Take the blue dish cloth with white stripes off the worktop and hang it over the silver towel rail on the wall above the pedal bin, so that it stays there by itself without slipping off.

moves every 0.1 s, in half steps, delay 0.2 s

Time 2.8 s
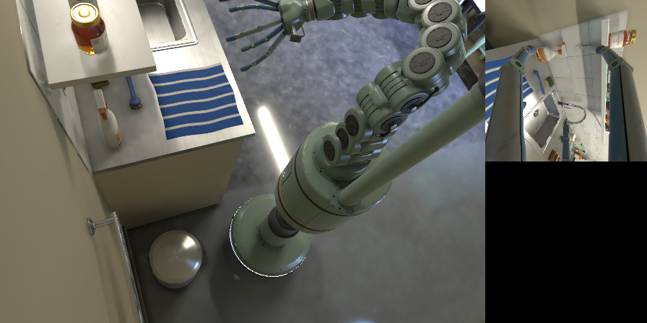C565 R531702437411545489468457584182t500400692i595469692m559581692r441581692l405469692e635640416

hold
R498504500t500506500i494502500m497495500r503495500l506502500
R494510500500500498500t500512500i489504500m493491500r507491500l511504500
R488522497502502494500t500511500i489504500m493491500r507491500l511504500
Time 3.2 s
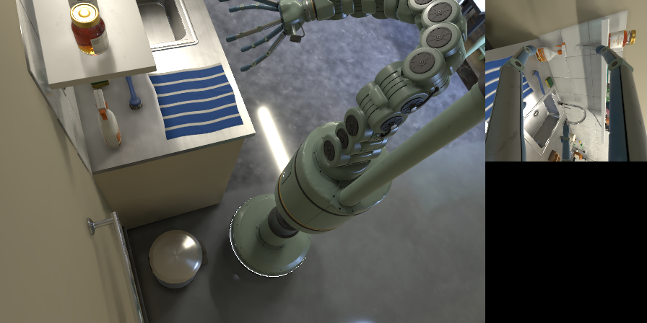C565 R531702437411545489468457584182t500400692i595469692m559581692r441581692l405469692e635640416

R480536494505504492500t500509500i490503500m494491500r506491500l510503500
R471550488505504488500t500506500i490503500m494491500r506491500l510503500
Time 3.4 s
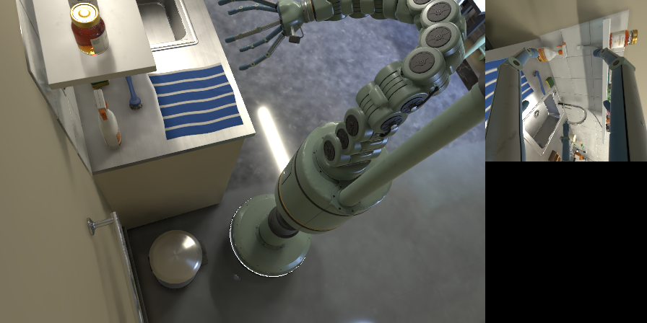C565 R530703437412546489468457584169t500409692i586472692m553574692r447574692l414472692e634640416

R465564485505504484500t500505500i490503500m494491500r506491500l510503500
R457576482505504482500t500505500i490503500m494491500r506491500l510503500
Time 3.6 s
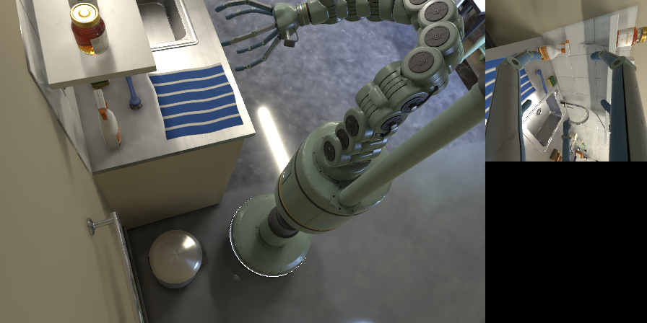C565 R528708437413548491468457584158t500414692i581474692m550569692r450569692l419474692e632641417

R453586482508508481500t500507500i490503500m494491500r506491500l510503500
R449590482510508481500t500508500i489503500m493491500r507491500l511503500
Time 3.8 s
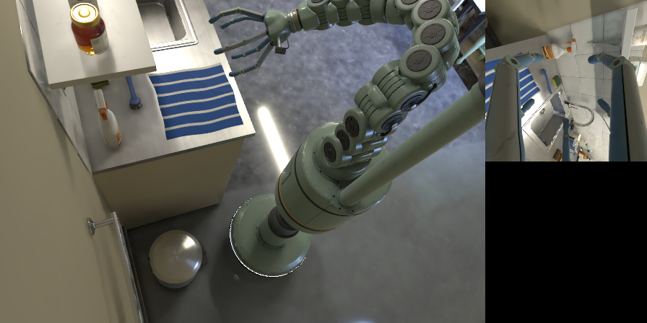C565 R524715435416553493466457584146t500418692i574476692m546563692r454563692l426476692e628642418

R447592480510508479500t500509500i489503500m493491500r507491500l511503500
R449592482510508479500t500509500i489503500m493491500r507491500l511503500
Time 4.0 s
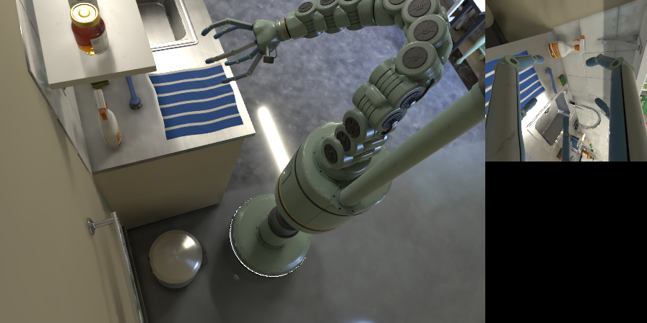C565 R519725434419559496465457583134t500422692i568478692m542557692r458557692l432478692e622645420

R449592482510508479500t500509500i489504500m493491500r507491500l511504500
R449590480510508479500t500509500i496501500m497496500r503496500l504501500
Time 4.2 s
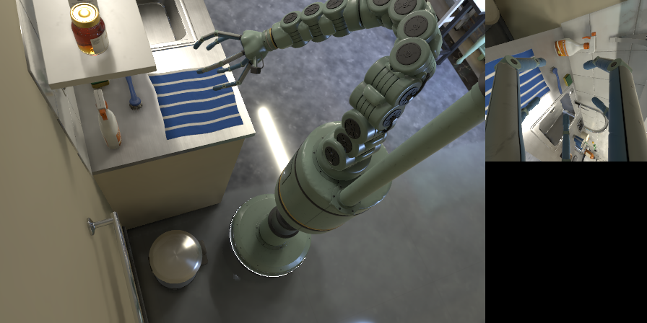C565 R514735432423564500464457583121t500428692i561480692m537552692r463552692l439480692e615649423

R449592480508508479500t500509500i496501500m497496500r503496500l505501500
R449594482510510479500t500510500i497501500
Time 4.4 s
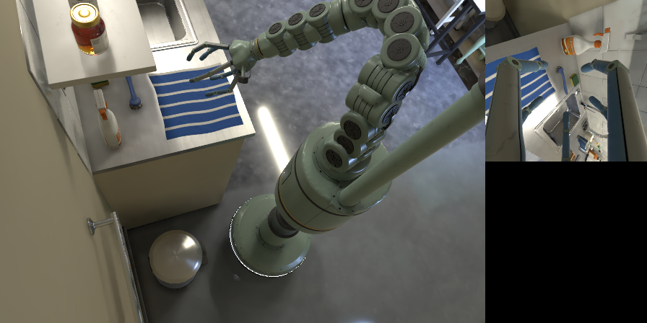C565 R509745430428569503462457582107t500434692i554482692m533546692r467546692l446482692e606652425

R447592484510510479500t500499500
R447592480510508481500t500512499i478507497m487482497r513482497l522507497
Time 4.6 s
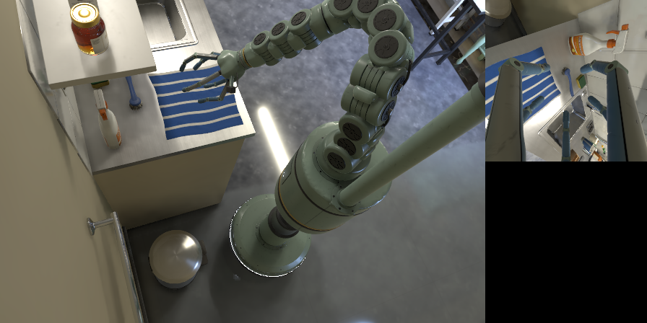C565 R504755429434575506461459582101t500440692i553483692m532545692r468545692l447483692e595656425

R447592480510508481500t500503500i499500500m500499500r500499500l501500500
R451592480509508483500t500505500e384552465
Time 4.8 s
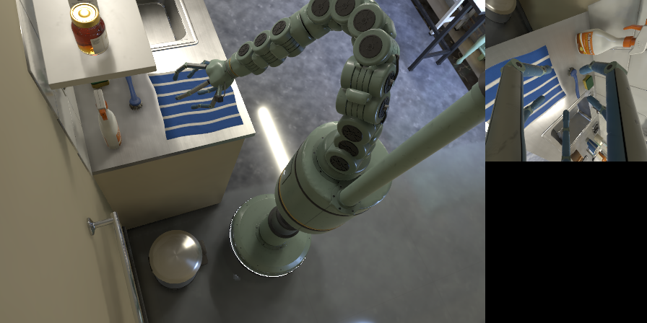C565 R499764427440579510460459582098t500441692i551484692m531543692r469543692l449483692e582660424

R451586484509506485500t500500501i509497501m506508501r494508501l491497501
R457584482507506487500t500499500i504499500m503504500r497504500l496499500
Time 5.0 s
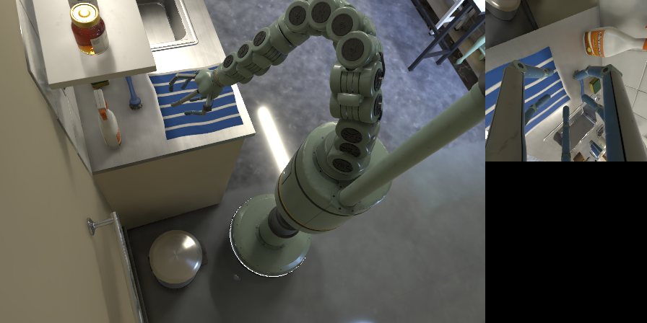C565 R494774425445583513459460582082t500448692i542486691m526536691r474536691l457486691e570665421

R459580487507504491500i502499500
R465574485m501501500r499501500e448568476
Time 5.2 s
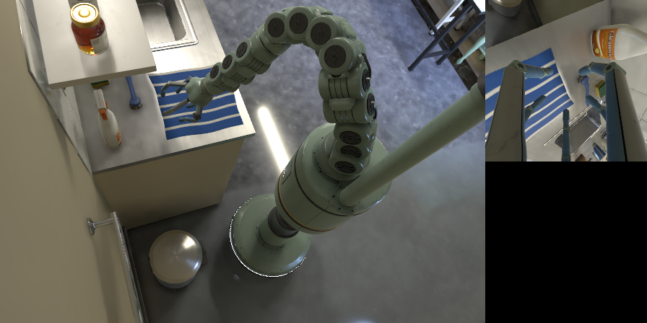C565 R489783424450585516458460582091t500448692i549484692m530542692r470542692l451484692e558670417

R471566490502502498500e467566483
R477552490l499500500e479554486
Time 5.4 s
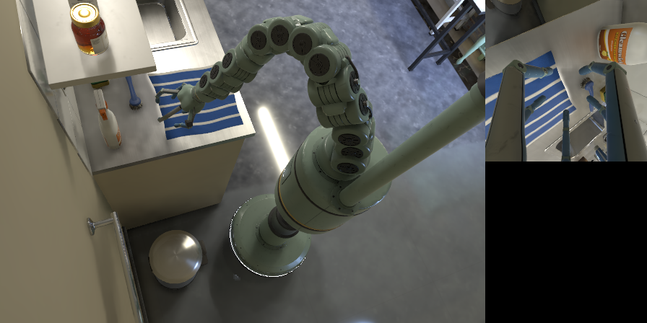C565 R486792423454587518457460581094t500447692i550484692m531543691r469543691l450484692e548676413

R482542495
R486532497
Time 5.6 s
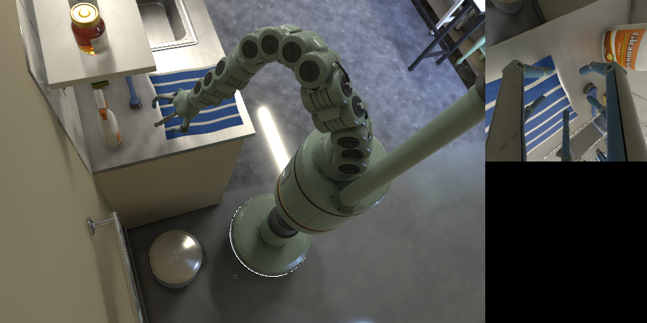C565 R483798421454587518458461582094t500446692i551484692m531543691r469543691l450484691e544682411

R492520495
R496510498
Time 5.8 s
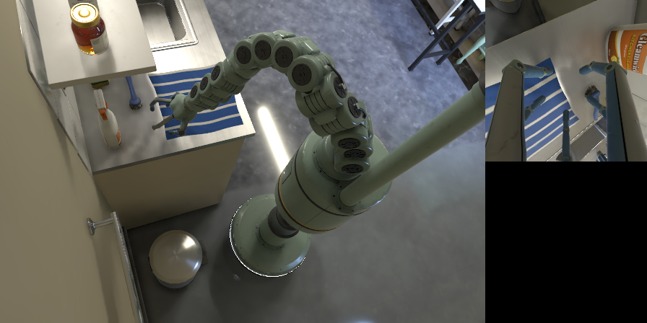C565 R481803421455587519458460581094t500446692i551484692m531543691r469543691l450484691e542687409

R498504502
hold
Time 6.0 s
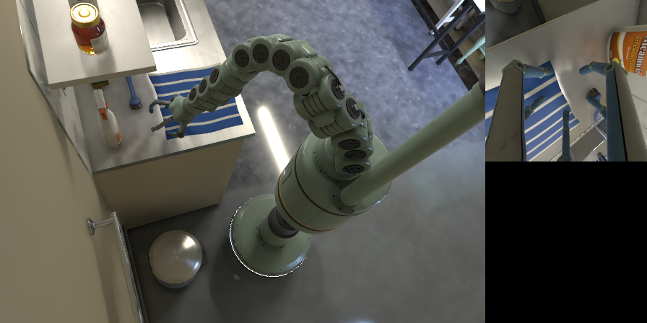C565 R480804420454587519458460581094t500446692i551484692m531543691r469543691l450484691e541689408

hold
hold
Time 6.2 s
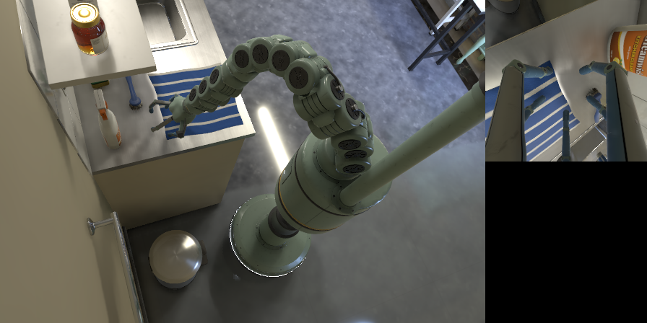C565 R480805421454587519458460581094t500446692i551484692m531543691r469543691l450484691e541690408

R500500500
R502504500
R504510500
R504512500
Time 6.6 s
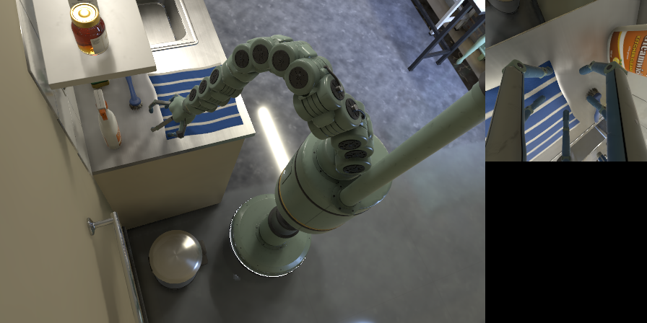C565 R480805421454587519458460581094t500446692i551484692m531543691r469543691l450484691e541690408

R504512500
R504510498
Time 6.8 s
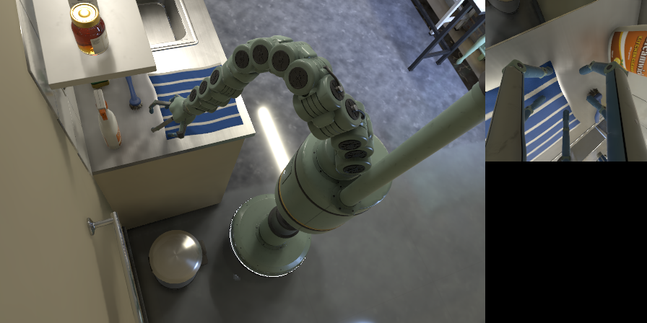C565 R481805421454587519458460581094t500446692i551484692m531543691r469543691l450484691e541691408

R504512500t500499500
R500500500
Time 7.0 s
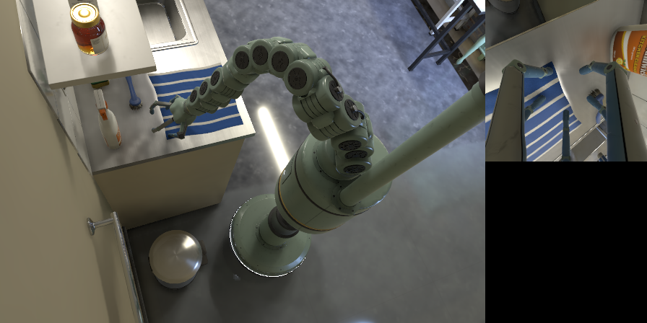C565 R481806421454587519458460582093t500448691i551484692m531543691r469543691l450484691e542692409

Rt500496501l497499501
Rt500496501l496499501
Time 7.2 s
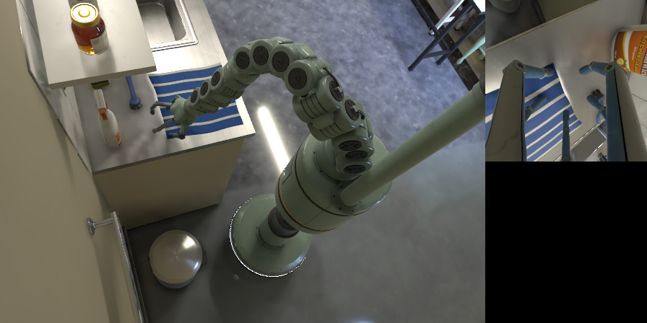C565 R481807421454587519458460581092t500450691i551484692m531543691r469543691l452484691e542692409

Rt500497500
Rl497499500
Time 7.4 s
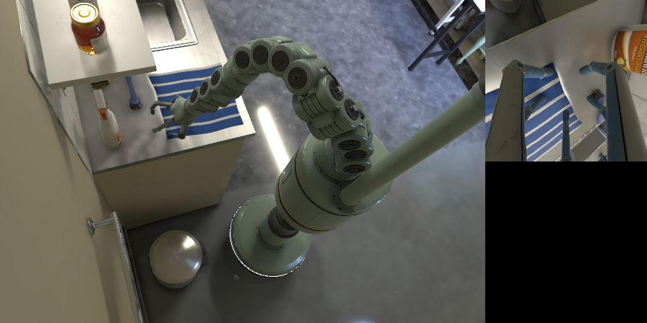C565 R481807421454587519458460582093t500448691i551484692m531543691r469543691l451484691e542692409

Rt500496500
R502502498t500504500i495502500m497496500r503496500l504501500
R504506498
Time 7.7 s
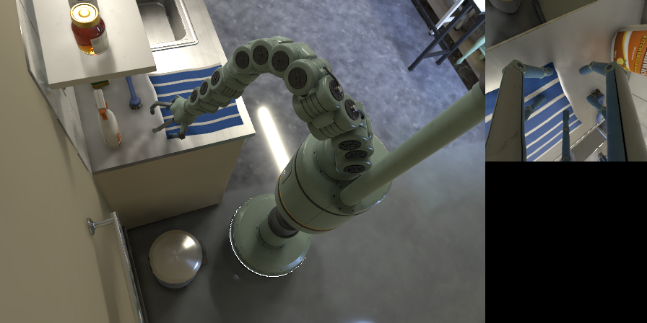C565 R481806421454587519458460582094t500447691i551484692m531543691r469543691l450484692e542692409

R504506498t500505500m497496500r503496500l505502500
R504506498t500504500i495502500m497496500r503496500l505502500
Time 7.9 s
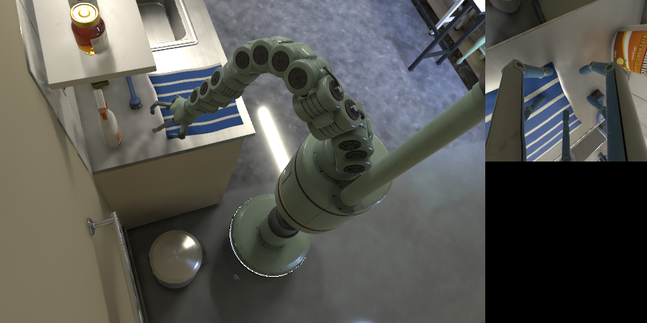C565 R481807421454587519458460582092t500448691i550484692m531543692r469543692l450484691e542692409

Rt500504500i495502500m497496500r503496500l505501500
R504504498t500504501i495502500m497496500r503496500l504501501
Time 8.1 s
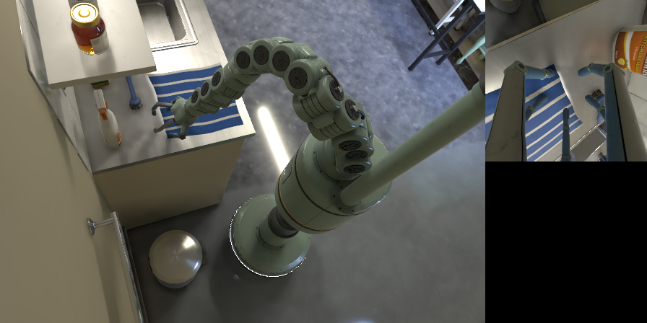C565 R482807421454587519458460581084t500452691i546485692m529539692r471539692l455485691e543692409

R504504498t500504501i495502500m497496500r503496500l504501500
R504506498t500504501i495502500m497496500r503496500l505501500
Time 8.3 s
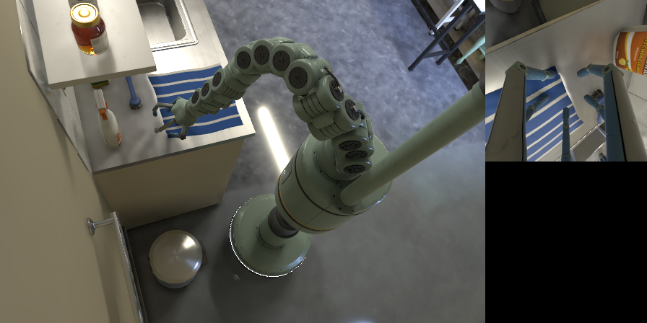C565 R482807420454587519458460582078t500456691i543486692m527537692r473537692l458486691e543693409

R502506498t500505500i495502500m497496500r503496500l505502500
R502504498t500505500i495502500m497496500r503496500l504501500
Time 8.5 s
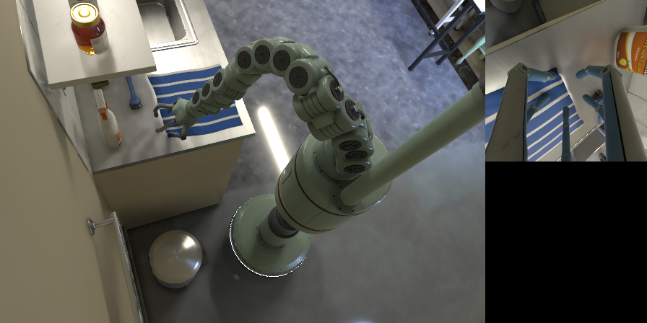C565 R483808420454587519458460582072t500459691i540487692m525535692r475535692l461487692e544693409

R504504500t500505500i495502500m497496500r503496500l504501500
R504504498t500504500i495502500m497496500r503496500l504501500
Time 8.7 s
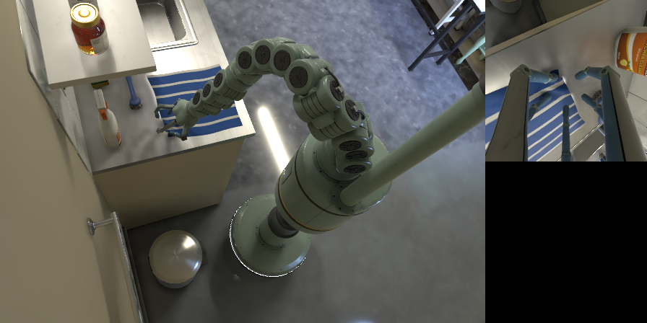C565 R483808420454587519458460582065t500463691i537488692m523532692r477532692l464488691e544694409

R504506498t500504501i495502500m497496500r503496500l504501501
R504504498t500504501i495502500m497496500r503496500l504501501
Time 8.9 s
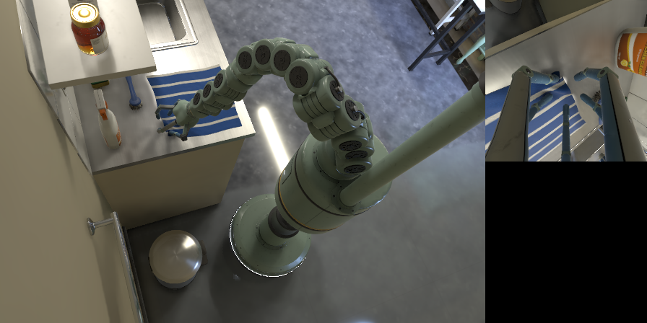C565 R484808420454587519458460581059t500467691i534489692m522530692r478530692l467489691e544694409

R504504500t500504501i495502500m497496500r503496500l504501501
R504506500t500505500i495502500m497496500r503496500l505501500
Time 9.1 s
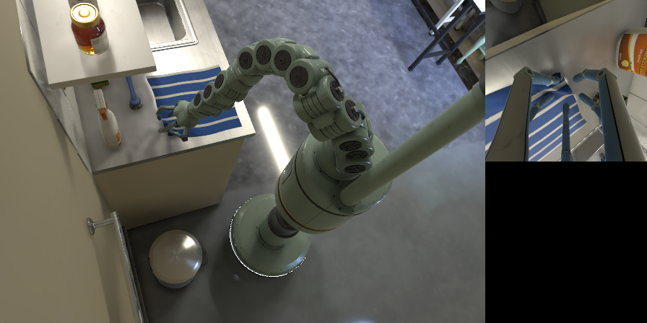C565 R484809419454587519458460581053t500470691i531490692m520527692r480527692l470490691e545694409

R504506498t500506500i495502500m497496500r503496500l505502500
R504504498t500505500i495502500m497496500r503496500l504501500
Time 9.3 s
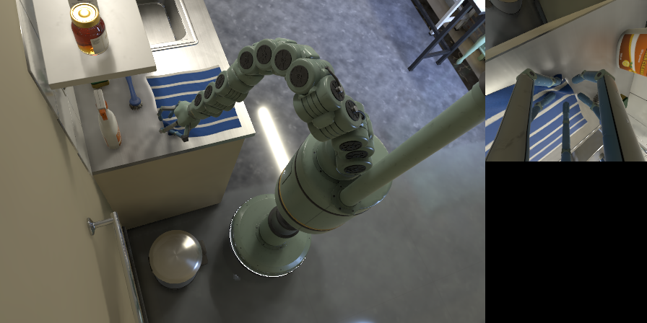C565 R484809419454587519458460582046t500473692i528491692m518525692r482525692l473491691e545695410

R504504498t500505500i495502500m497496500r503496500l504501500
R504504498t500505500i495502500m497496500r503496500l504501500
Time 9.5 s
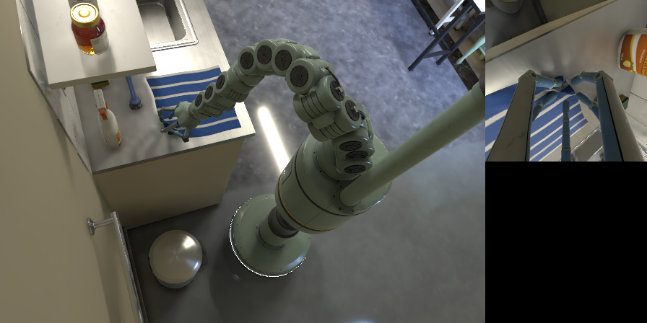C565 R485809419454587519458460581039t500478691i525492692m516522692r484522692l477492691e546695410

R504506498t500505500i495502500m497496500r503496500l504501500
R504504498t500504500i495502500m497496500r503496500l503501501
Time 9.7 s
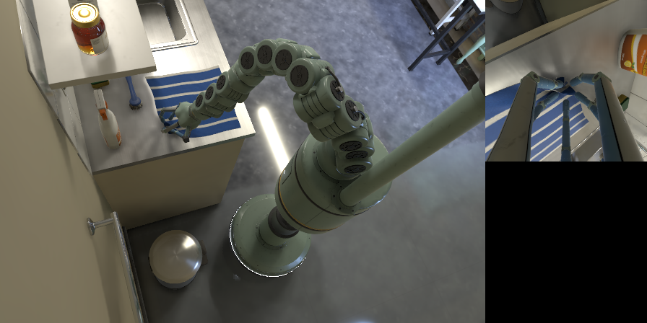C565 R485810419454587519458460581033t500481691i522493692m515520692r485520692l479493691e546695410

R504504496t500504500i495502500m497496500r503496500l503501501
R504506496t500504501i495502500m497496500r503496500l503501501
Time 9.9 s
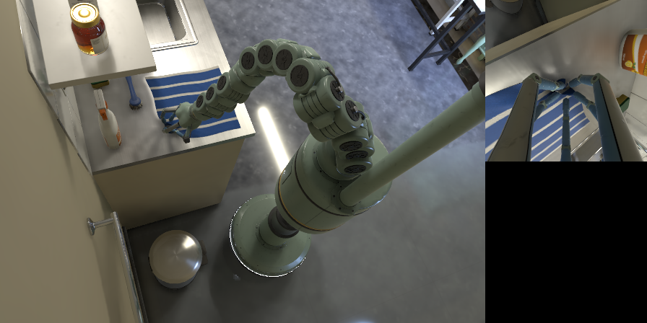C565 R486810419454587519458460581027t500485691i518494692m513518692r487518692l482494691e547696410

Rt500504501i495502500m497496500r503496500l504501501
R504506498t500504501i495502500m497496500r503496500l503501501
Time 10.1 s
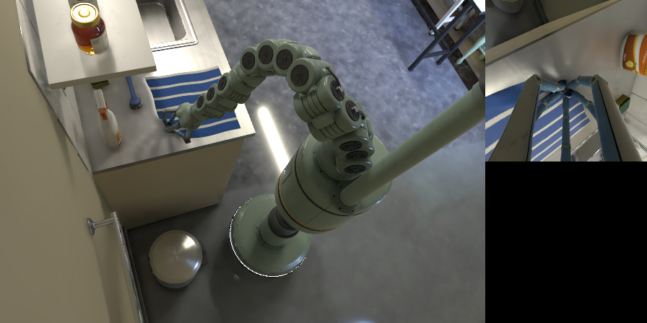C565 R486810419454587519458460581021t500487691i515495692m511515692r489515692l485495691e547696410

R504506498t500505500i495502500m497496500r503496500l504501501
R504506496t500506500i494502500m497496500r503496500l505502500
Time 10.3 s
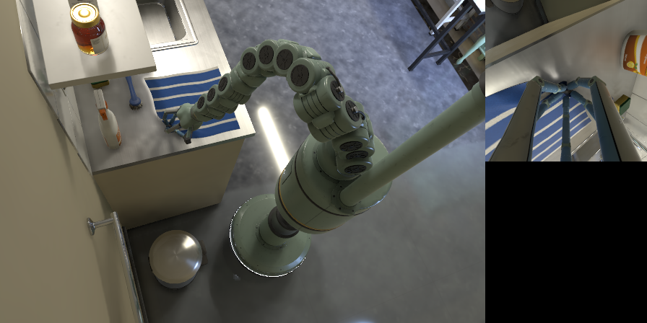C565 R487811419454587519458460581015t500491692i512496692m509513692r491513692l488496691e548697410

Rt500502499i494502499m497496500r503496500l506502500
R504508496i492502499m497495500r503495500l502501499
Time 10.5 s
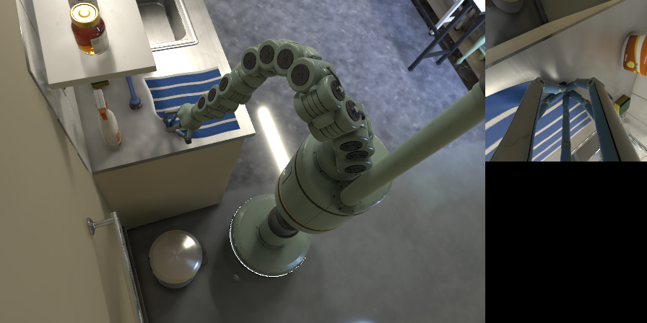C565 R487811419454586519458459581010t500492692i510497692m507510692r493510692l489497692e548697410

Ri492503498m496495499r504495499
Ri492503498m496494499r504494499
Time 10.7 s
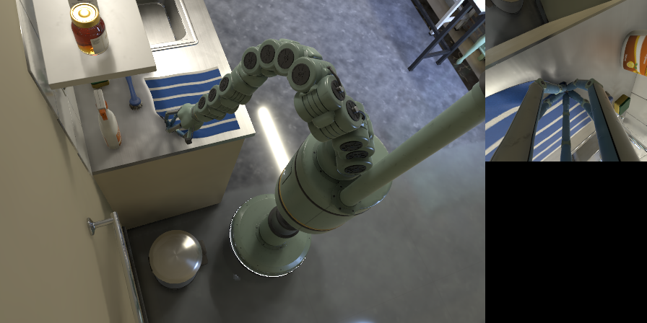C565 R487811418454586520458459581007t500492693i509497693m506509692r494509692l490497693e548697410

Ri491503498m495493498r505493498
R502506496r502497499l501500500
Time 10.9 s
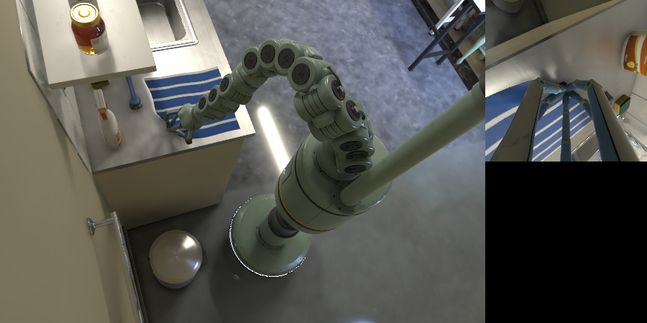C565 R487811418454586519458459581006t500492692i508497693m506508693r494508693l490497692e549697411

Ri490503498m494492498r502497498
Rt500507497i488504494m493490495r507490495l508503497
Rt500512495i481506490m488484491r512484491l515505493
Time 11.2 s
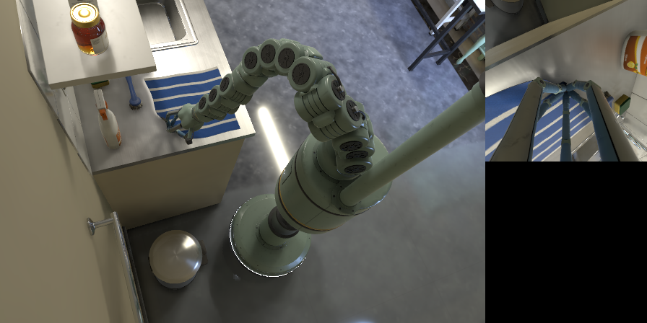C565 R488811418454586519458459581006t500491692i508498694m506508694r494508694l489497692e549697411

Rt500517493i475508486m485479487r516478488l522507490
hold
R500500500500500500500
hold
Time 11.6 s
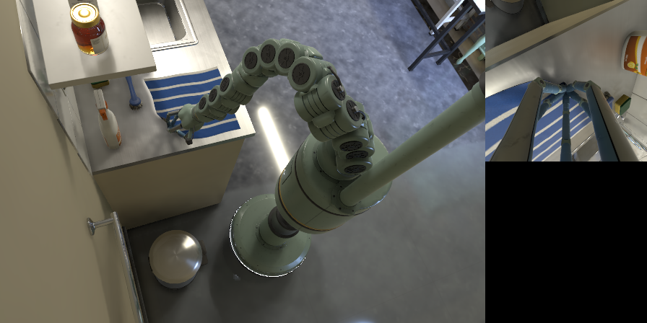C565 R488811418454587519458459581003t500492692i505498693m505506693r495507693l490497691e549697411

Re484496501
hold
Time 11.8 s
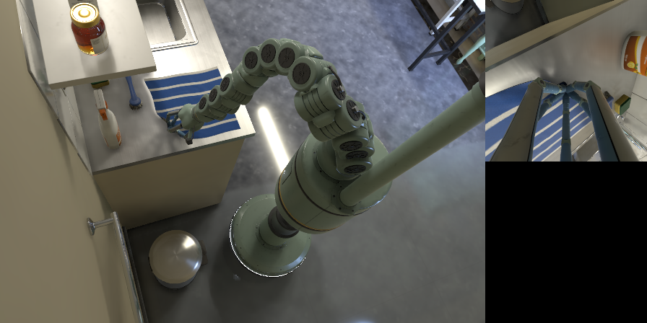C565 R488811418454586519458459581003t500492692i505499692m505506693r495507693l490497692e549697411

Re478490500
hold
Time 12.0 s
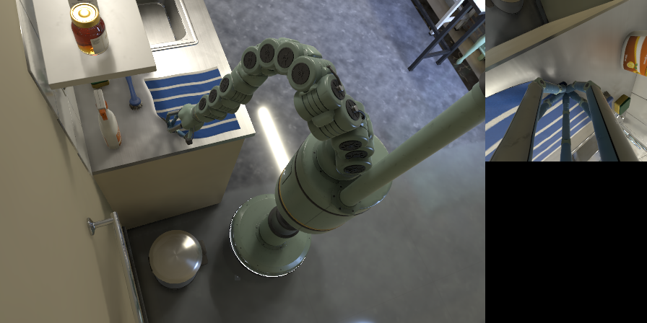C565 R488811418454586519458459581003t500492692i504499692m505506693r495507693l490497692e548697411

Re474490496
hold
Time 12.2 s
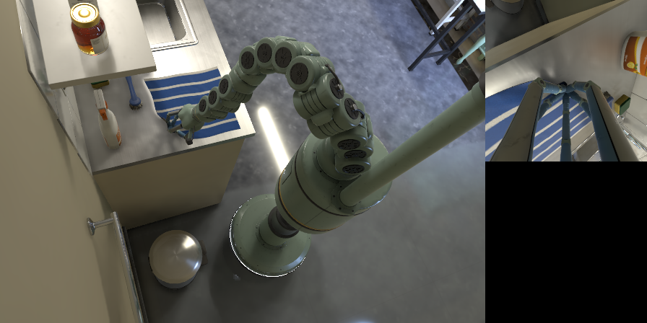C565 R488811418454586519458459581003t500492692i504499692m505506693r495507693l490497692e546696411

Re478490494
R500496498
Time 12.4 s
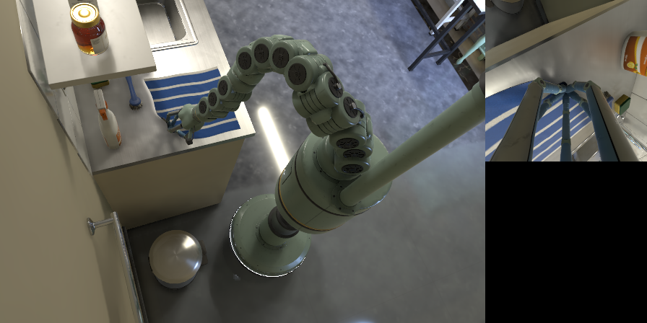C565 R488811418454586519458459581003t500492692i504499692m505506693r495507693l490497692e544695411

R502490496500500498500
R502474494498500498500
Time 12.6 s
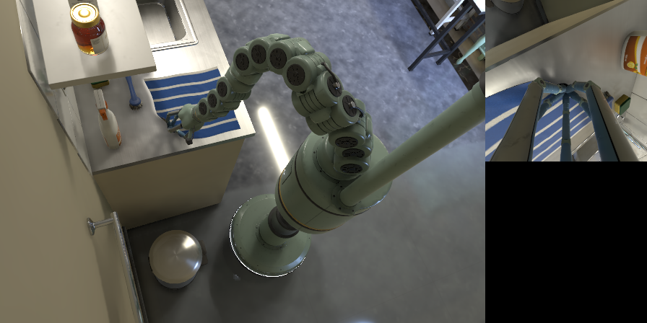C565 R488811418454586519458459581003t500492692i504499692m505506693r495507693l490497692e542694410

R504458494498500498500
R507442493498500498500
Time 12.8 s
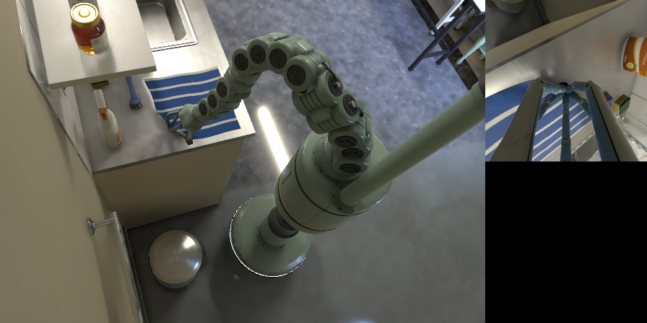C565 R488809417454587519458460581003t500492692i504499692m505506693r495507693l491497692e541693409

R509432489498498496500i478507489
R509420483498498494500
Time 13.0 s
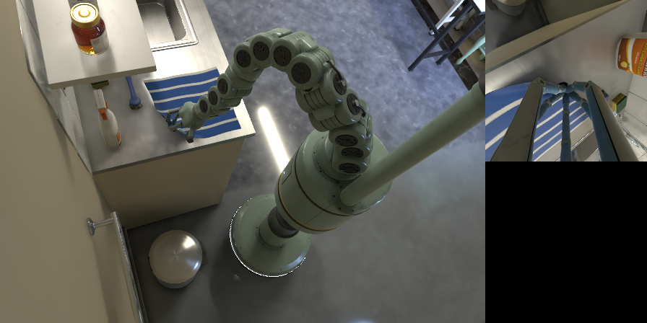C565 R489804417454587519458460582003t500492692i504499692m504506693r495507692l490497692e542688409

R512414479498496494500
R508412473498496496500
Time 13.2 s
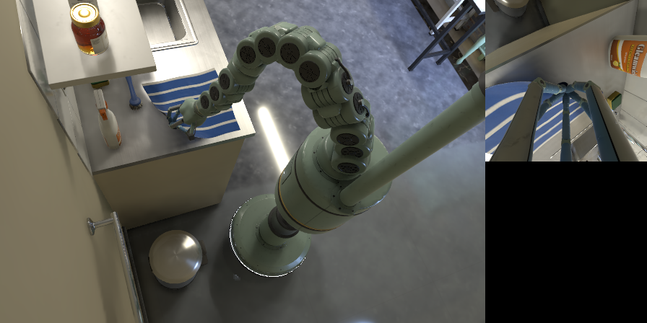C565 R490797416455588518457461581003t500492692i504499692m504506693r495507692l490497692e542681407

R505414464498494496500
R502412454498490496500
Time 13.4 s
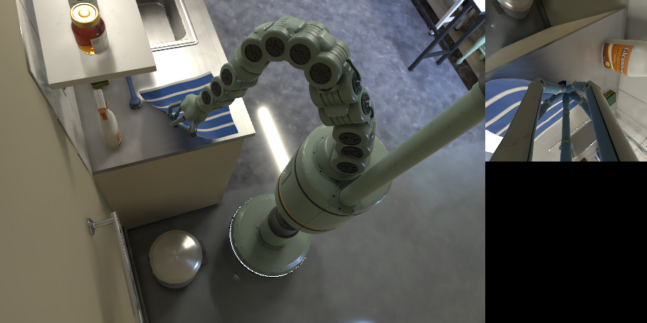C565 R491787413456588518455462581003t500492692i504499692m504506693r495507692l490497692e543671402

R500414446496488494500
R499414440498486496500
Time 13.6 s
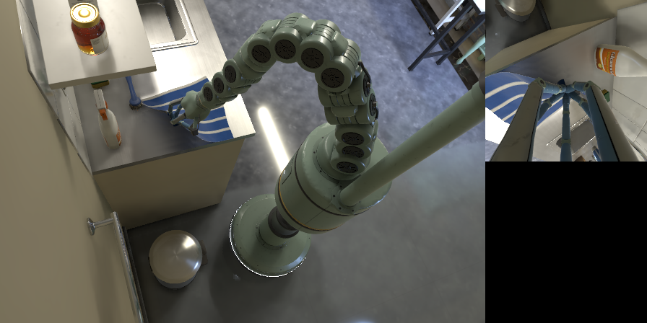C565 R492779409457589517453462580003t500492692i504499692m504506693r495507692l490497692e545662396

R495416433498486496500
R496416427498484496500
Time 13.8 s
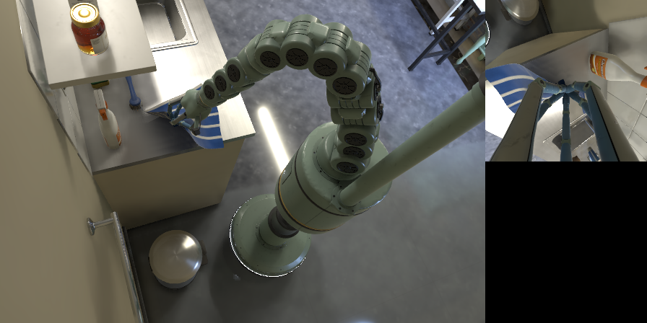C565 R492769403457589514449463578003t500492692i504499692m504506693r495506692l490497692e547654388

R496414429496484496500
R496414429496484498500
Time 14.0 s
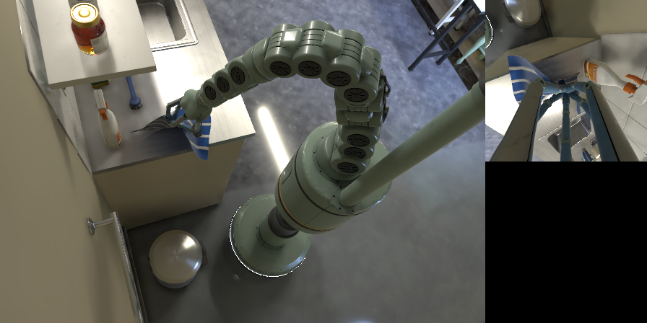C565 R491761396457590512445464575003t500492692i504499692m504506693r495506692l490497692e549647379

R494412429498484500500
R492414429498482500500
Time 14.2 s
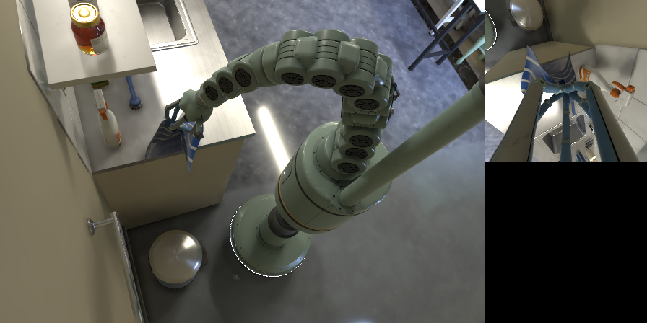C565 R491752389458590510441464572003t500492692i504499692m504506693r495506692l490497692e553641370

R492414427498482500500
R494414429498484502500e541468445
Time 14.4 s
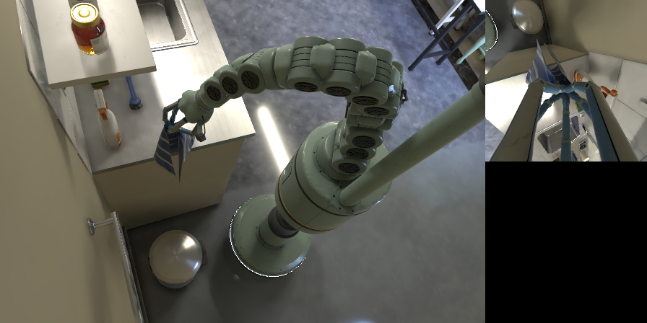C565 R491743382457590507437464569003t500492692i504499692m504506693r495506692l490497692e558636363

R494414429498484504500
R490412429498482506500
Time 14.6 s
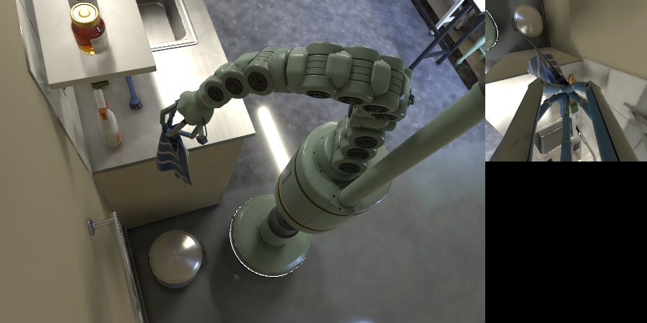C565 R490734375456590505434464565003t500492692i504499692m504506693r495506692l490497692e562632357

R492416429498482506500
R494416429498484506500
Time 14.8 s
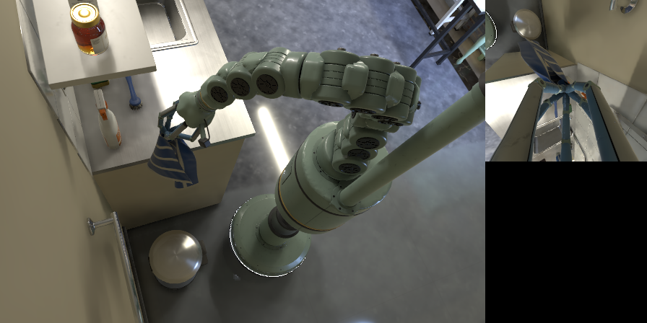C565 R489725368454589503431462562003t500492692i504499692m504506693r495506692l490497692e567629351

R492412427498484506500e531466486
R492414427498482506500e529466494
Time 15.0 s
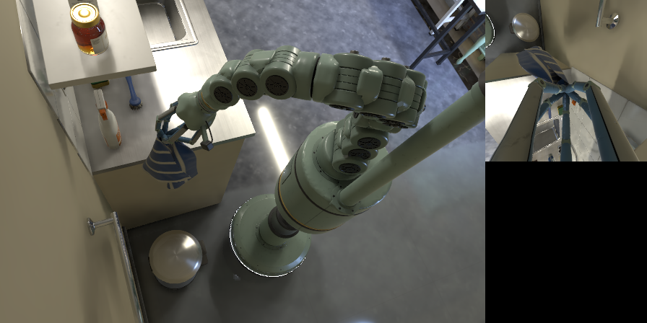C565 R488717361452588500429461558003t500492692i504499692m504506693r495506692l490497692e571626347

R490414431497482508500e524466504
R492414429497484508500e521466508
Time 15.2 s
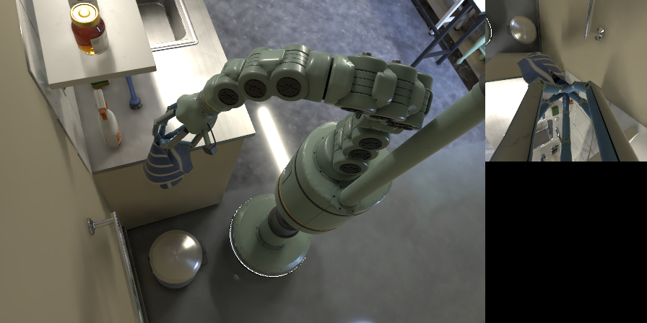C565 R488707353450587497426460554003t500492692i504499692m504506693r495506693l490497692e574623345

R494416431498484506500
R492418431497484508500
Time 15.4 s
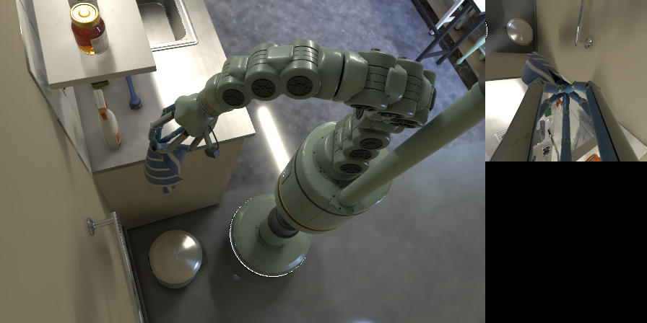C565 R486698346448585494424458550003t500493692i504499692m504506693r495506692l490497692e577620344

R494424427497484508500
R496428419497486508500
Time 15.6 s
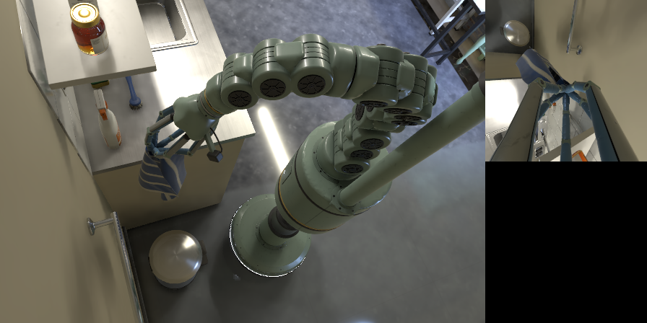C565 R486690339447584491423456546003t500493692i504499692m504506693r495506693l490497692e579617344

R499436418496486506500e503484490
R499442412496486506500e499488488
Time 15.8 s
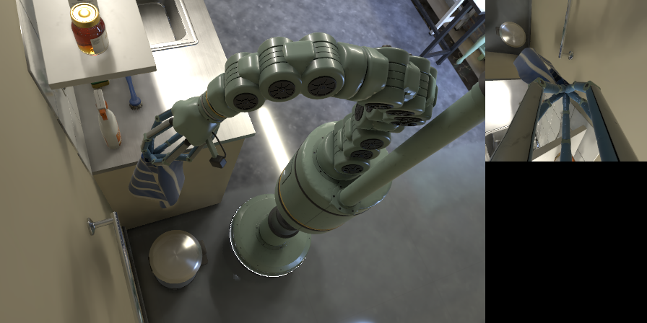C565 R485682330445583488422454542003t500492692i504499692m504506693r495506693l490497692e580615342

R501446408495488508500
R504454404497488508500
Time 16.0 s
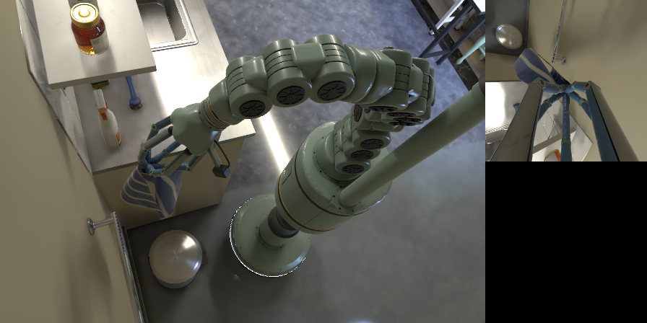C565 R485675321444582485421453539003t500492692i504499692m504506693r495506693l490497692e580614340

R502454400495488508500
R502458402496488506500
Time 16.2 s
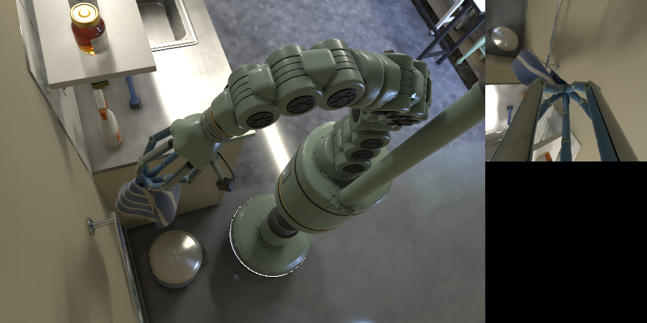C565 R485669312443580482421451537003t500493692i504499692m504506693r495506693l490497692e580613338

R504458404496490506500
R503458408495490508500
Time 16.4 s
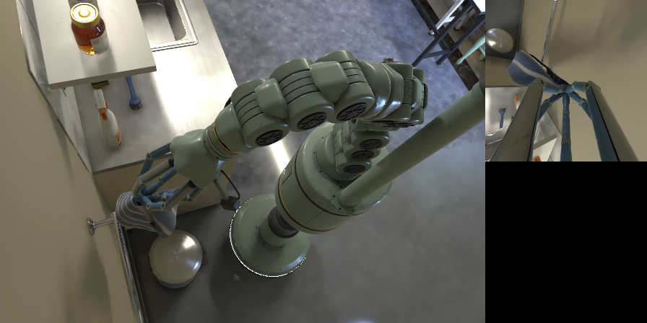C565 R485665301442579480420450534003t500492692i504499692m504506693r495506693l490497692e580614334

R503464418496490506500
R499468434496490506500
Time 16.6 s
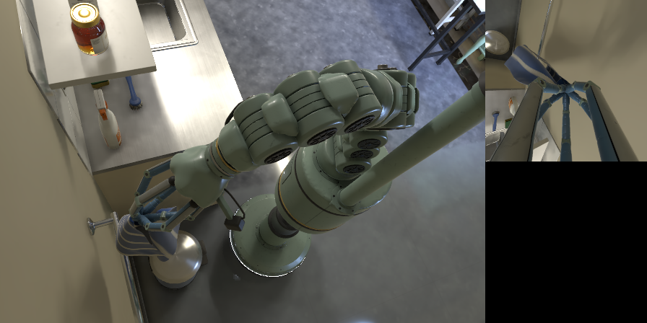C565 R486660291441577477421448532003t500492692i504499692m504506693r495506693l490497692e577614331

R500478448
R499484462496494504500
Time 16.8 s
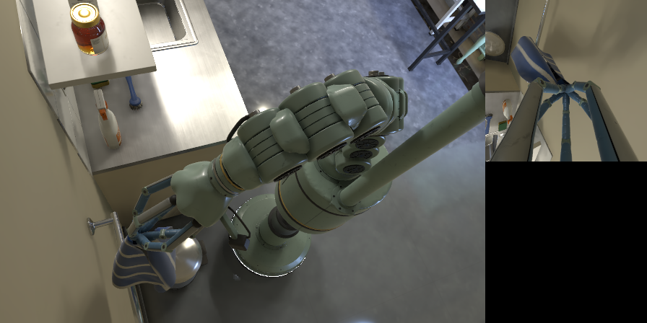C565 R486656283440576475421447530003t500492692i504499692m504506693r495506693l490497692e574616329

R500494478
R501496490
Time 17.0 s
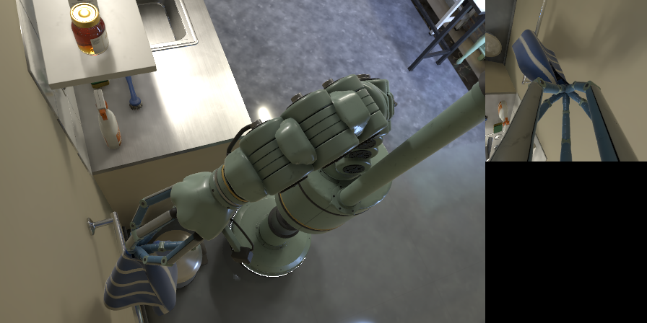C565 R486654278439575474421446529003t500492692i504499692m504506693r495506693l490497692e571617328

hold
hold
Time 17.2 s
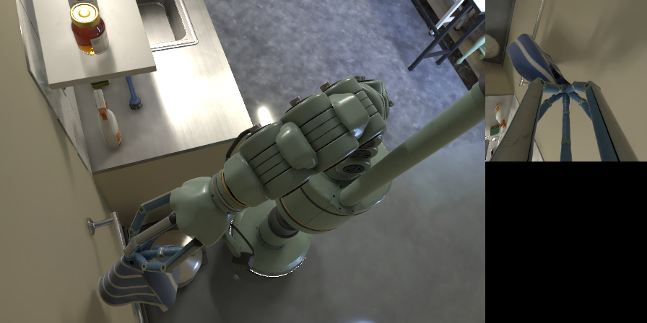C565 R486653276439574472421446528003t500492692i504499692m504506693r495506693l490497692e569618328

R500500502
hold
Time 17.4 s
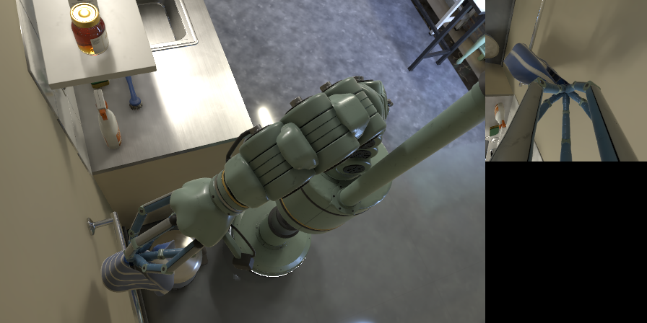C565 R486653275439574472421446528003t500492692i504499692m504506693r495506693l490497692e569618328

hold
hold
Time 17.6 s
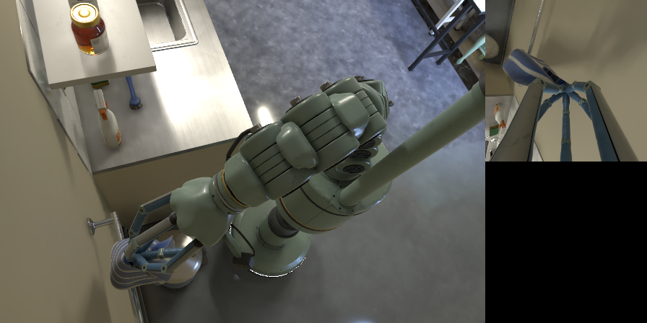C565 R486653276439574472421446528003t500492692i504499692m504506693r495506693l490497692e569618328

hold
hold
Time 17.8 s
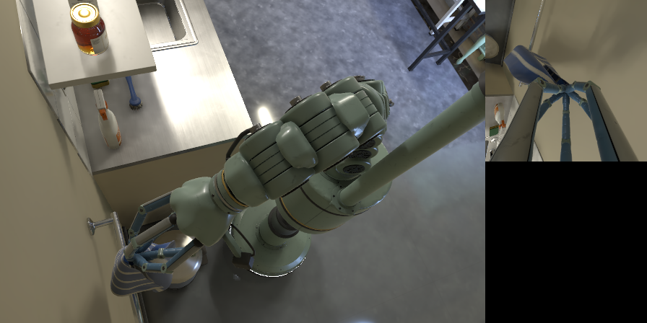C565 R486653276439574472421446528003t500492692i504499692m504506693r495506693l490497692e569618328

hold
hold
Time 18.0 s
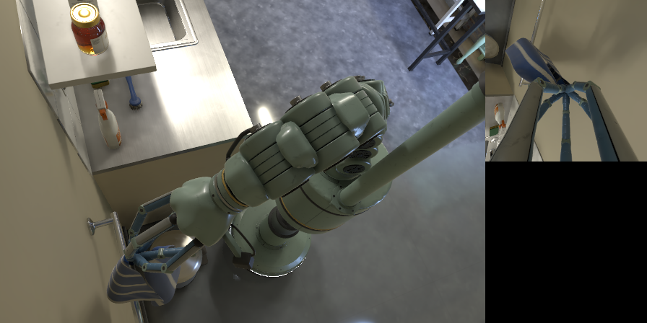C565 R486653276439574472421446528003t500492692i504499692m504506693r495506693l490497692e569618328

hold
hold
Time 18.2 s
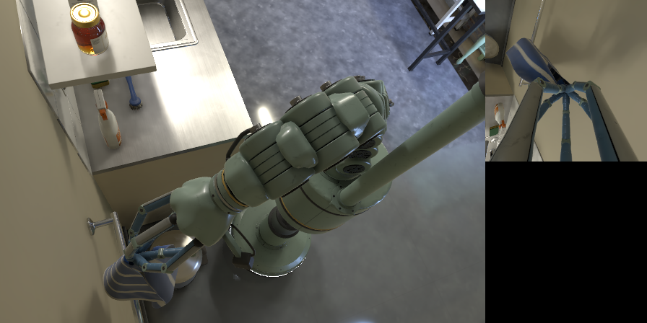C565 R486653276439574472421446528003t500492692i504499692m504506693r495506693l490497692e569618328

hold
hold
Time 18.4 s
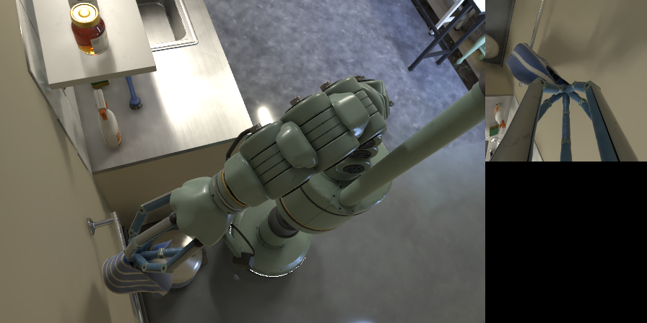C565 R486653276439574472421446528003t500492692i504499692m504506693r495506693l490497692e569618328

hold
hold
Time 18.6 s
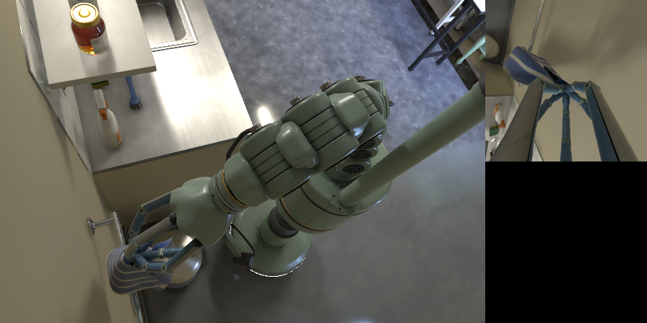C565 R486653276439574472421446528003t500492692i504499692m504506693r495506693l490497692e569618328

hold
hold
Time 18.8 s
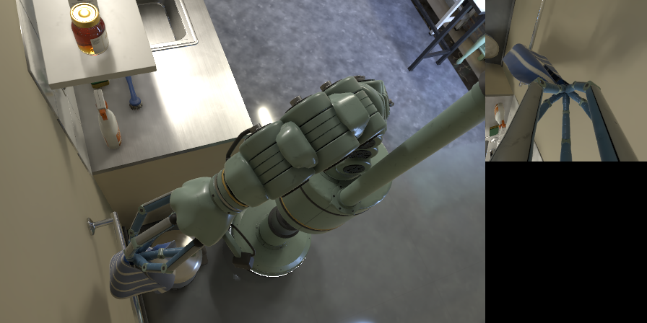C565 R486653276439574472421446528003t500492692i504499692m504506693r495506693l490497692e569618328

hold
hold
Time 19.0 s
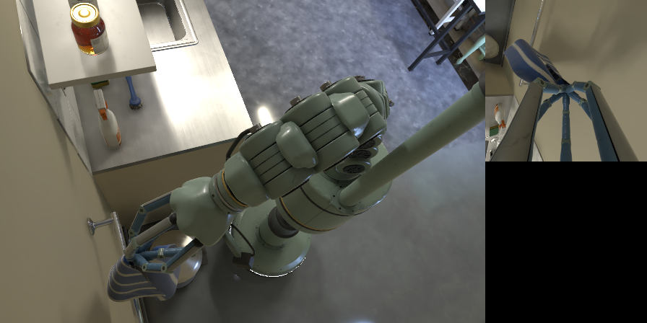C565 R486653276439574472421446528003t500492692i504499692m504506693r495506693l490497692e569618328

hold
hold
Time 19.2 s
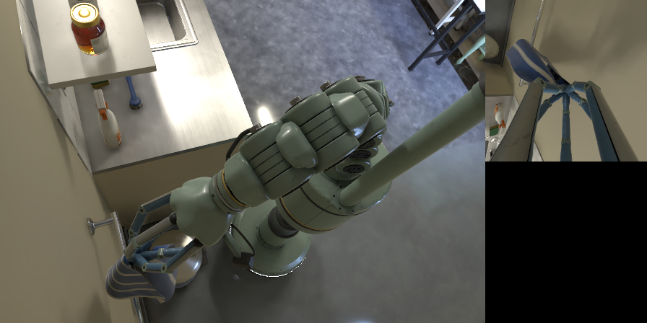C565 R486653276439574472421446528003t500492692i504499692m504506693r495506693l490497692e569618328

hold
hold
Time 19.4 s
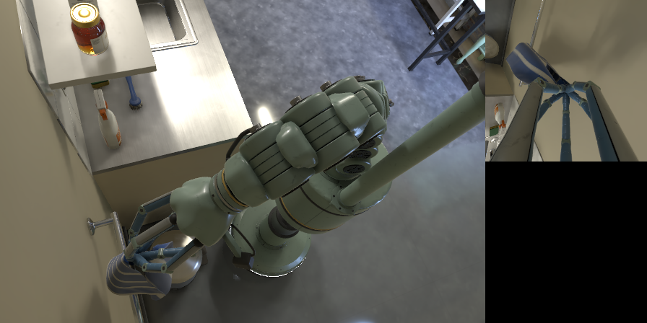C565 R486653276439574472421446528003t500492692i504499692m504506693r495506693l490497692e569618328

hold
hold
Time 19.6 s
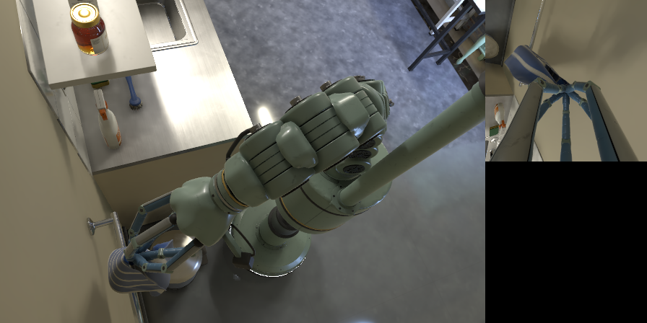C565 R486653276439574472421446528003t500492692i504499692m504506693r495506693l490497692e569618328

hold
hold
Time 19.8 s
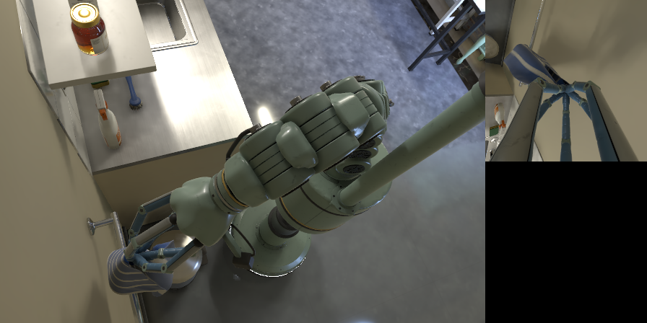C565 R486653276439574472421446528003t500492692i504499692m504506693r495506693l490497692e569618328

hold
hold
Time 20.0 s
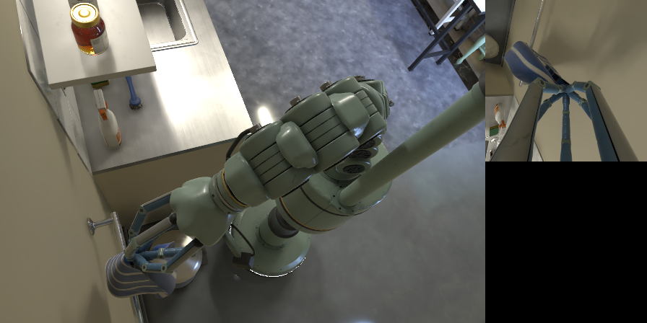C565 R486653276439574472421446528003t500492692i504499692m504506693r495506693l490497692e569618328

hold
hold
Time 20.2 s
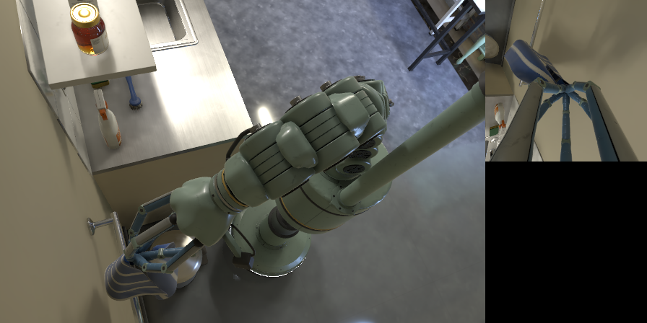C565 R486653276439574472421446528003t500492692i504499692m504506693r495506693l490497692e569618328

hold
hold
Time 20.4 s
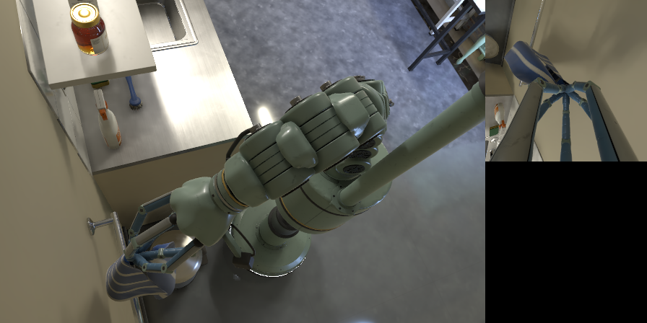C565 R486653276439574472421446528003t500492692i504499692m504506693r495506693l490497692e569618328

hold
hold
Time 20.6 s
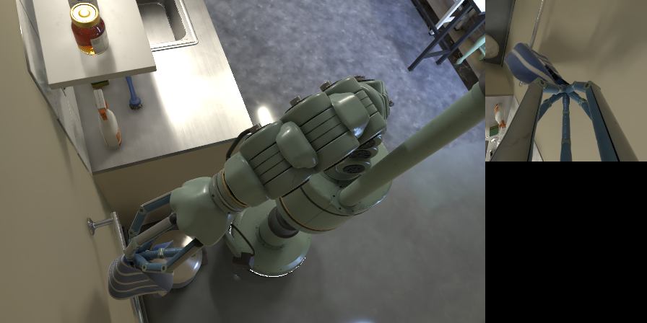C565 R486653276439574472421446528003t500492692i504499692m504506693r495506693l490497692e569618328

hold
hold
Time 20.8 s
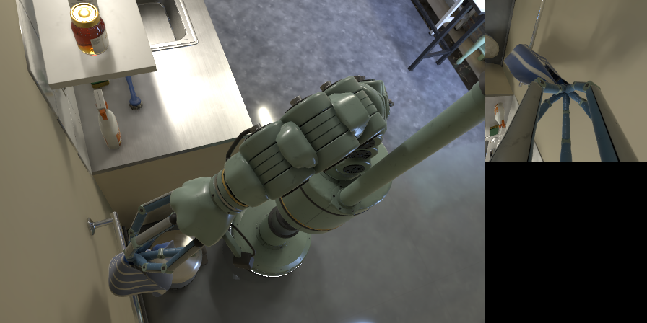C565 R486653276439574472421446528003t500492692i504499692m504506693r495506693l490497692e569618328

hold
hold
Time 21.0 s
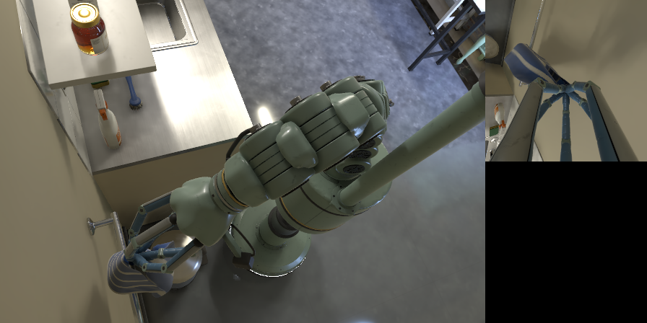C565 R486653276439574472421446528003t500492692i504499692m504506693r495506693l490497692e569618328

hold
hold
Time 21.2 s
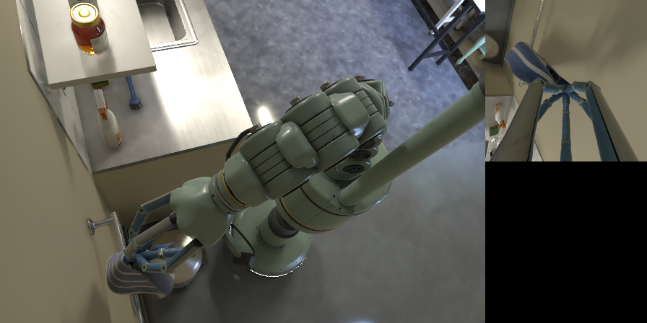C565 R486653276439574472421446528003t500492692i504499692m504506693r495506693l490497692e569618328

hold
hold
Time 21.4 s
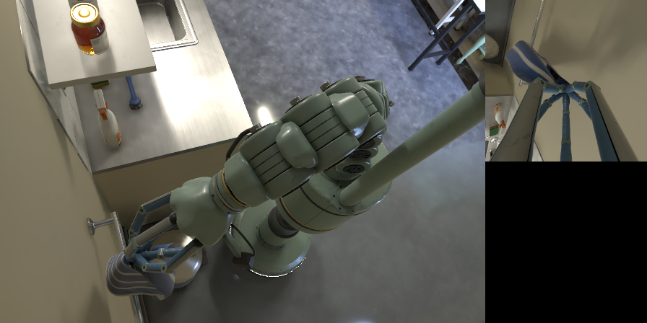C565 R486653276439574472421446528003t500492692i504499692m504506693r495506693l490497692e569618328

hold
hold
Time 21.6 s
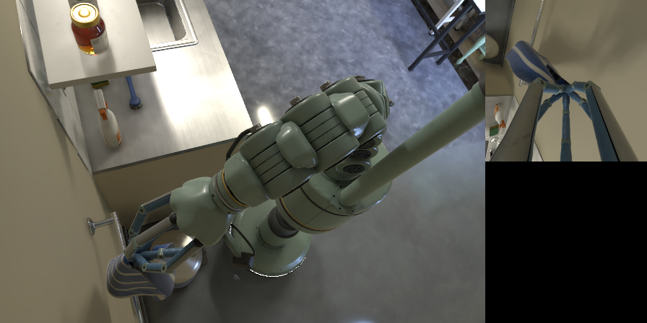C565 R486653276439574472421446528003t500492692i504499692m504506693r495506693l490497692e569618328

hold
hold
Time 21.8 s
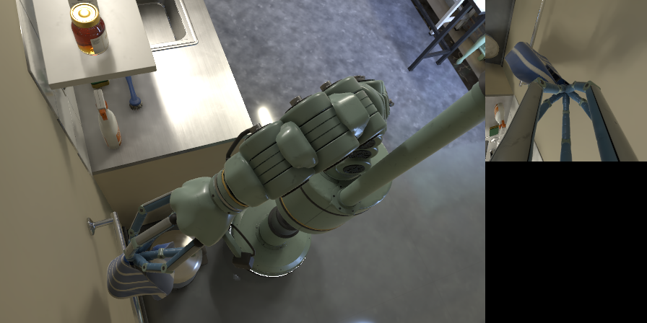C565 R486653276439574472421446528003t500492692i504499692m504506693r495506693l490497692e569618328

hold
hold
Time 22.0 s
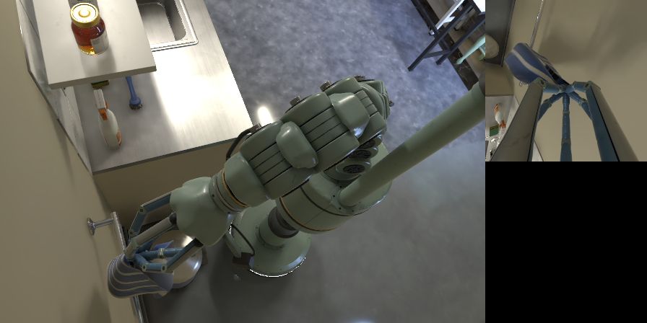C565 R486653276439574472421446528003t500492692i504499692m504506693r495506693l490497692e569618328

hold
hold
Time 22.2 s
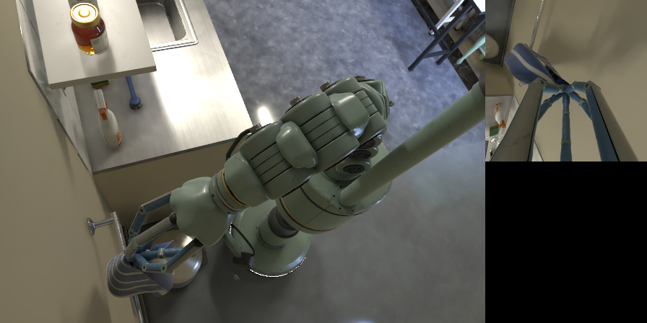C565 R486653276439574472421446528003t500492692i504499692m504506693r495506693l490497692e569618328

hold
hold
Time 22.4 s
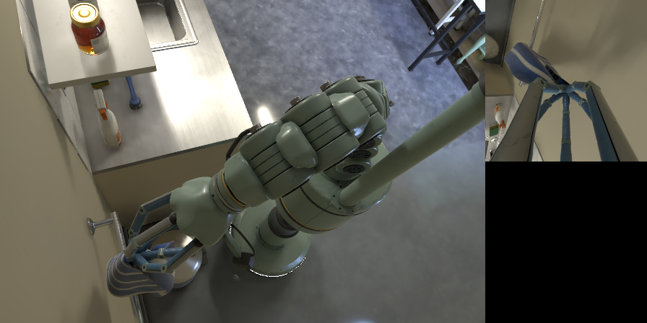C565 R486653276439574472421446528003t500492692i504499692m504506693r495506693l490497692e569618328

hold
hold
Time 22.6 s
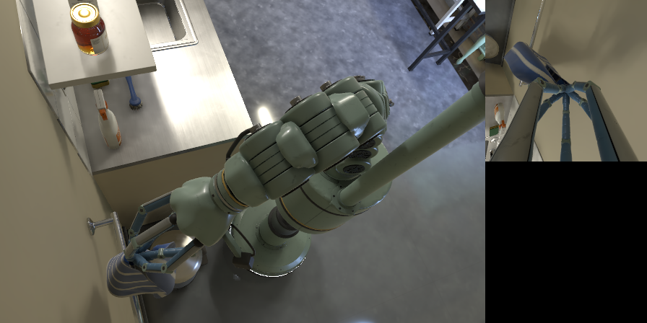C565 R486653276439574472421446528003t500492692i504499692m504506693r495506693l490497692e569618328

hold
hold
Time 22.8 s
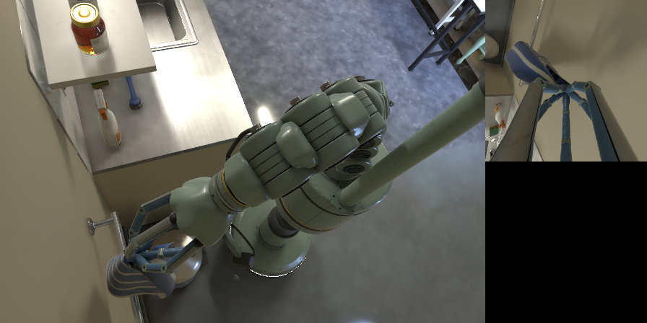C565 R486653276439574472421446528003t500492692i504499692m504506693r495506693l490497692e569618328

hold
hold
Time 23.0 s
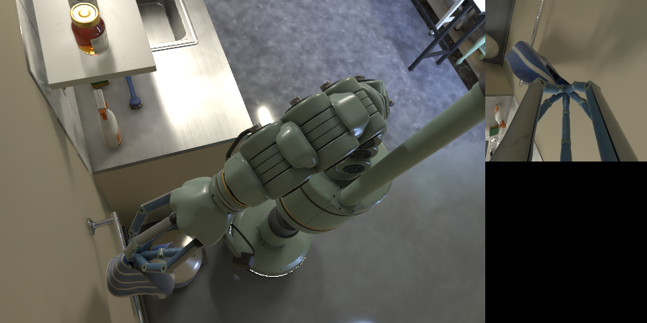C565 R486653276439574472421446528003t500492692i504499692m504506693r495506693l490497692e569618328

hold
hold
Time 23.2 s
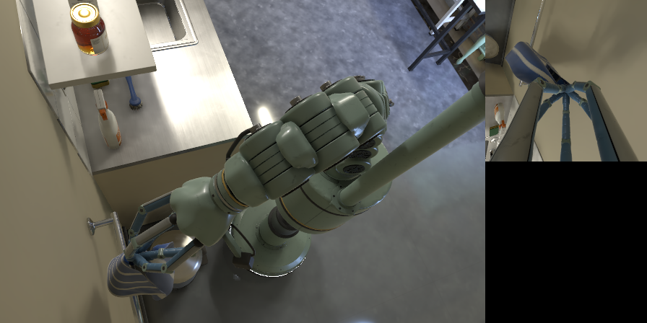C565 R486653276439574472421446528003t500492692i504499692m504506693r495506693l490497692e569618328

hold
hold
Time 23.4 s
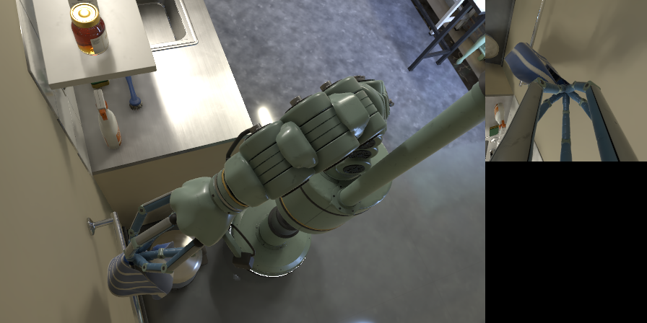C565 R486653276439574472421446528003t500492692i504499692m504506693r495506693l490497692e569618328

hold
hold
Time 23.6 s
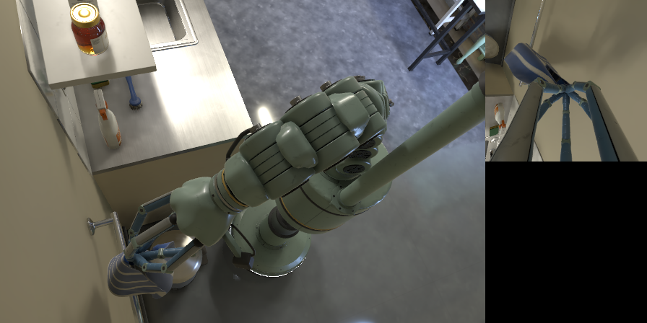C565 R486653276439574472421446528003t500492692i504499692m504506693r495506693l490497692e569618328

hold
hold
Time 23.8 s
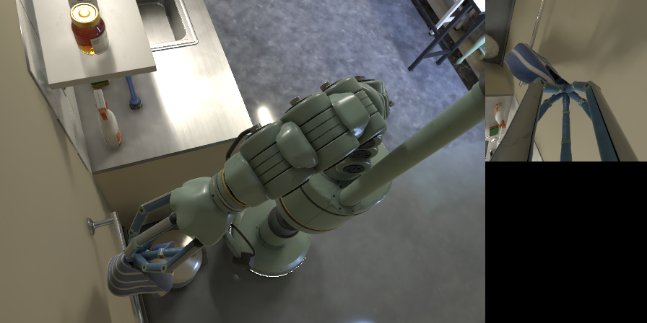C565 R486653276439574472421446528003t500492692i504499692m504506693r495506693l490497692e569618328

hold
hold
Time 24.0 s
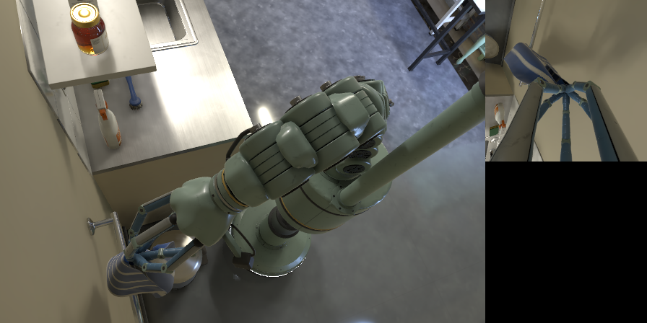C565 R486653276439574472421446528003t500492692i504499692m504506693r495506693l490497692e569618328

hold
hold
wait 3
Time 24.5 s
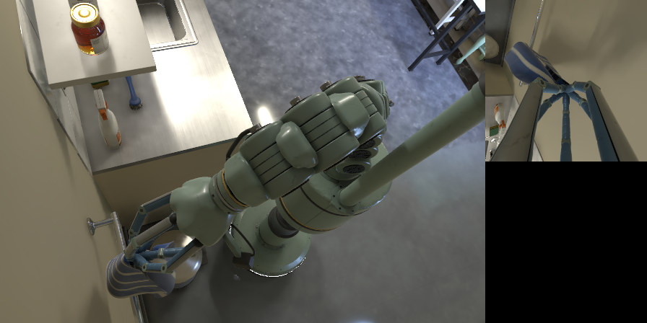C565 R486653276439574472421446528003t500492692i504499692m504506693r495506693l490497692e569618328

hold
hold
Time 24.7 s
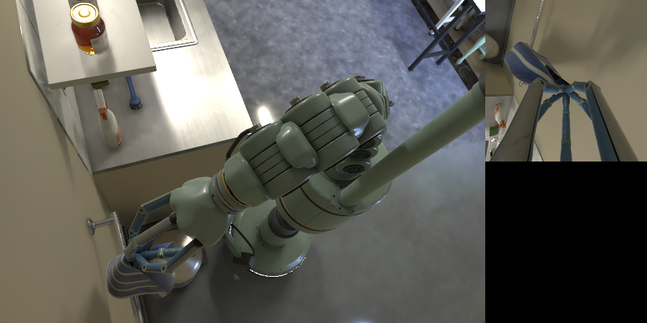C565 R486653276439574472421446528003t500492692i504499692m504506693r495506693l490497692e569618328

hold
hold
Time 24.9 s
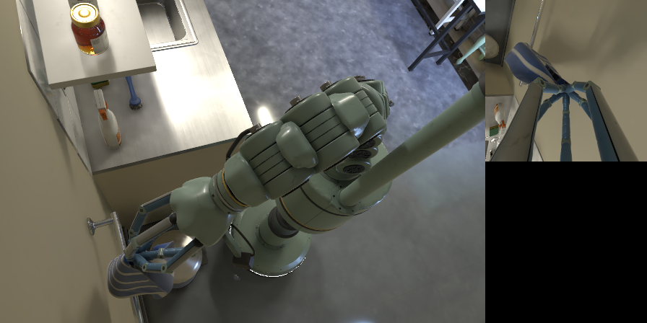C565 R486653276439574472421446528003t500492692i504499692m504506693r495506693l490497692e569618328

hold
hold
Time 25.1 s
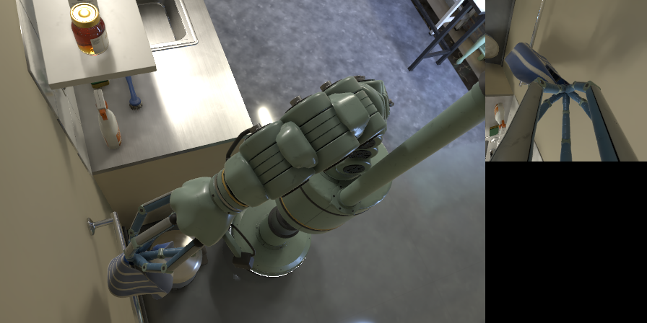C565 R486653276439574472421446528003t500492692i504499692m504506693r495506693l490497692e569618328

hold
hold
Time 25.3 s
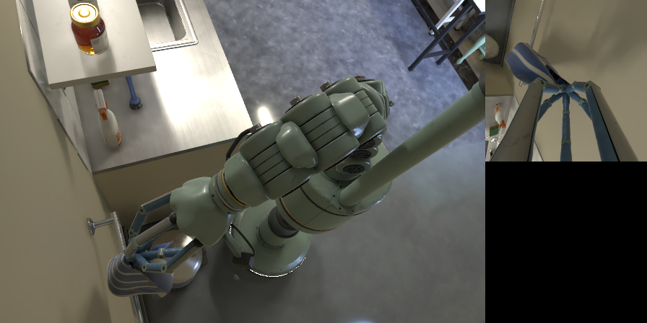C565 R486653276439574472421446528003t500492692i504499692m504506693r495506693l490497692e569618328

hold
hold
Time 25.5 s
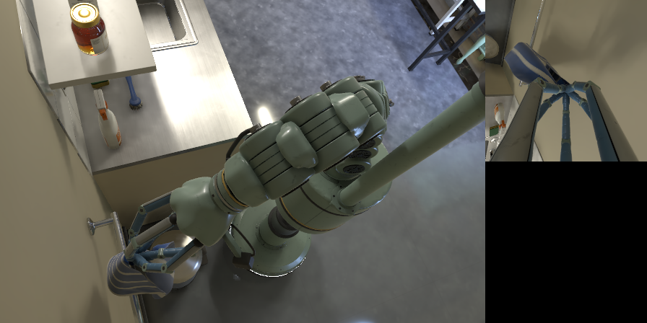C565 R486653276439574472421446528003t500492692i504499692m504506693r495506693l490497692e569618328

hold
R498500500
R490500497
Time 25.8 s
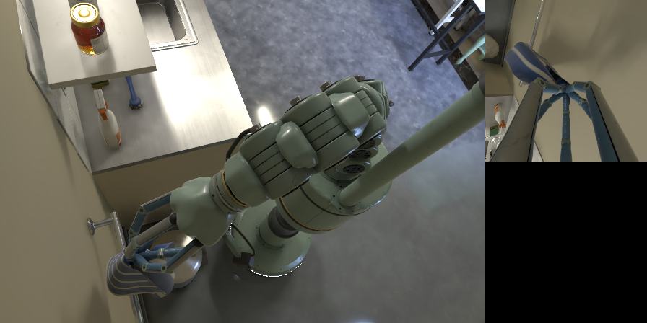C565 R486653276439574472421446528003t500492692i504499692m504506693r495506693l490497692e569618328

R479502492500500502500
R459502485498500504500e452524492
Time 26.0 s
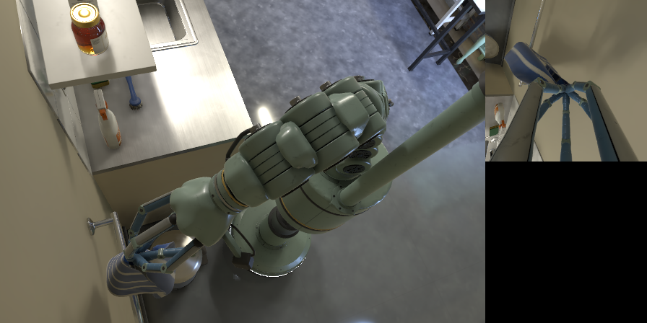C565 R486653276439574472421446528003t500492692i504499692m504506693r495506693l490497692e569618328

R443506479498500506500e441534483
R434514477498500506500e440538475
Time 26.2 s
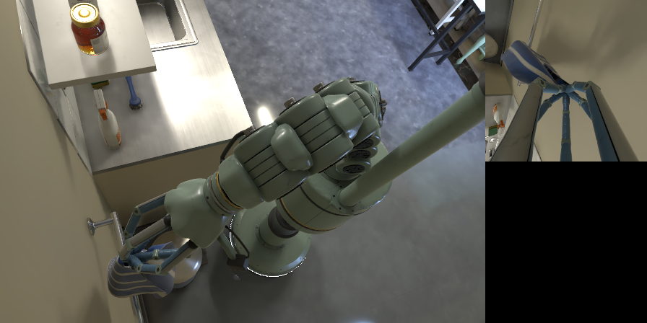C565 R483653275439574472421445528003t500492692i504499692m504506693r495506693l490497692e565620328

R432524476498500506500e450538474
R448542478e475524484
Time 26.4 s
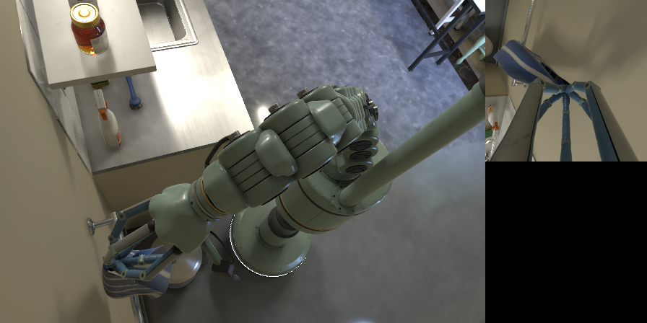C565 R477654273437573471422444529003t500492692i504499692m504506693r495506693l490497692e559623326

R465560483500498502500e500510496
R482576495502500498500e522500500
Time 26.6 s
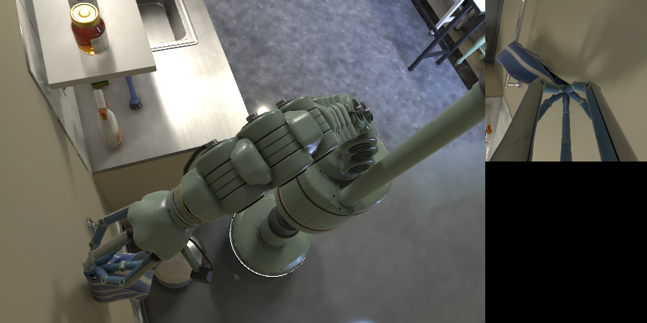C565 R470657270437572471423444529003t500493692i504499692m504506693r495506693l490497692e552628323

R494590500502500494500e528498496
R498596504502500494500e531496488
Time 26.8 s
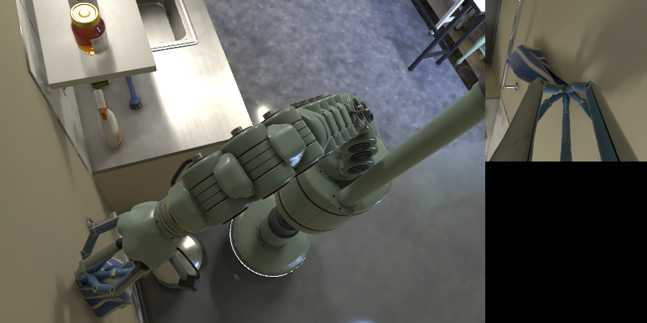C565 R467664269437572471422444528003t500492692i504499692m505506693r495506693l490497692e551630322

R500598506502500494500
R502598504502502494500
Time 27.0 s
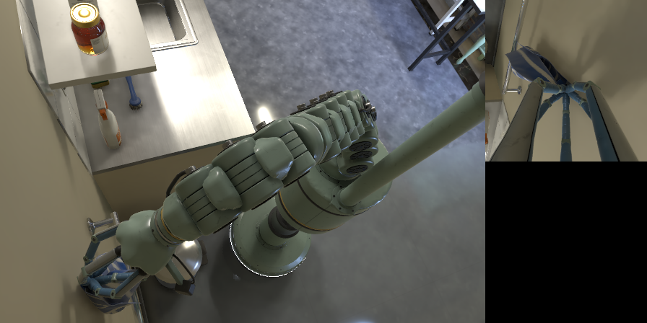C565 R467674268439574471421445528003t500492692i504499692m505506693r495506693l490497692e553630322

R500598504505502492500
R500600504505502492500
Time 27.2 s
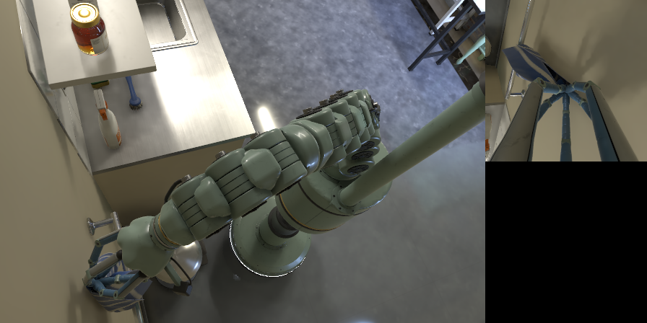C565 R467684268441575472420447527003t500492692i504499692m505506693r496506693l490497692e556631320

R500600502505500492500
R500596500502500494500
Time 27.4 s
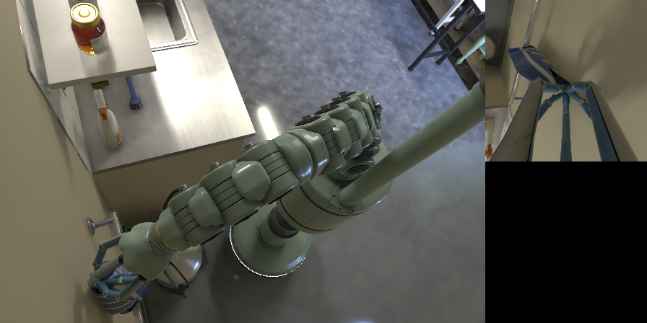C565 R467694269443577473418449527003t500492692i504499692m505506693r496506693l490497692e556633319

R504594502503500492500
R511586507505502492500
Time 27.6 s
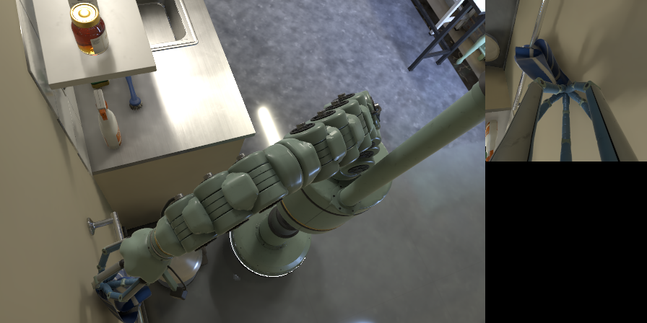C565 R467705269445579474417450526003t500492692i504499692m505506693r496506693l490497692e555637317

R525574510505500492500
R545558514505500492500
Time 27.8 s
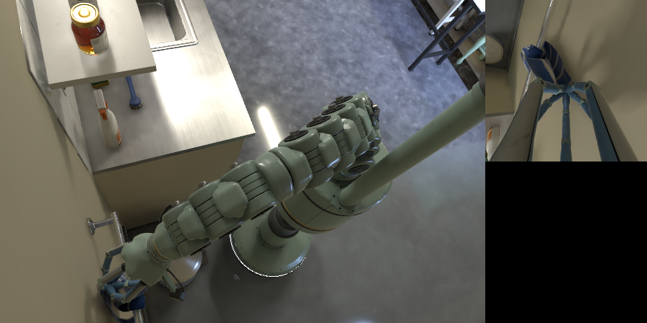C565 R467715269447581475416453526003t500492692i504499692m505506693r496506693l490497692e553640315

R559546521505500492500
R570540524505500490500
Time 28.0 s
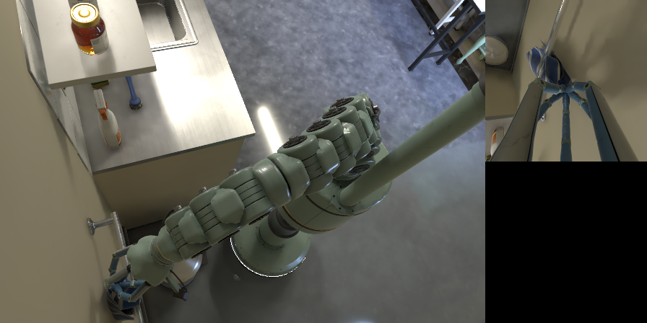C565 R470723270449583476415454525003t500492692i504499692m505506693r496506693l490497692e554643314

R570538524505502490500
R562540521505502490500
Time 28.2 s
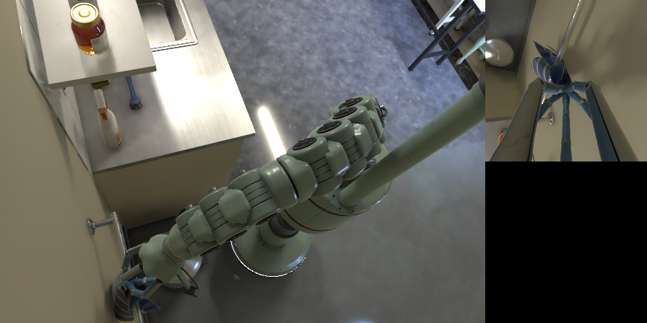C565 R477727273451584477413456524003t500492692i504499692m505506693r496506693l490497692e558642313

R549548516505500492500
R533560513505500492500
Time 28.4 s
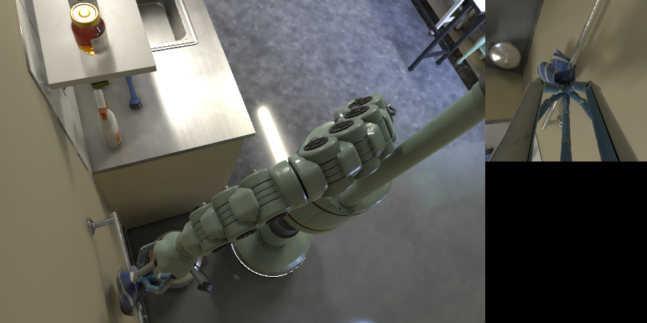C565 R484731275453586478412459524003t500492692i504499692m505506693r496506693l490497692e563640313

R521566508
R512568505
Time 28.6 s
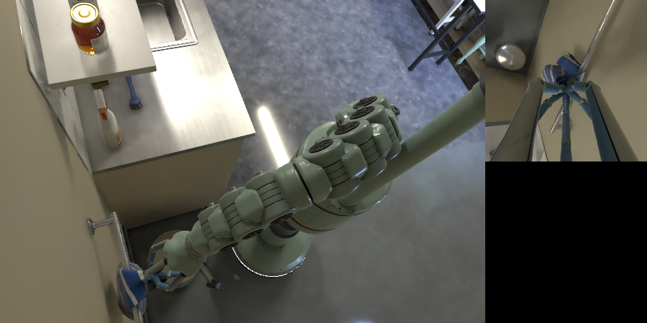C565 R489737277456587479411461523003t500492692i504499692m505506693r496506693l490497692e565641312

R506568502502500498500
R500562498
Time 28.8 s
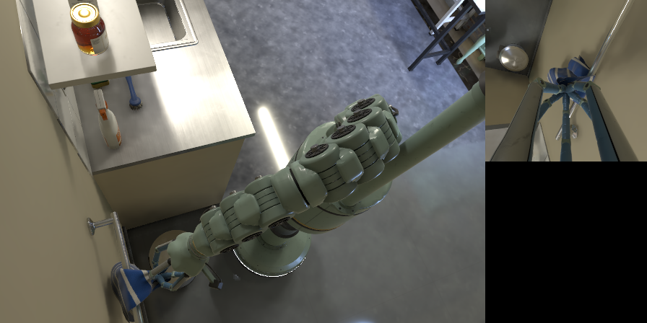C565 R491744278457588479411462523003t500492692i504499692m505506693r496506693l490497692e564643311

R498558500
R496556500
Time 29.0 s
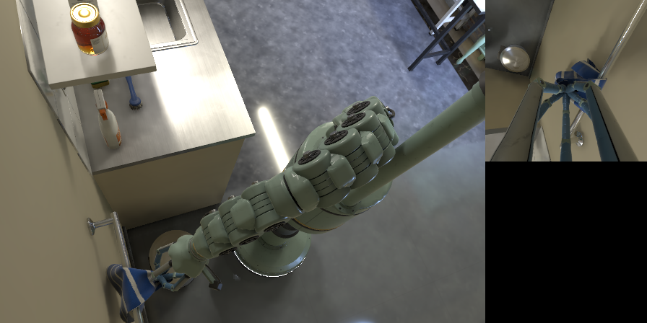C565 R491751278457588480410462523003t500492692i504499692m505506693r496506693l490497692e562647310

R494556500
R494552498
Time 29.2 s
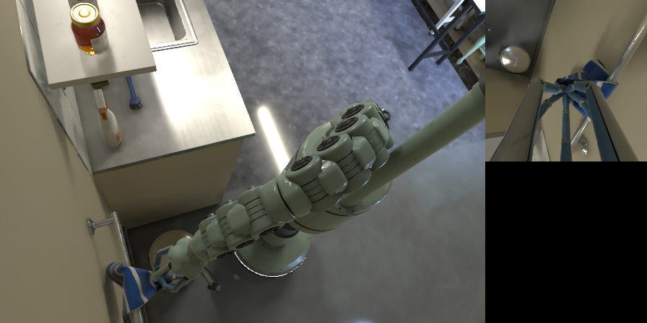C565 R491757277457588480410462523003t500492692i504499692m505506693r496506693l490497692e560650308

R496542498
R496530500
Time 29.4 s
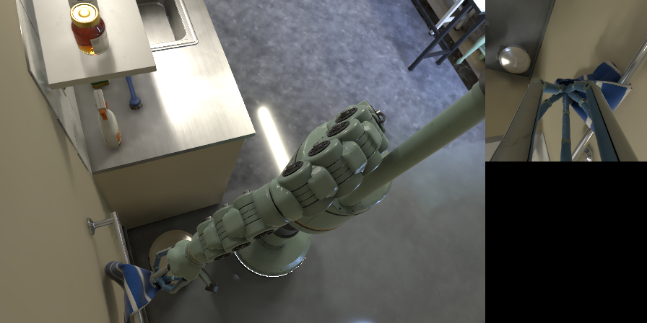C565 R490763277458588480410462523003t500492692i504499692m505506693r496506693l490497692e558654307

R498520500
R500510500
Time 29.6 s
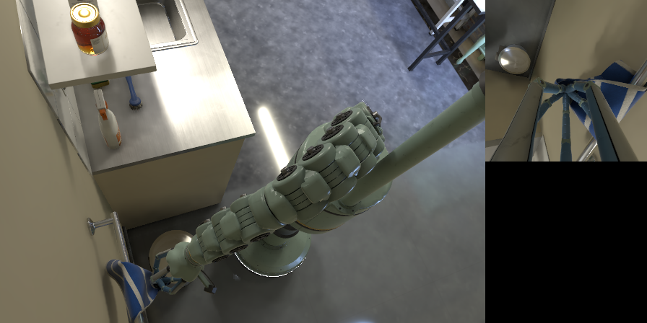C565 R490767277457588480410462523003t500492692i504499692m505506693r496506693l490497692e556657306

hold
hold
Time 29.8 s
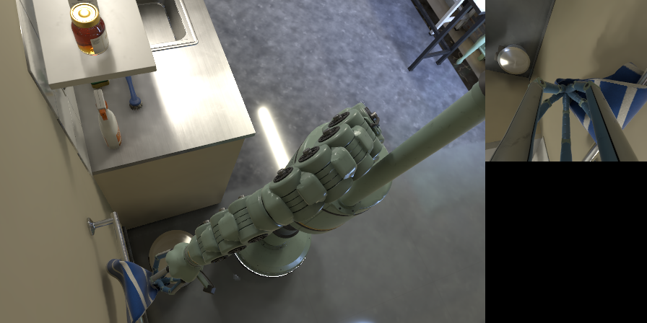C565 R490768277457588480410462523003t500492692i504499692m505506693r496506693l490497692e555659306

hold
hold
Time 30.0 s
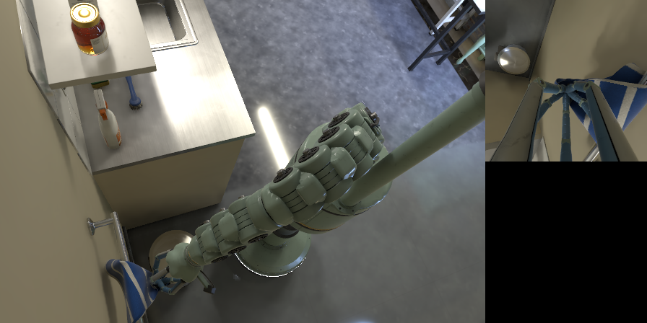C565 R490768277457588480410462523003t500492692i504499692m505506693r496506693l490497692e555659306

hold
hold
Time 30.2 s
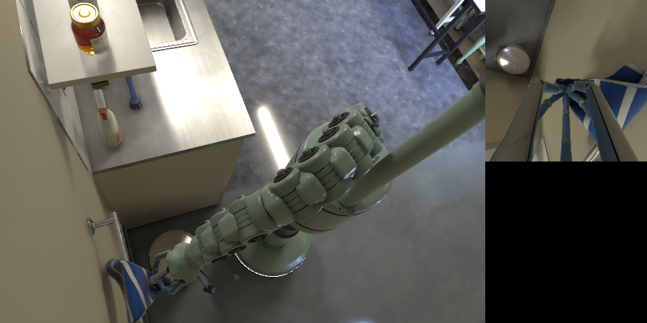C565 R490768277457588480410462523003t500492692i504499692m505506693r496506693l490497692e555659306

hold
hold
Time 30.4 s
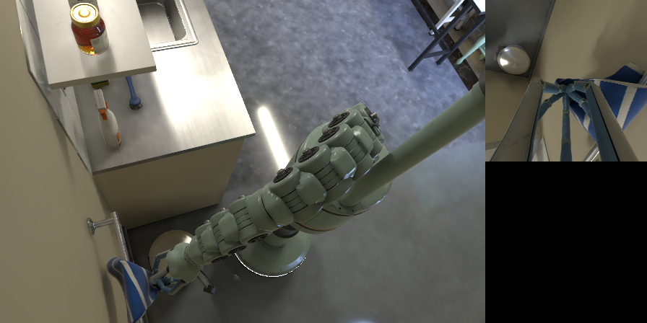C565 R490768277457588480410462523003t500492692i504499692m505506693r496506693l490497692e555659306

hold
hold
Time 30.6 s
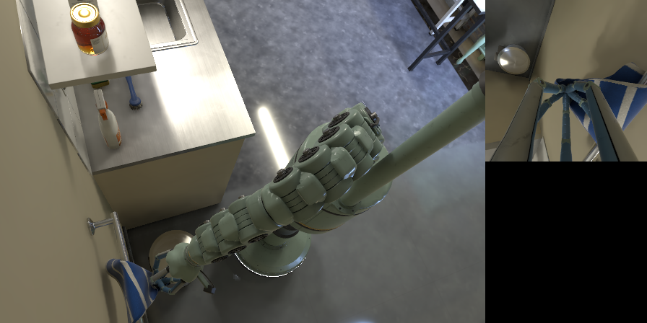C565 R490768277457588480410462523003t500492692i504499692m505506693r496506693l490497692e555659306

hold
hold
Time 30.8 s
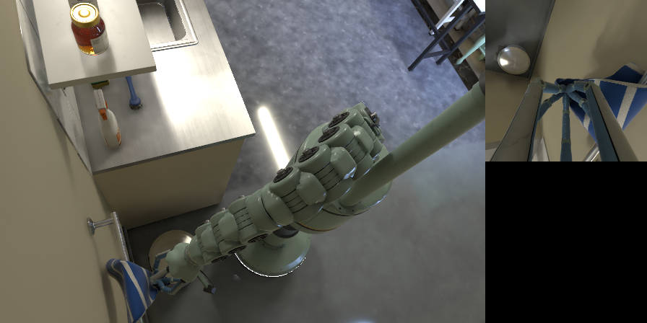C565 R490768277457588480410462523003t500492692i504499692m505506693r496506693l490497692e555659306

hold
hold
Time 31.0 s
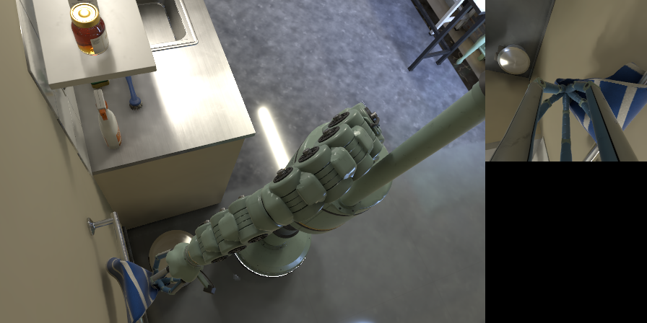C565 R490768277457588480410462523003t500492692i504499692m505506693r496506693l490497692e555659306

hold
hold
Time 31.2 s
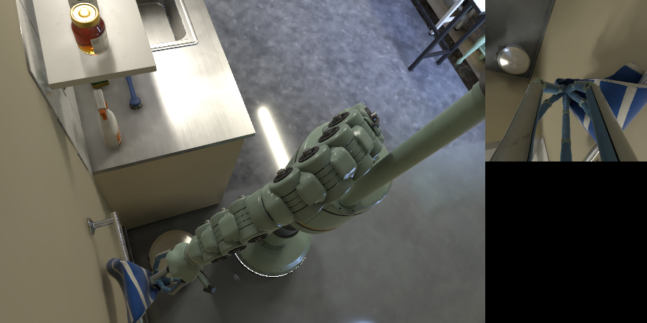C565 R490768277457588480410462523003t500492692i504499692m505506693r496506693l490497692e555659306

hold
hold
hold
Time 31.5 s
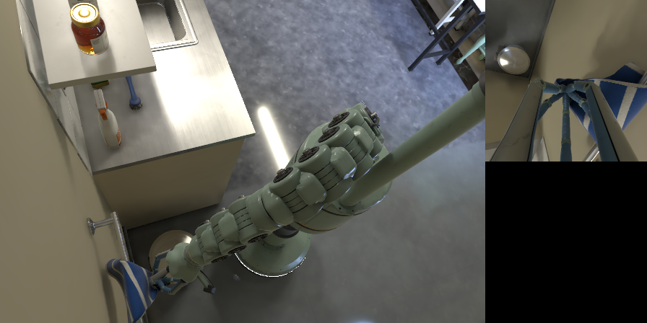C565 R490768277457588480410462523003t500492692i504499692m505506693r496506693l490497692e555659306

Re496498504
Rt500516493
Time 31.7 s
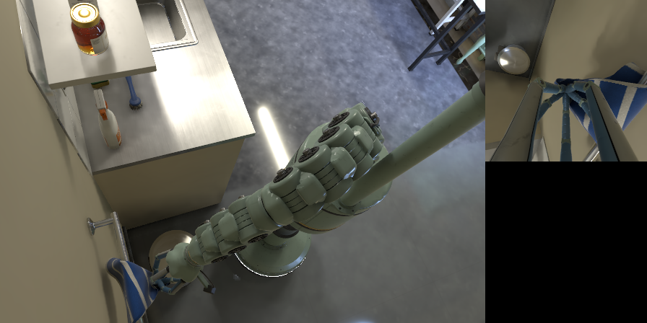C565 R490768277457588480410462523003t500492692i504499692m505506693r496506693l490497692e555659306

R502498500t500508495i487504493m491488492r509488492l513504493
R504496500500502498500t500488499i510497498m505506497r495506497l493498498
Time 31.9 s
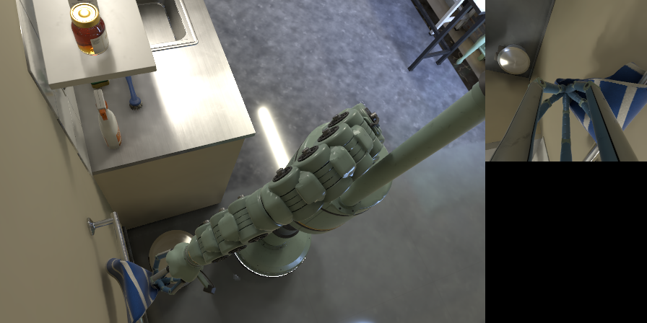C565 R490768277457588480410462523003t500492692i504499692m505506693r496506693l490497692e554659306

R512494503t500472500i529490500m516522499r484522499l476492500
R516490505502500496500t500469501i534489501m519526500r481526500l472491501
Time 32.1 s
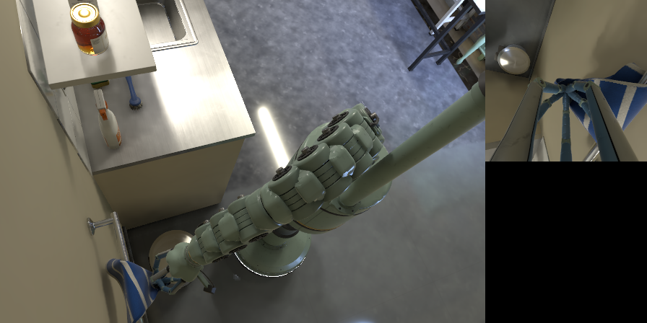C565 R490768277457588480410462523004t500492691i504499692m505506693r495506692l490497691e554659307

R523484508502500496500r485521501
R525480510502500494500t500493500i510497500m506508500r494508500l491497500
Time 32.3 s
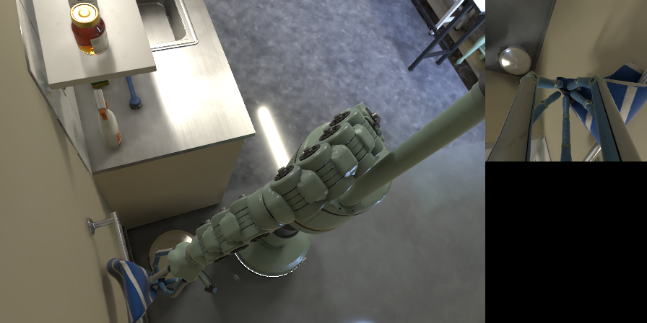C565 R491768278458589481410463523036t500473692i521493691m513519691r487518691l477493691e555658307

R531470513502500494500l499500500
R533460515502500494500t500501500e527460514
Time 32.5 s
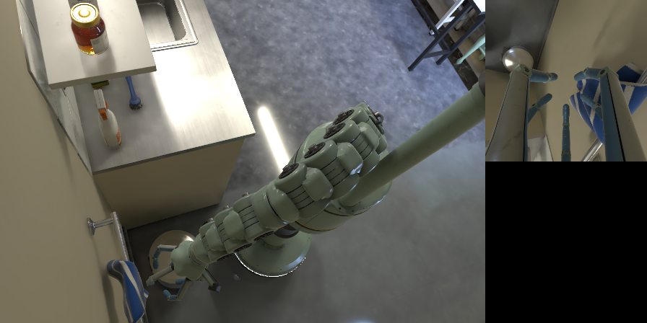C565 R494766279459589481410464523067t500460692i537488692m523532692r477532691l463488692e557656307

R539448517e535452519
R540440521504500494500e543448520
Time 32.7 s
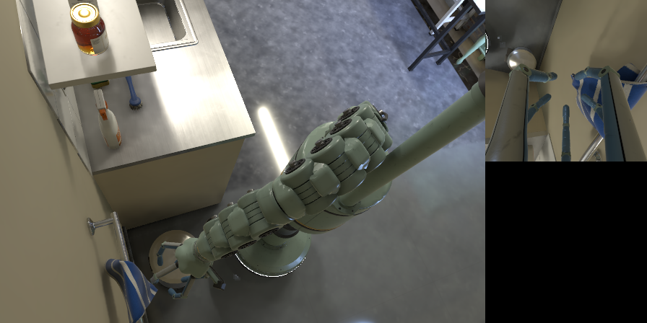C565 R497762280461590482409465523067t500460692i538488692m523532692r477532691l462488692e559653308

R542430523504500494500e546446524
R540428521504502494500e544444530
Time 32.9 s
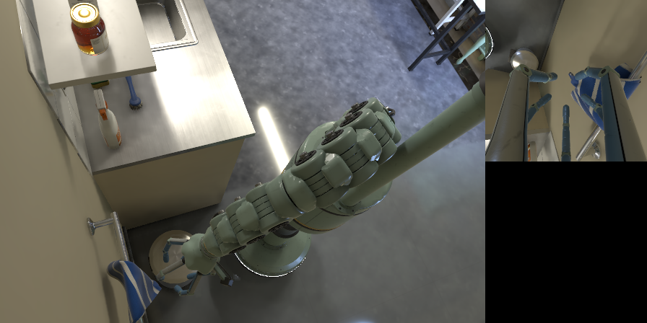C565 R501757282462591482409466523067t500461692i538488692m523532692r477532691l463488692e562648310

R537434519502502494500
R529444516
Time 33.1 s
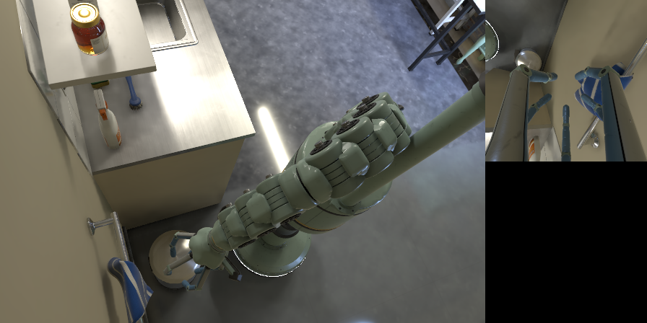C565 R506750284464592483408468522067t500461692i538488692m523532692r477532691l463488692e567643313

R519460512502500496500e518470520
R513474507e507480515
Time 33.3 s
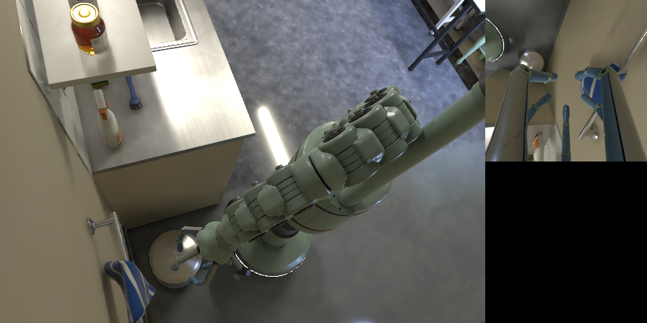C565 R510743286465592483408469523067t500461692i538488692m523532692r477532691l463488692e572637317

R506488504e501490508
Re500498502
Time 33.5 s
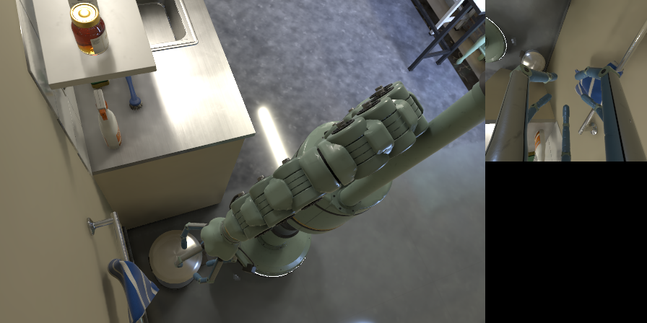C565 R512739287466593484407470523067t500461692i538488692m523532692r477532691l463488692e574634319

hold
hold
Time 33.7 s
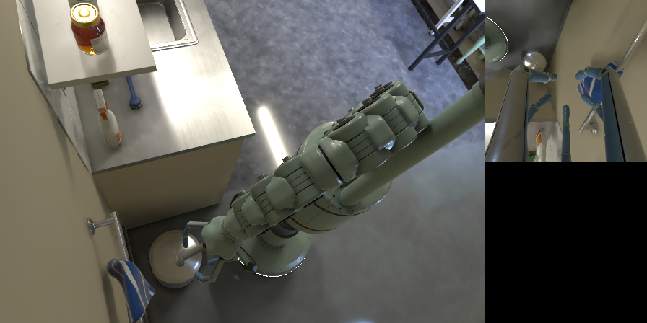C565 R513738288466593484407470523067t500461692i538488692m523532692r477532691l463488692e575632320

hold
hold
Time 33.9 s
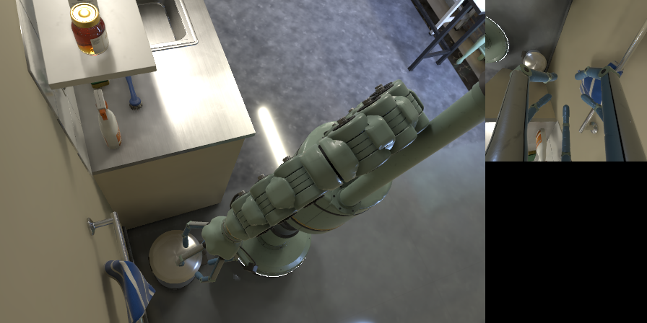C565 R512738288466593484407470523067t500461692i538488692m523532692r477532691l463488692e575632320

hold
hold
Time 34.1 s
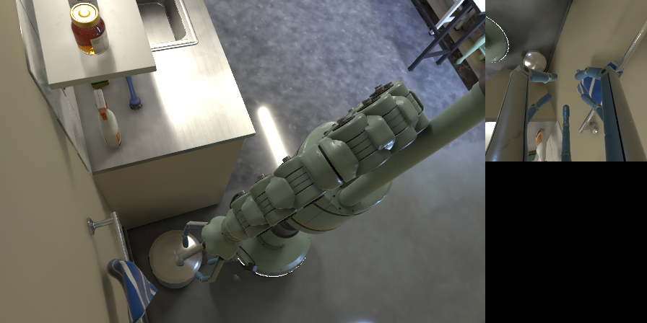C565 R512738288466593484407470523067t500461692i538488692m523532692r477532691l463488692e575632320

hold
hold
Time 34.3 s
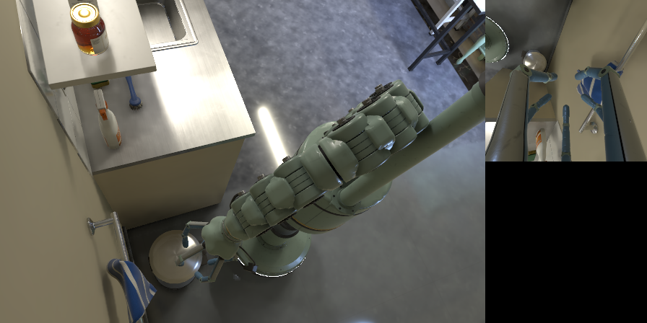C565 R512738288466593484407470523067t500461692i538488692m523532692r477532691l463488692e575632320

hold
hold
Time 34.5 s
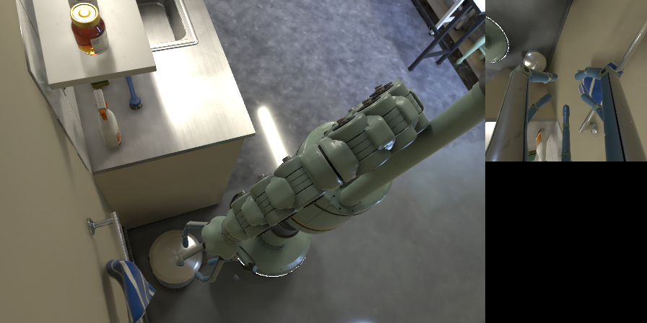C565 R512738288466593484407470523067t500461692i538488692m523532692r477532691l463488692e575632320

hold
hold
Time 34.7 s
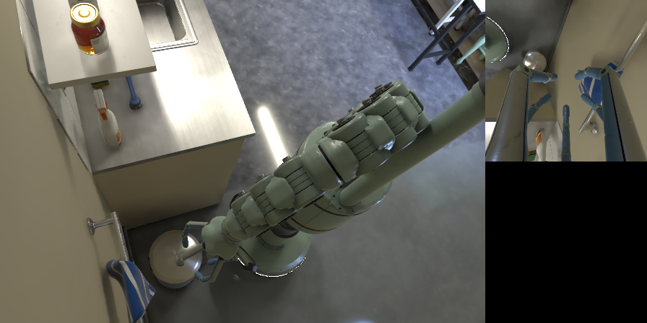C565 R512738288466593484407470523067t500461692i538488692m523532692r477532691l463488692e575632320

hold
hold
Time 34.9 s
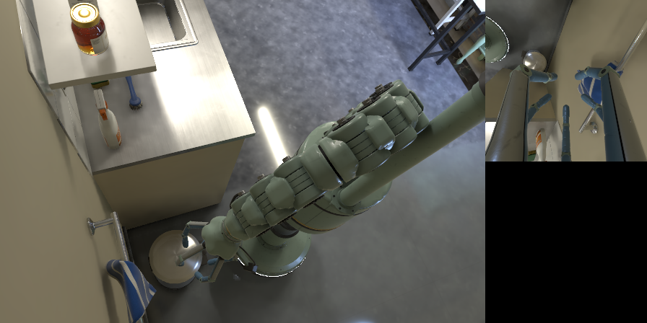C565 R512738288466593484407470523067t500461692i538488692m523532692r477532691l463488692e575632320

hold
hold
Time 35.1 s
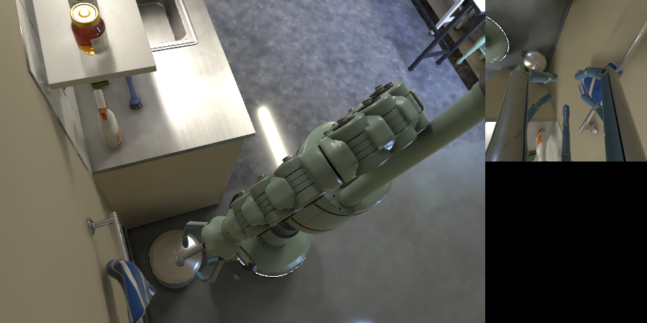C565 R512738288466593484407470523067t500461692i538488692m523532692r477532691l463488692e575632320

hold
hold
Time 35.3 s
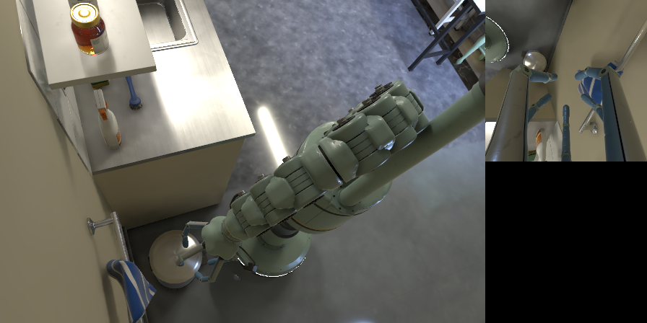C565 R512738288466593484407470523067t500461692i538488692m523532692r477532691l463488692e575632320

done
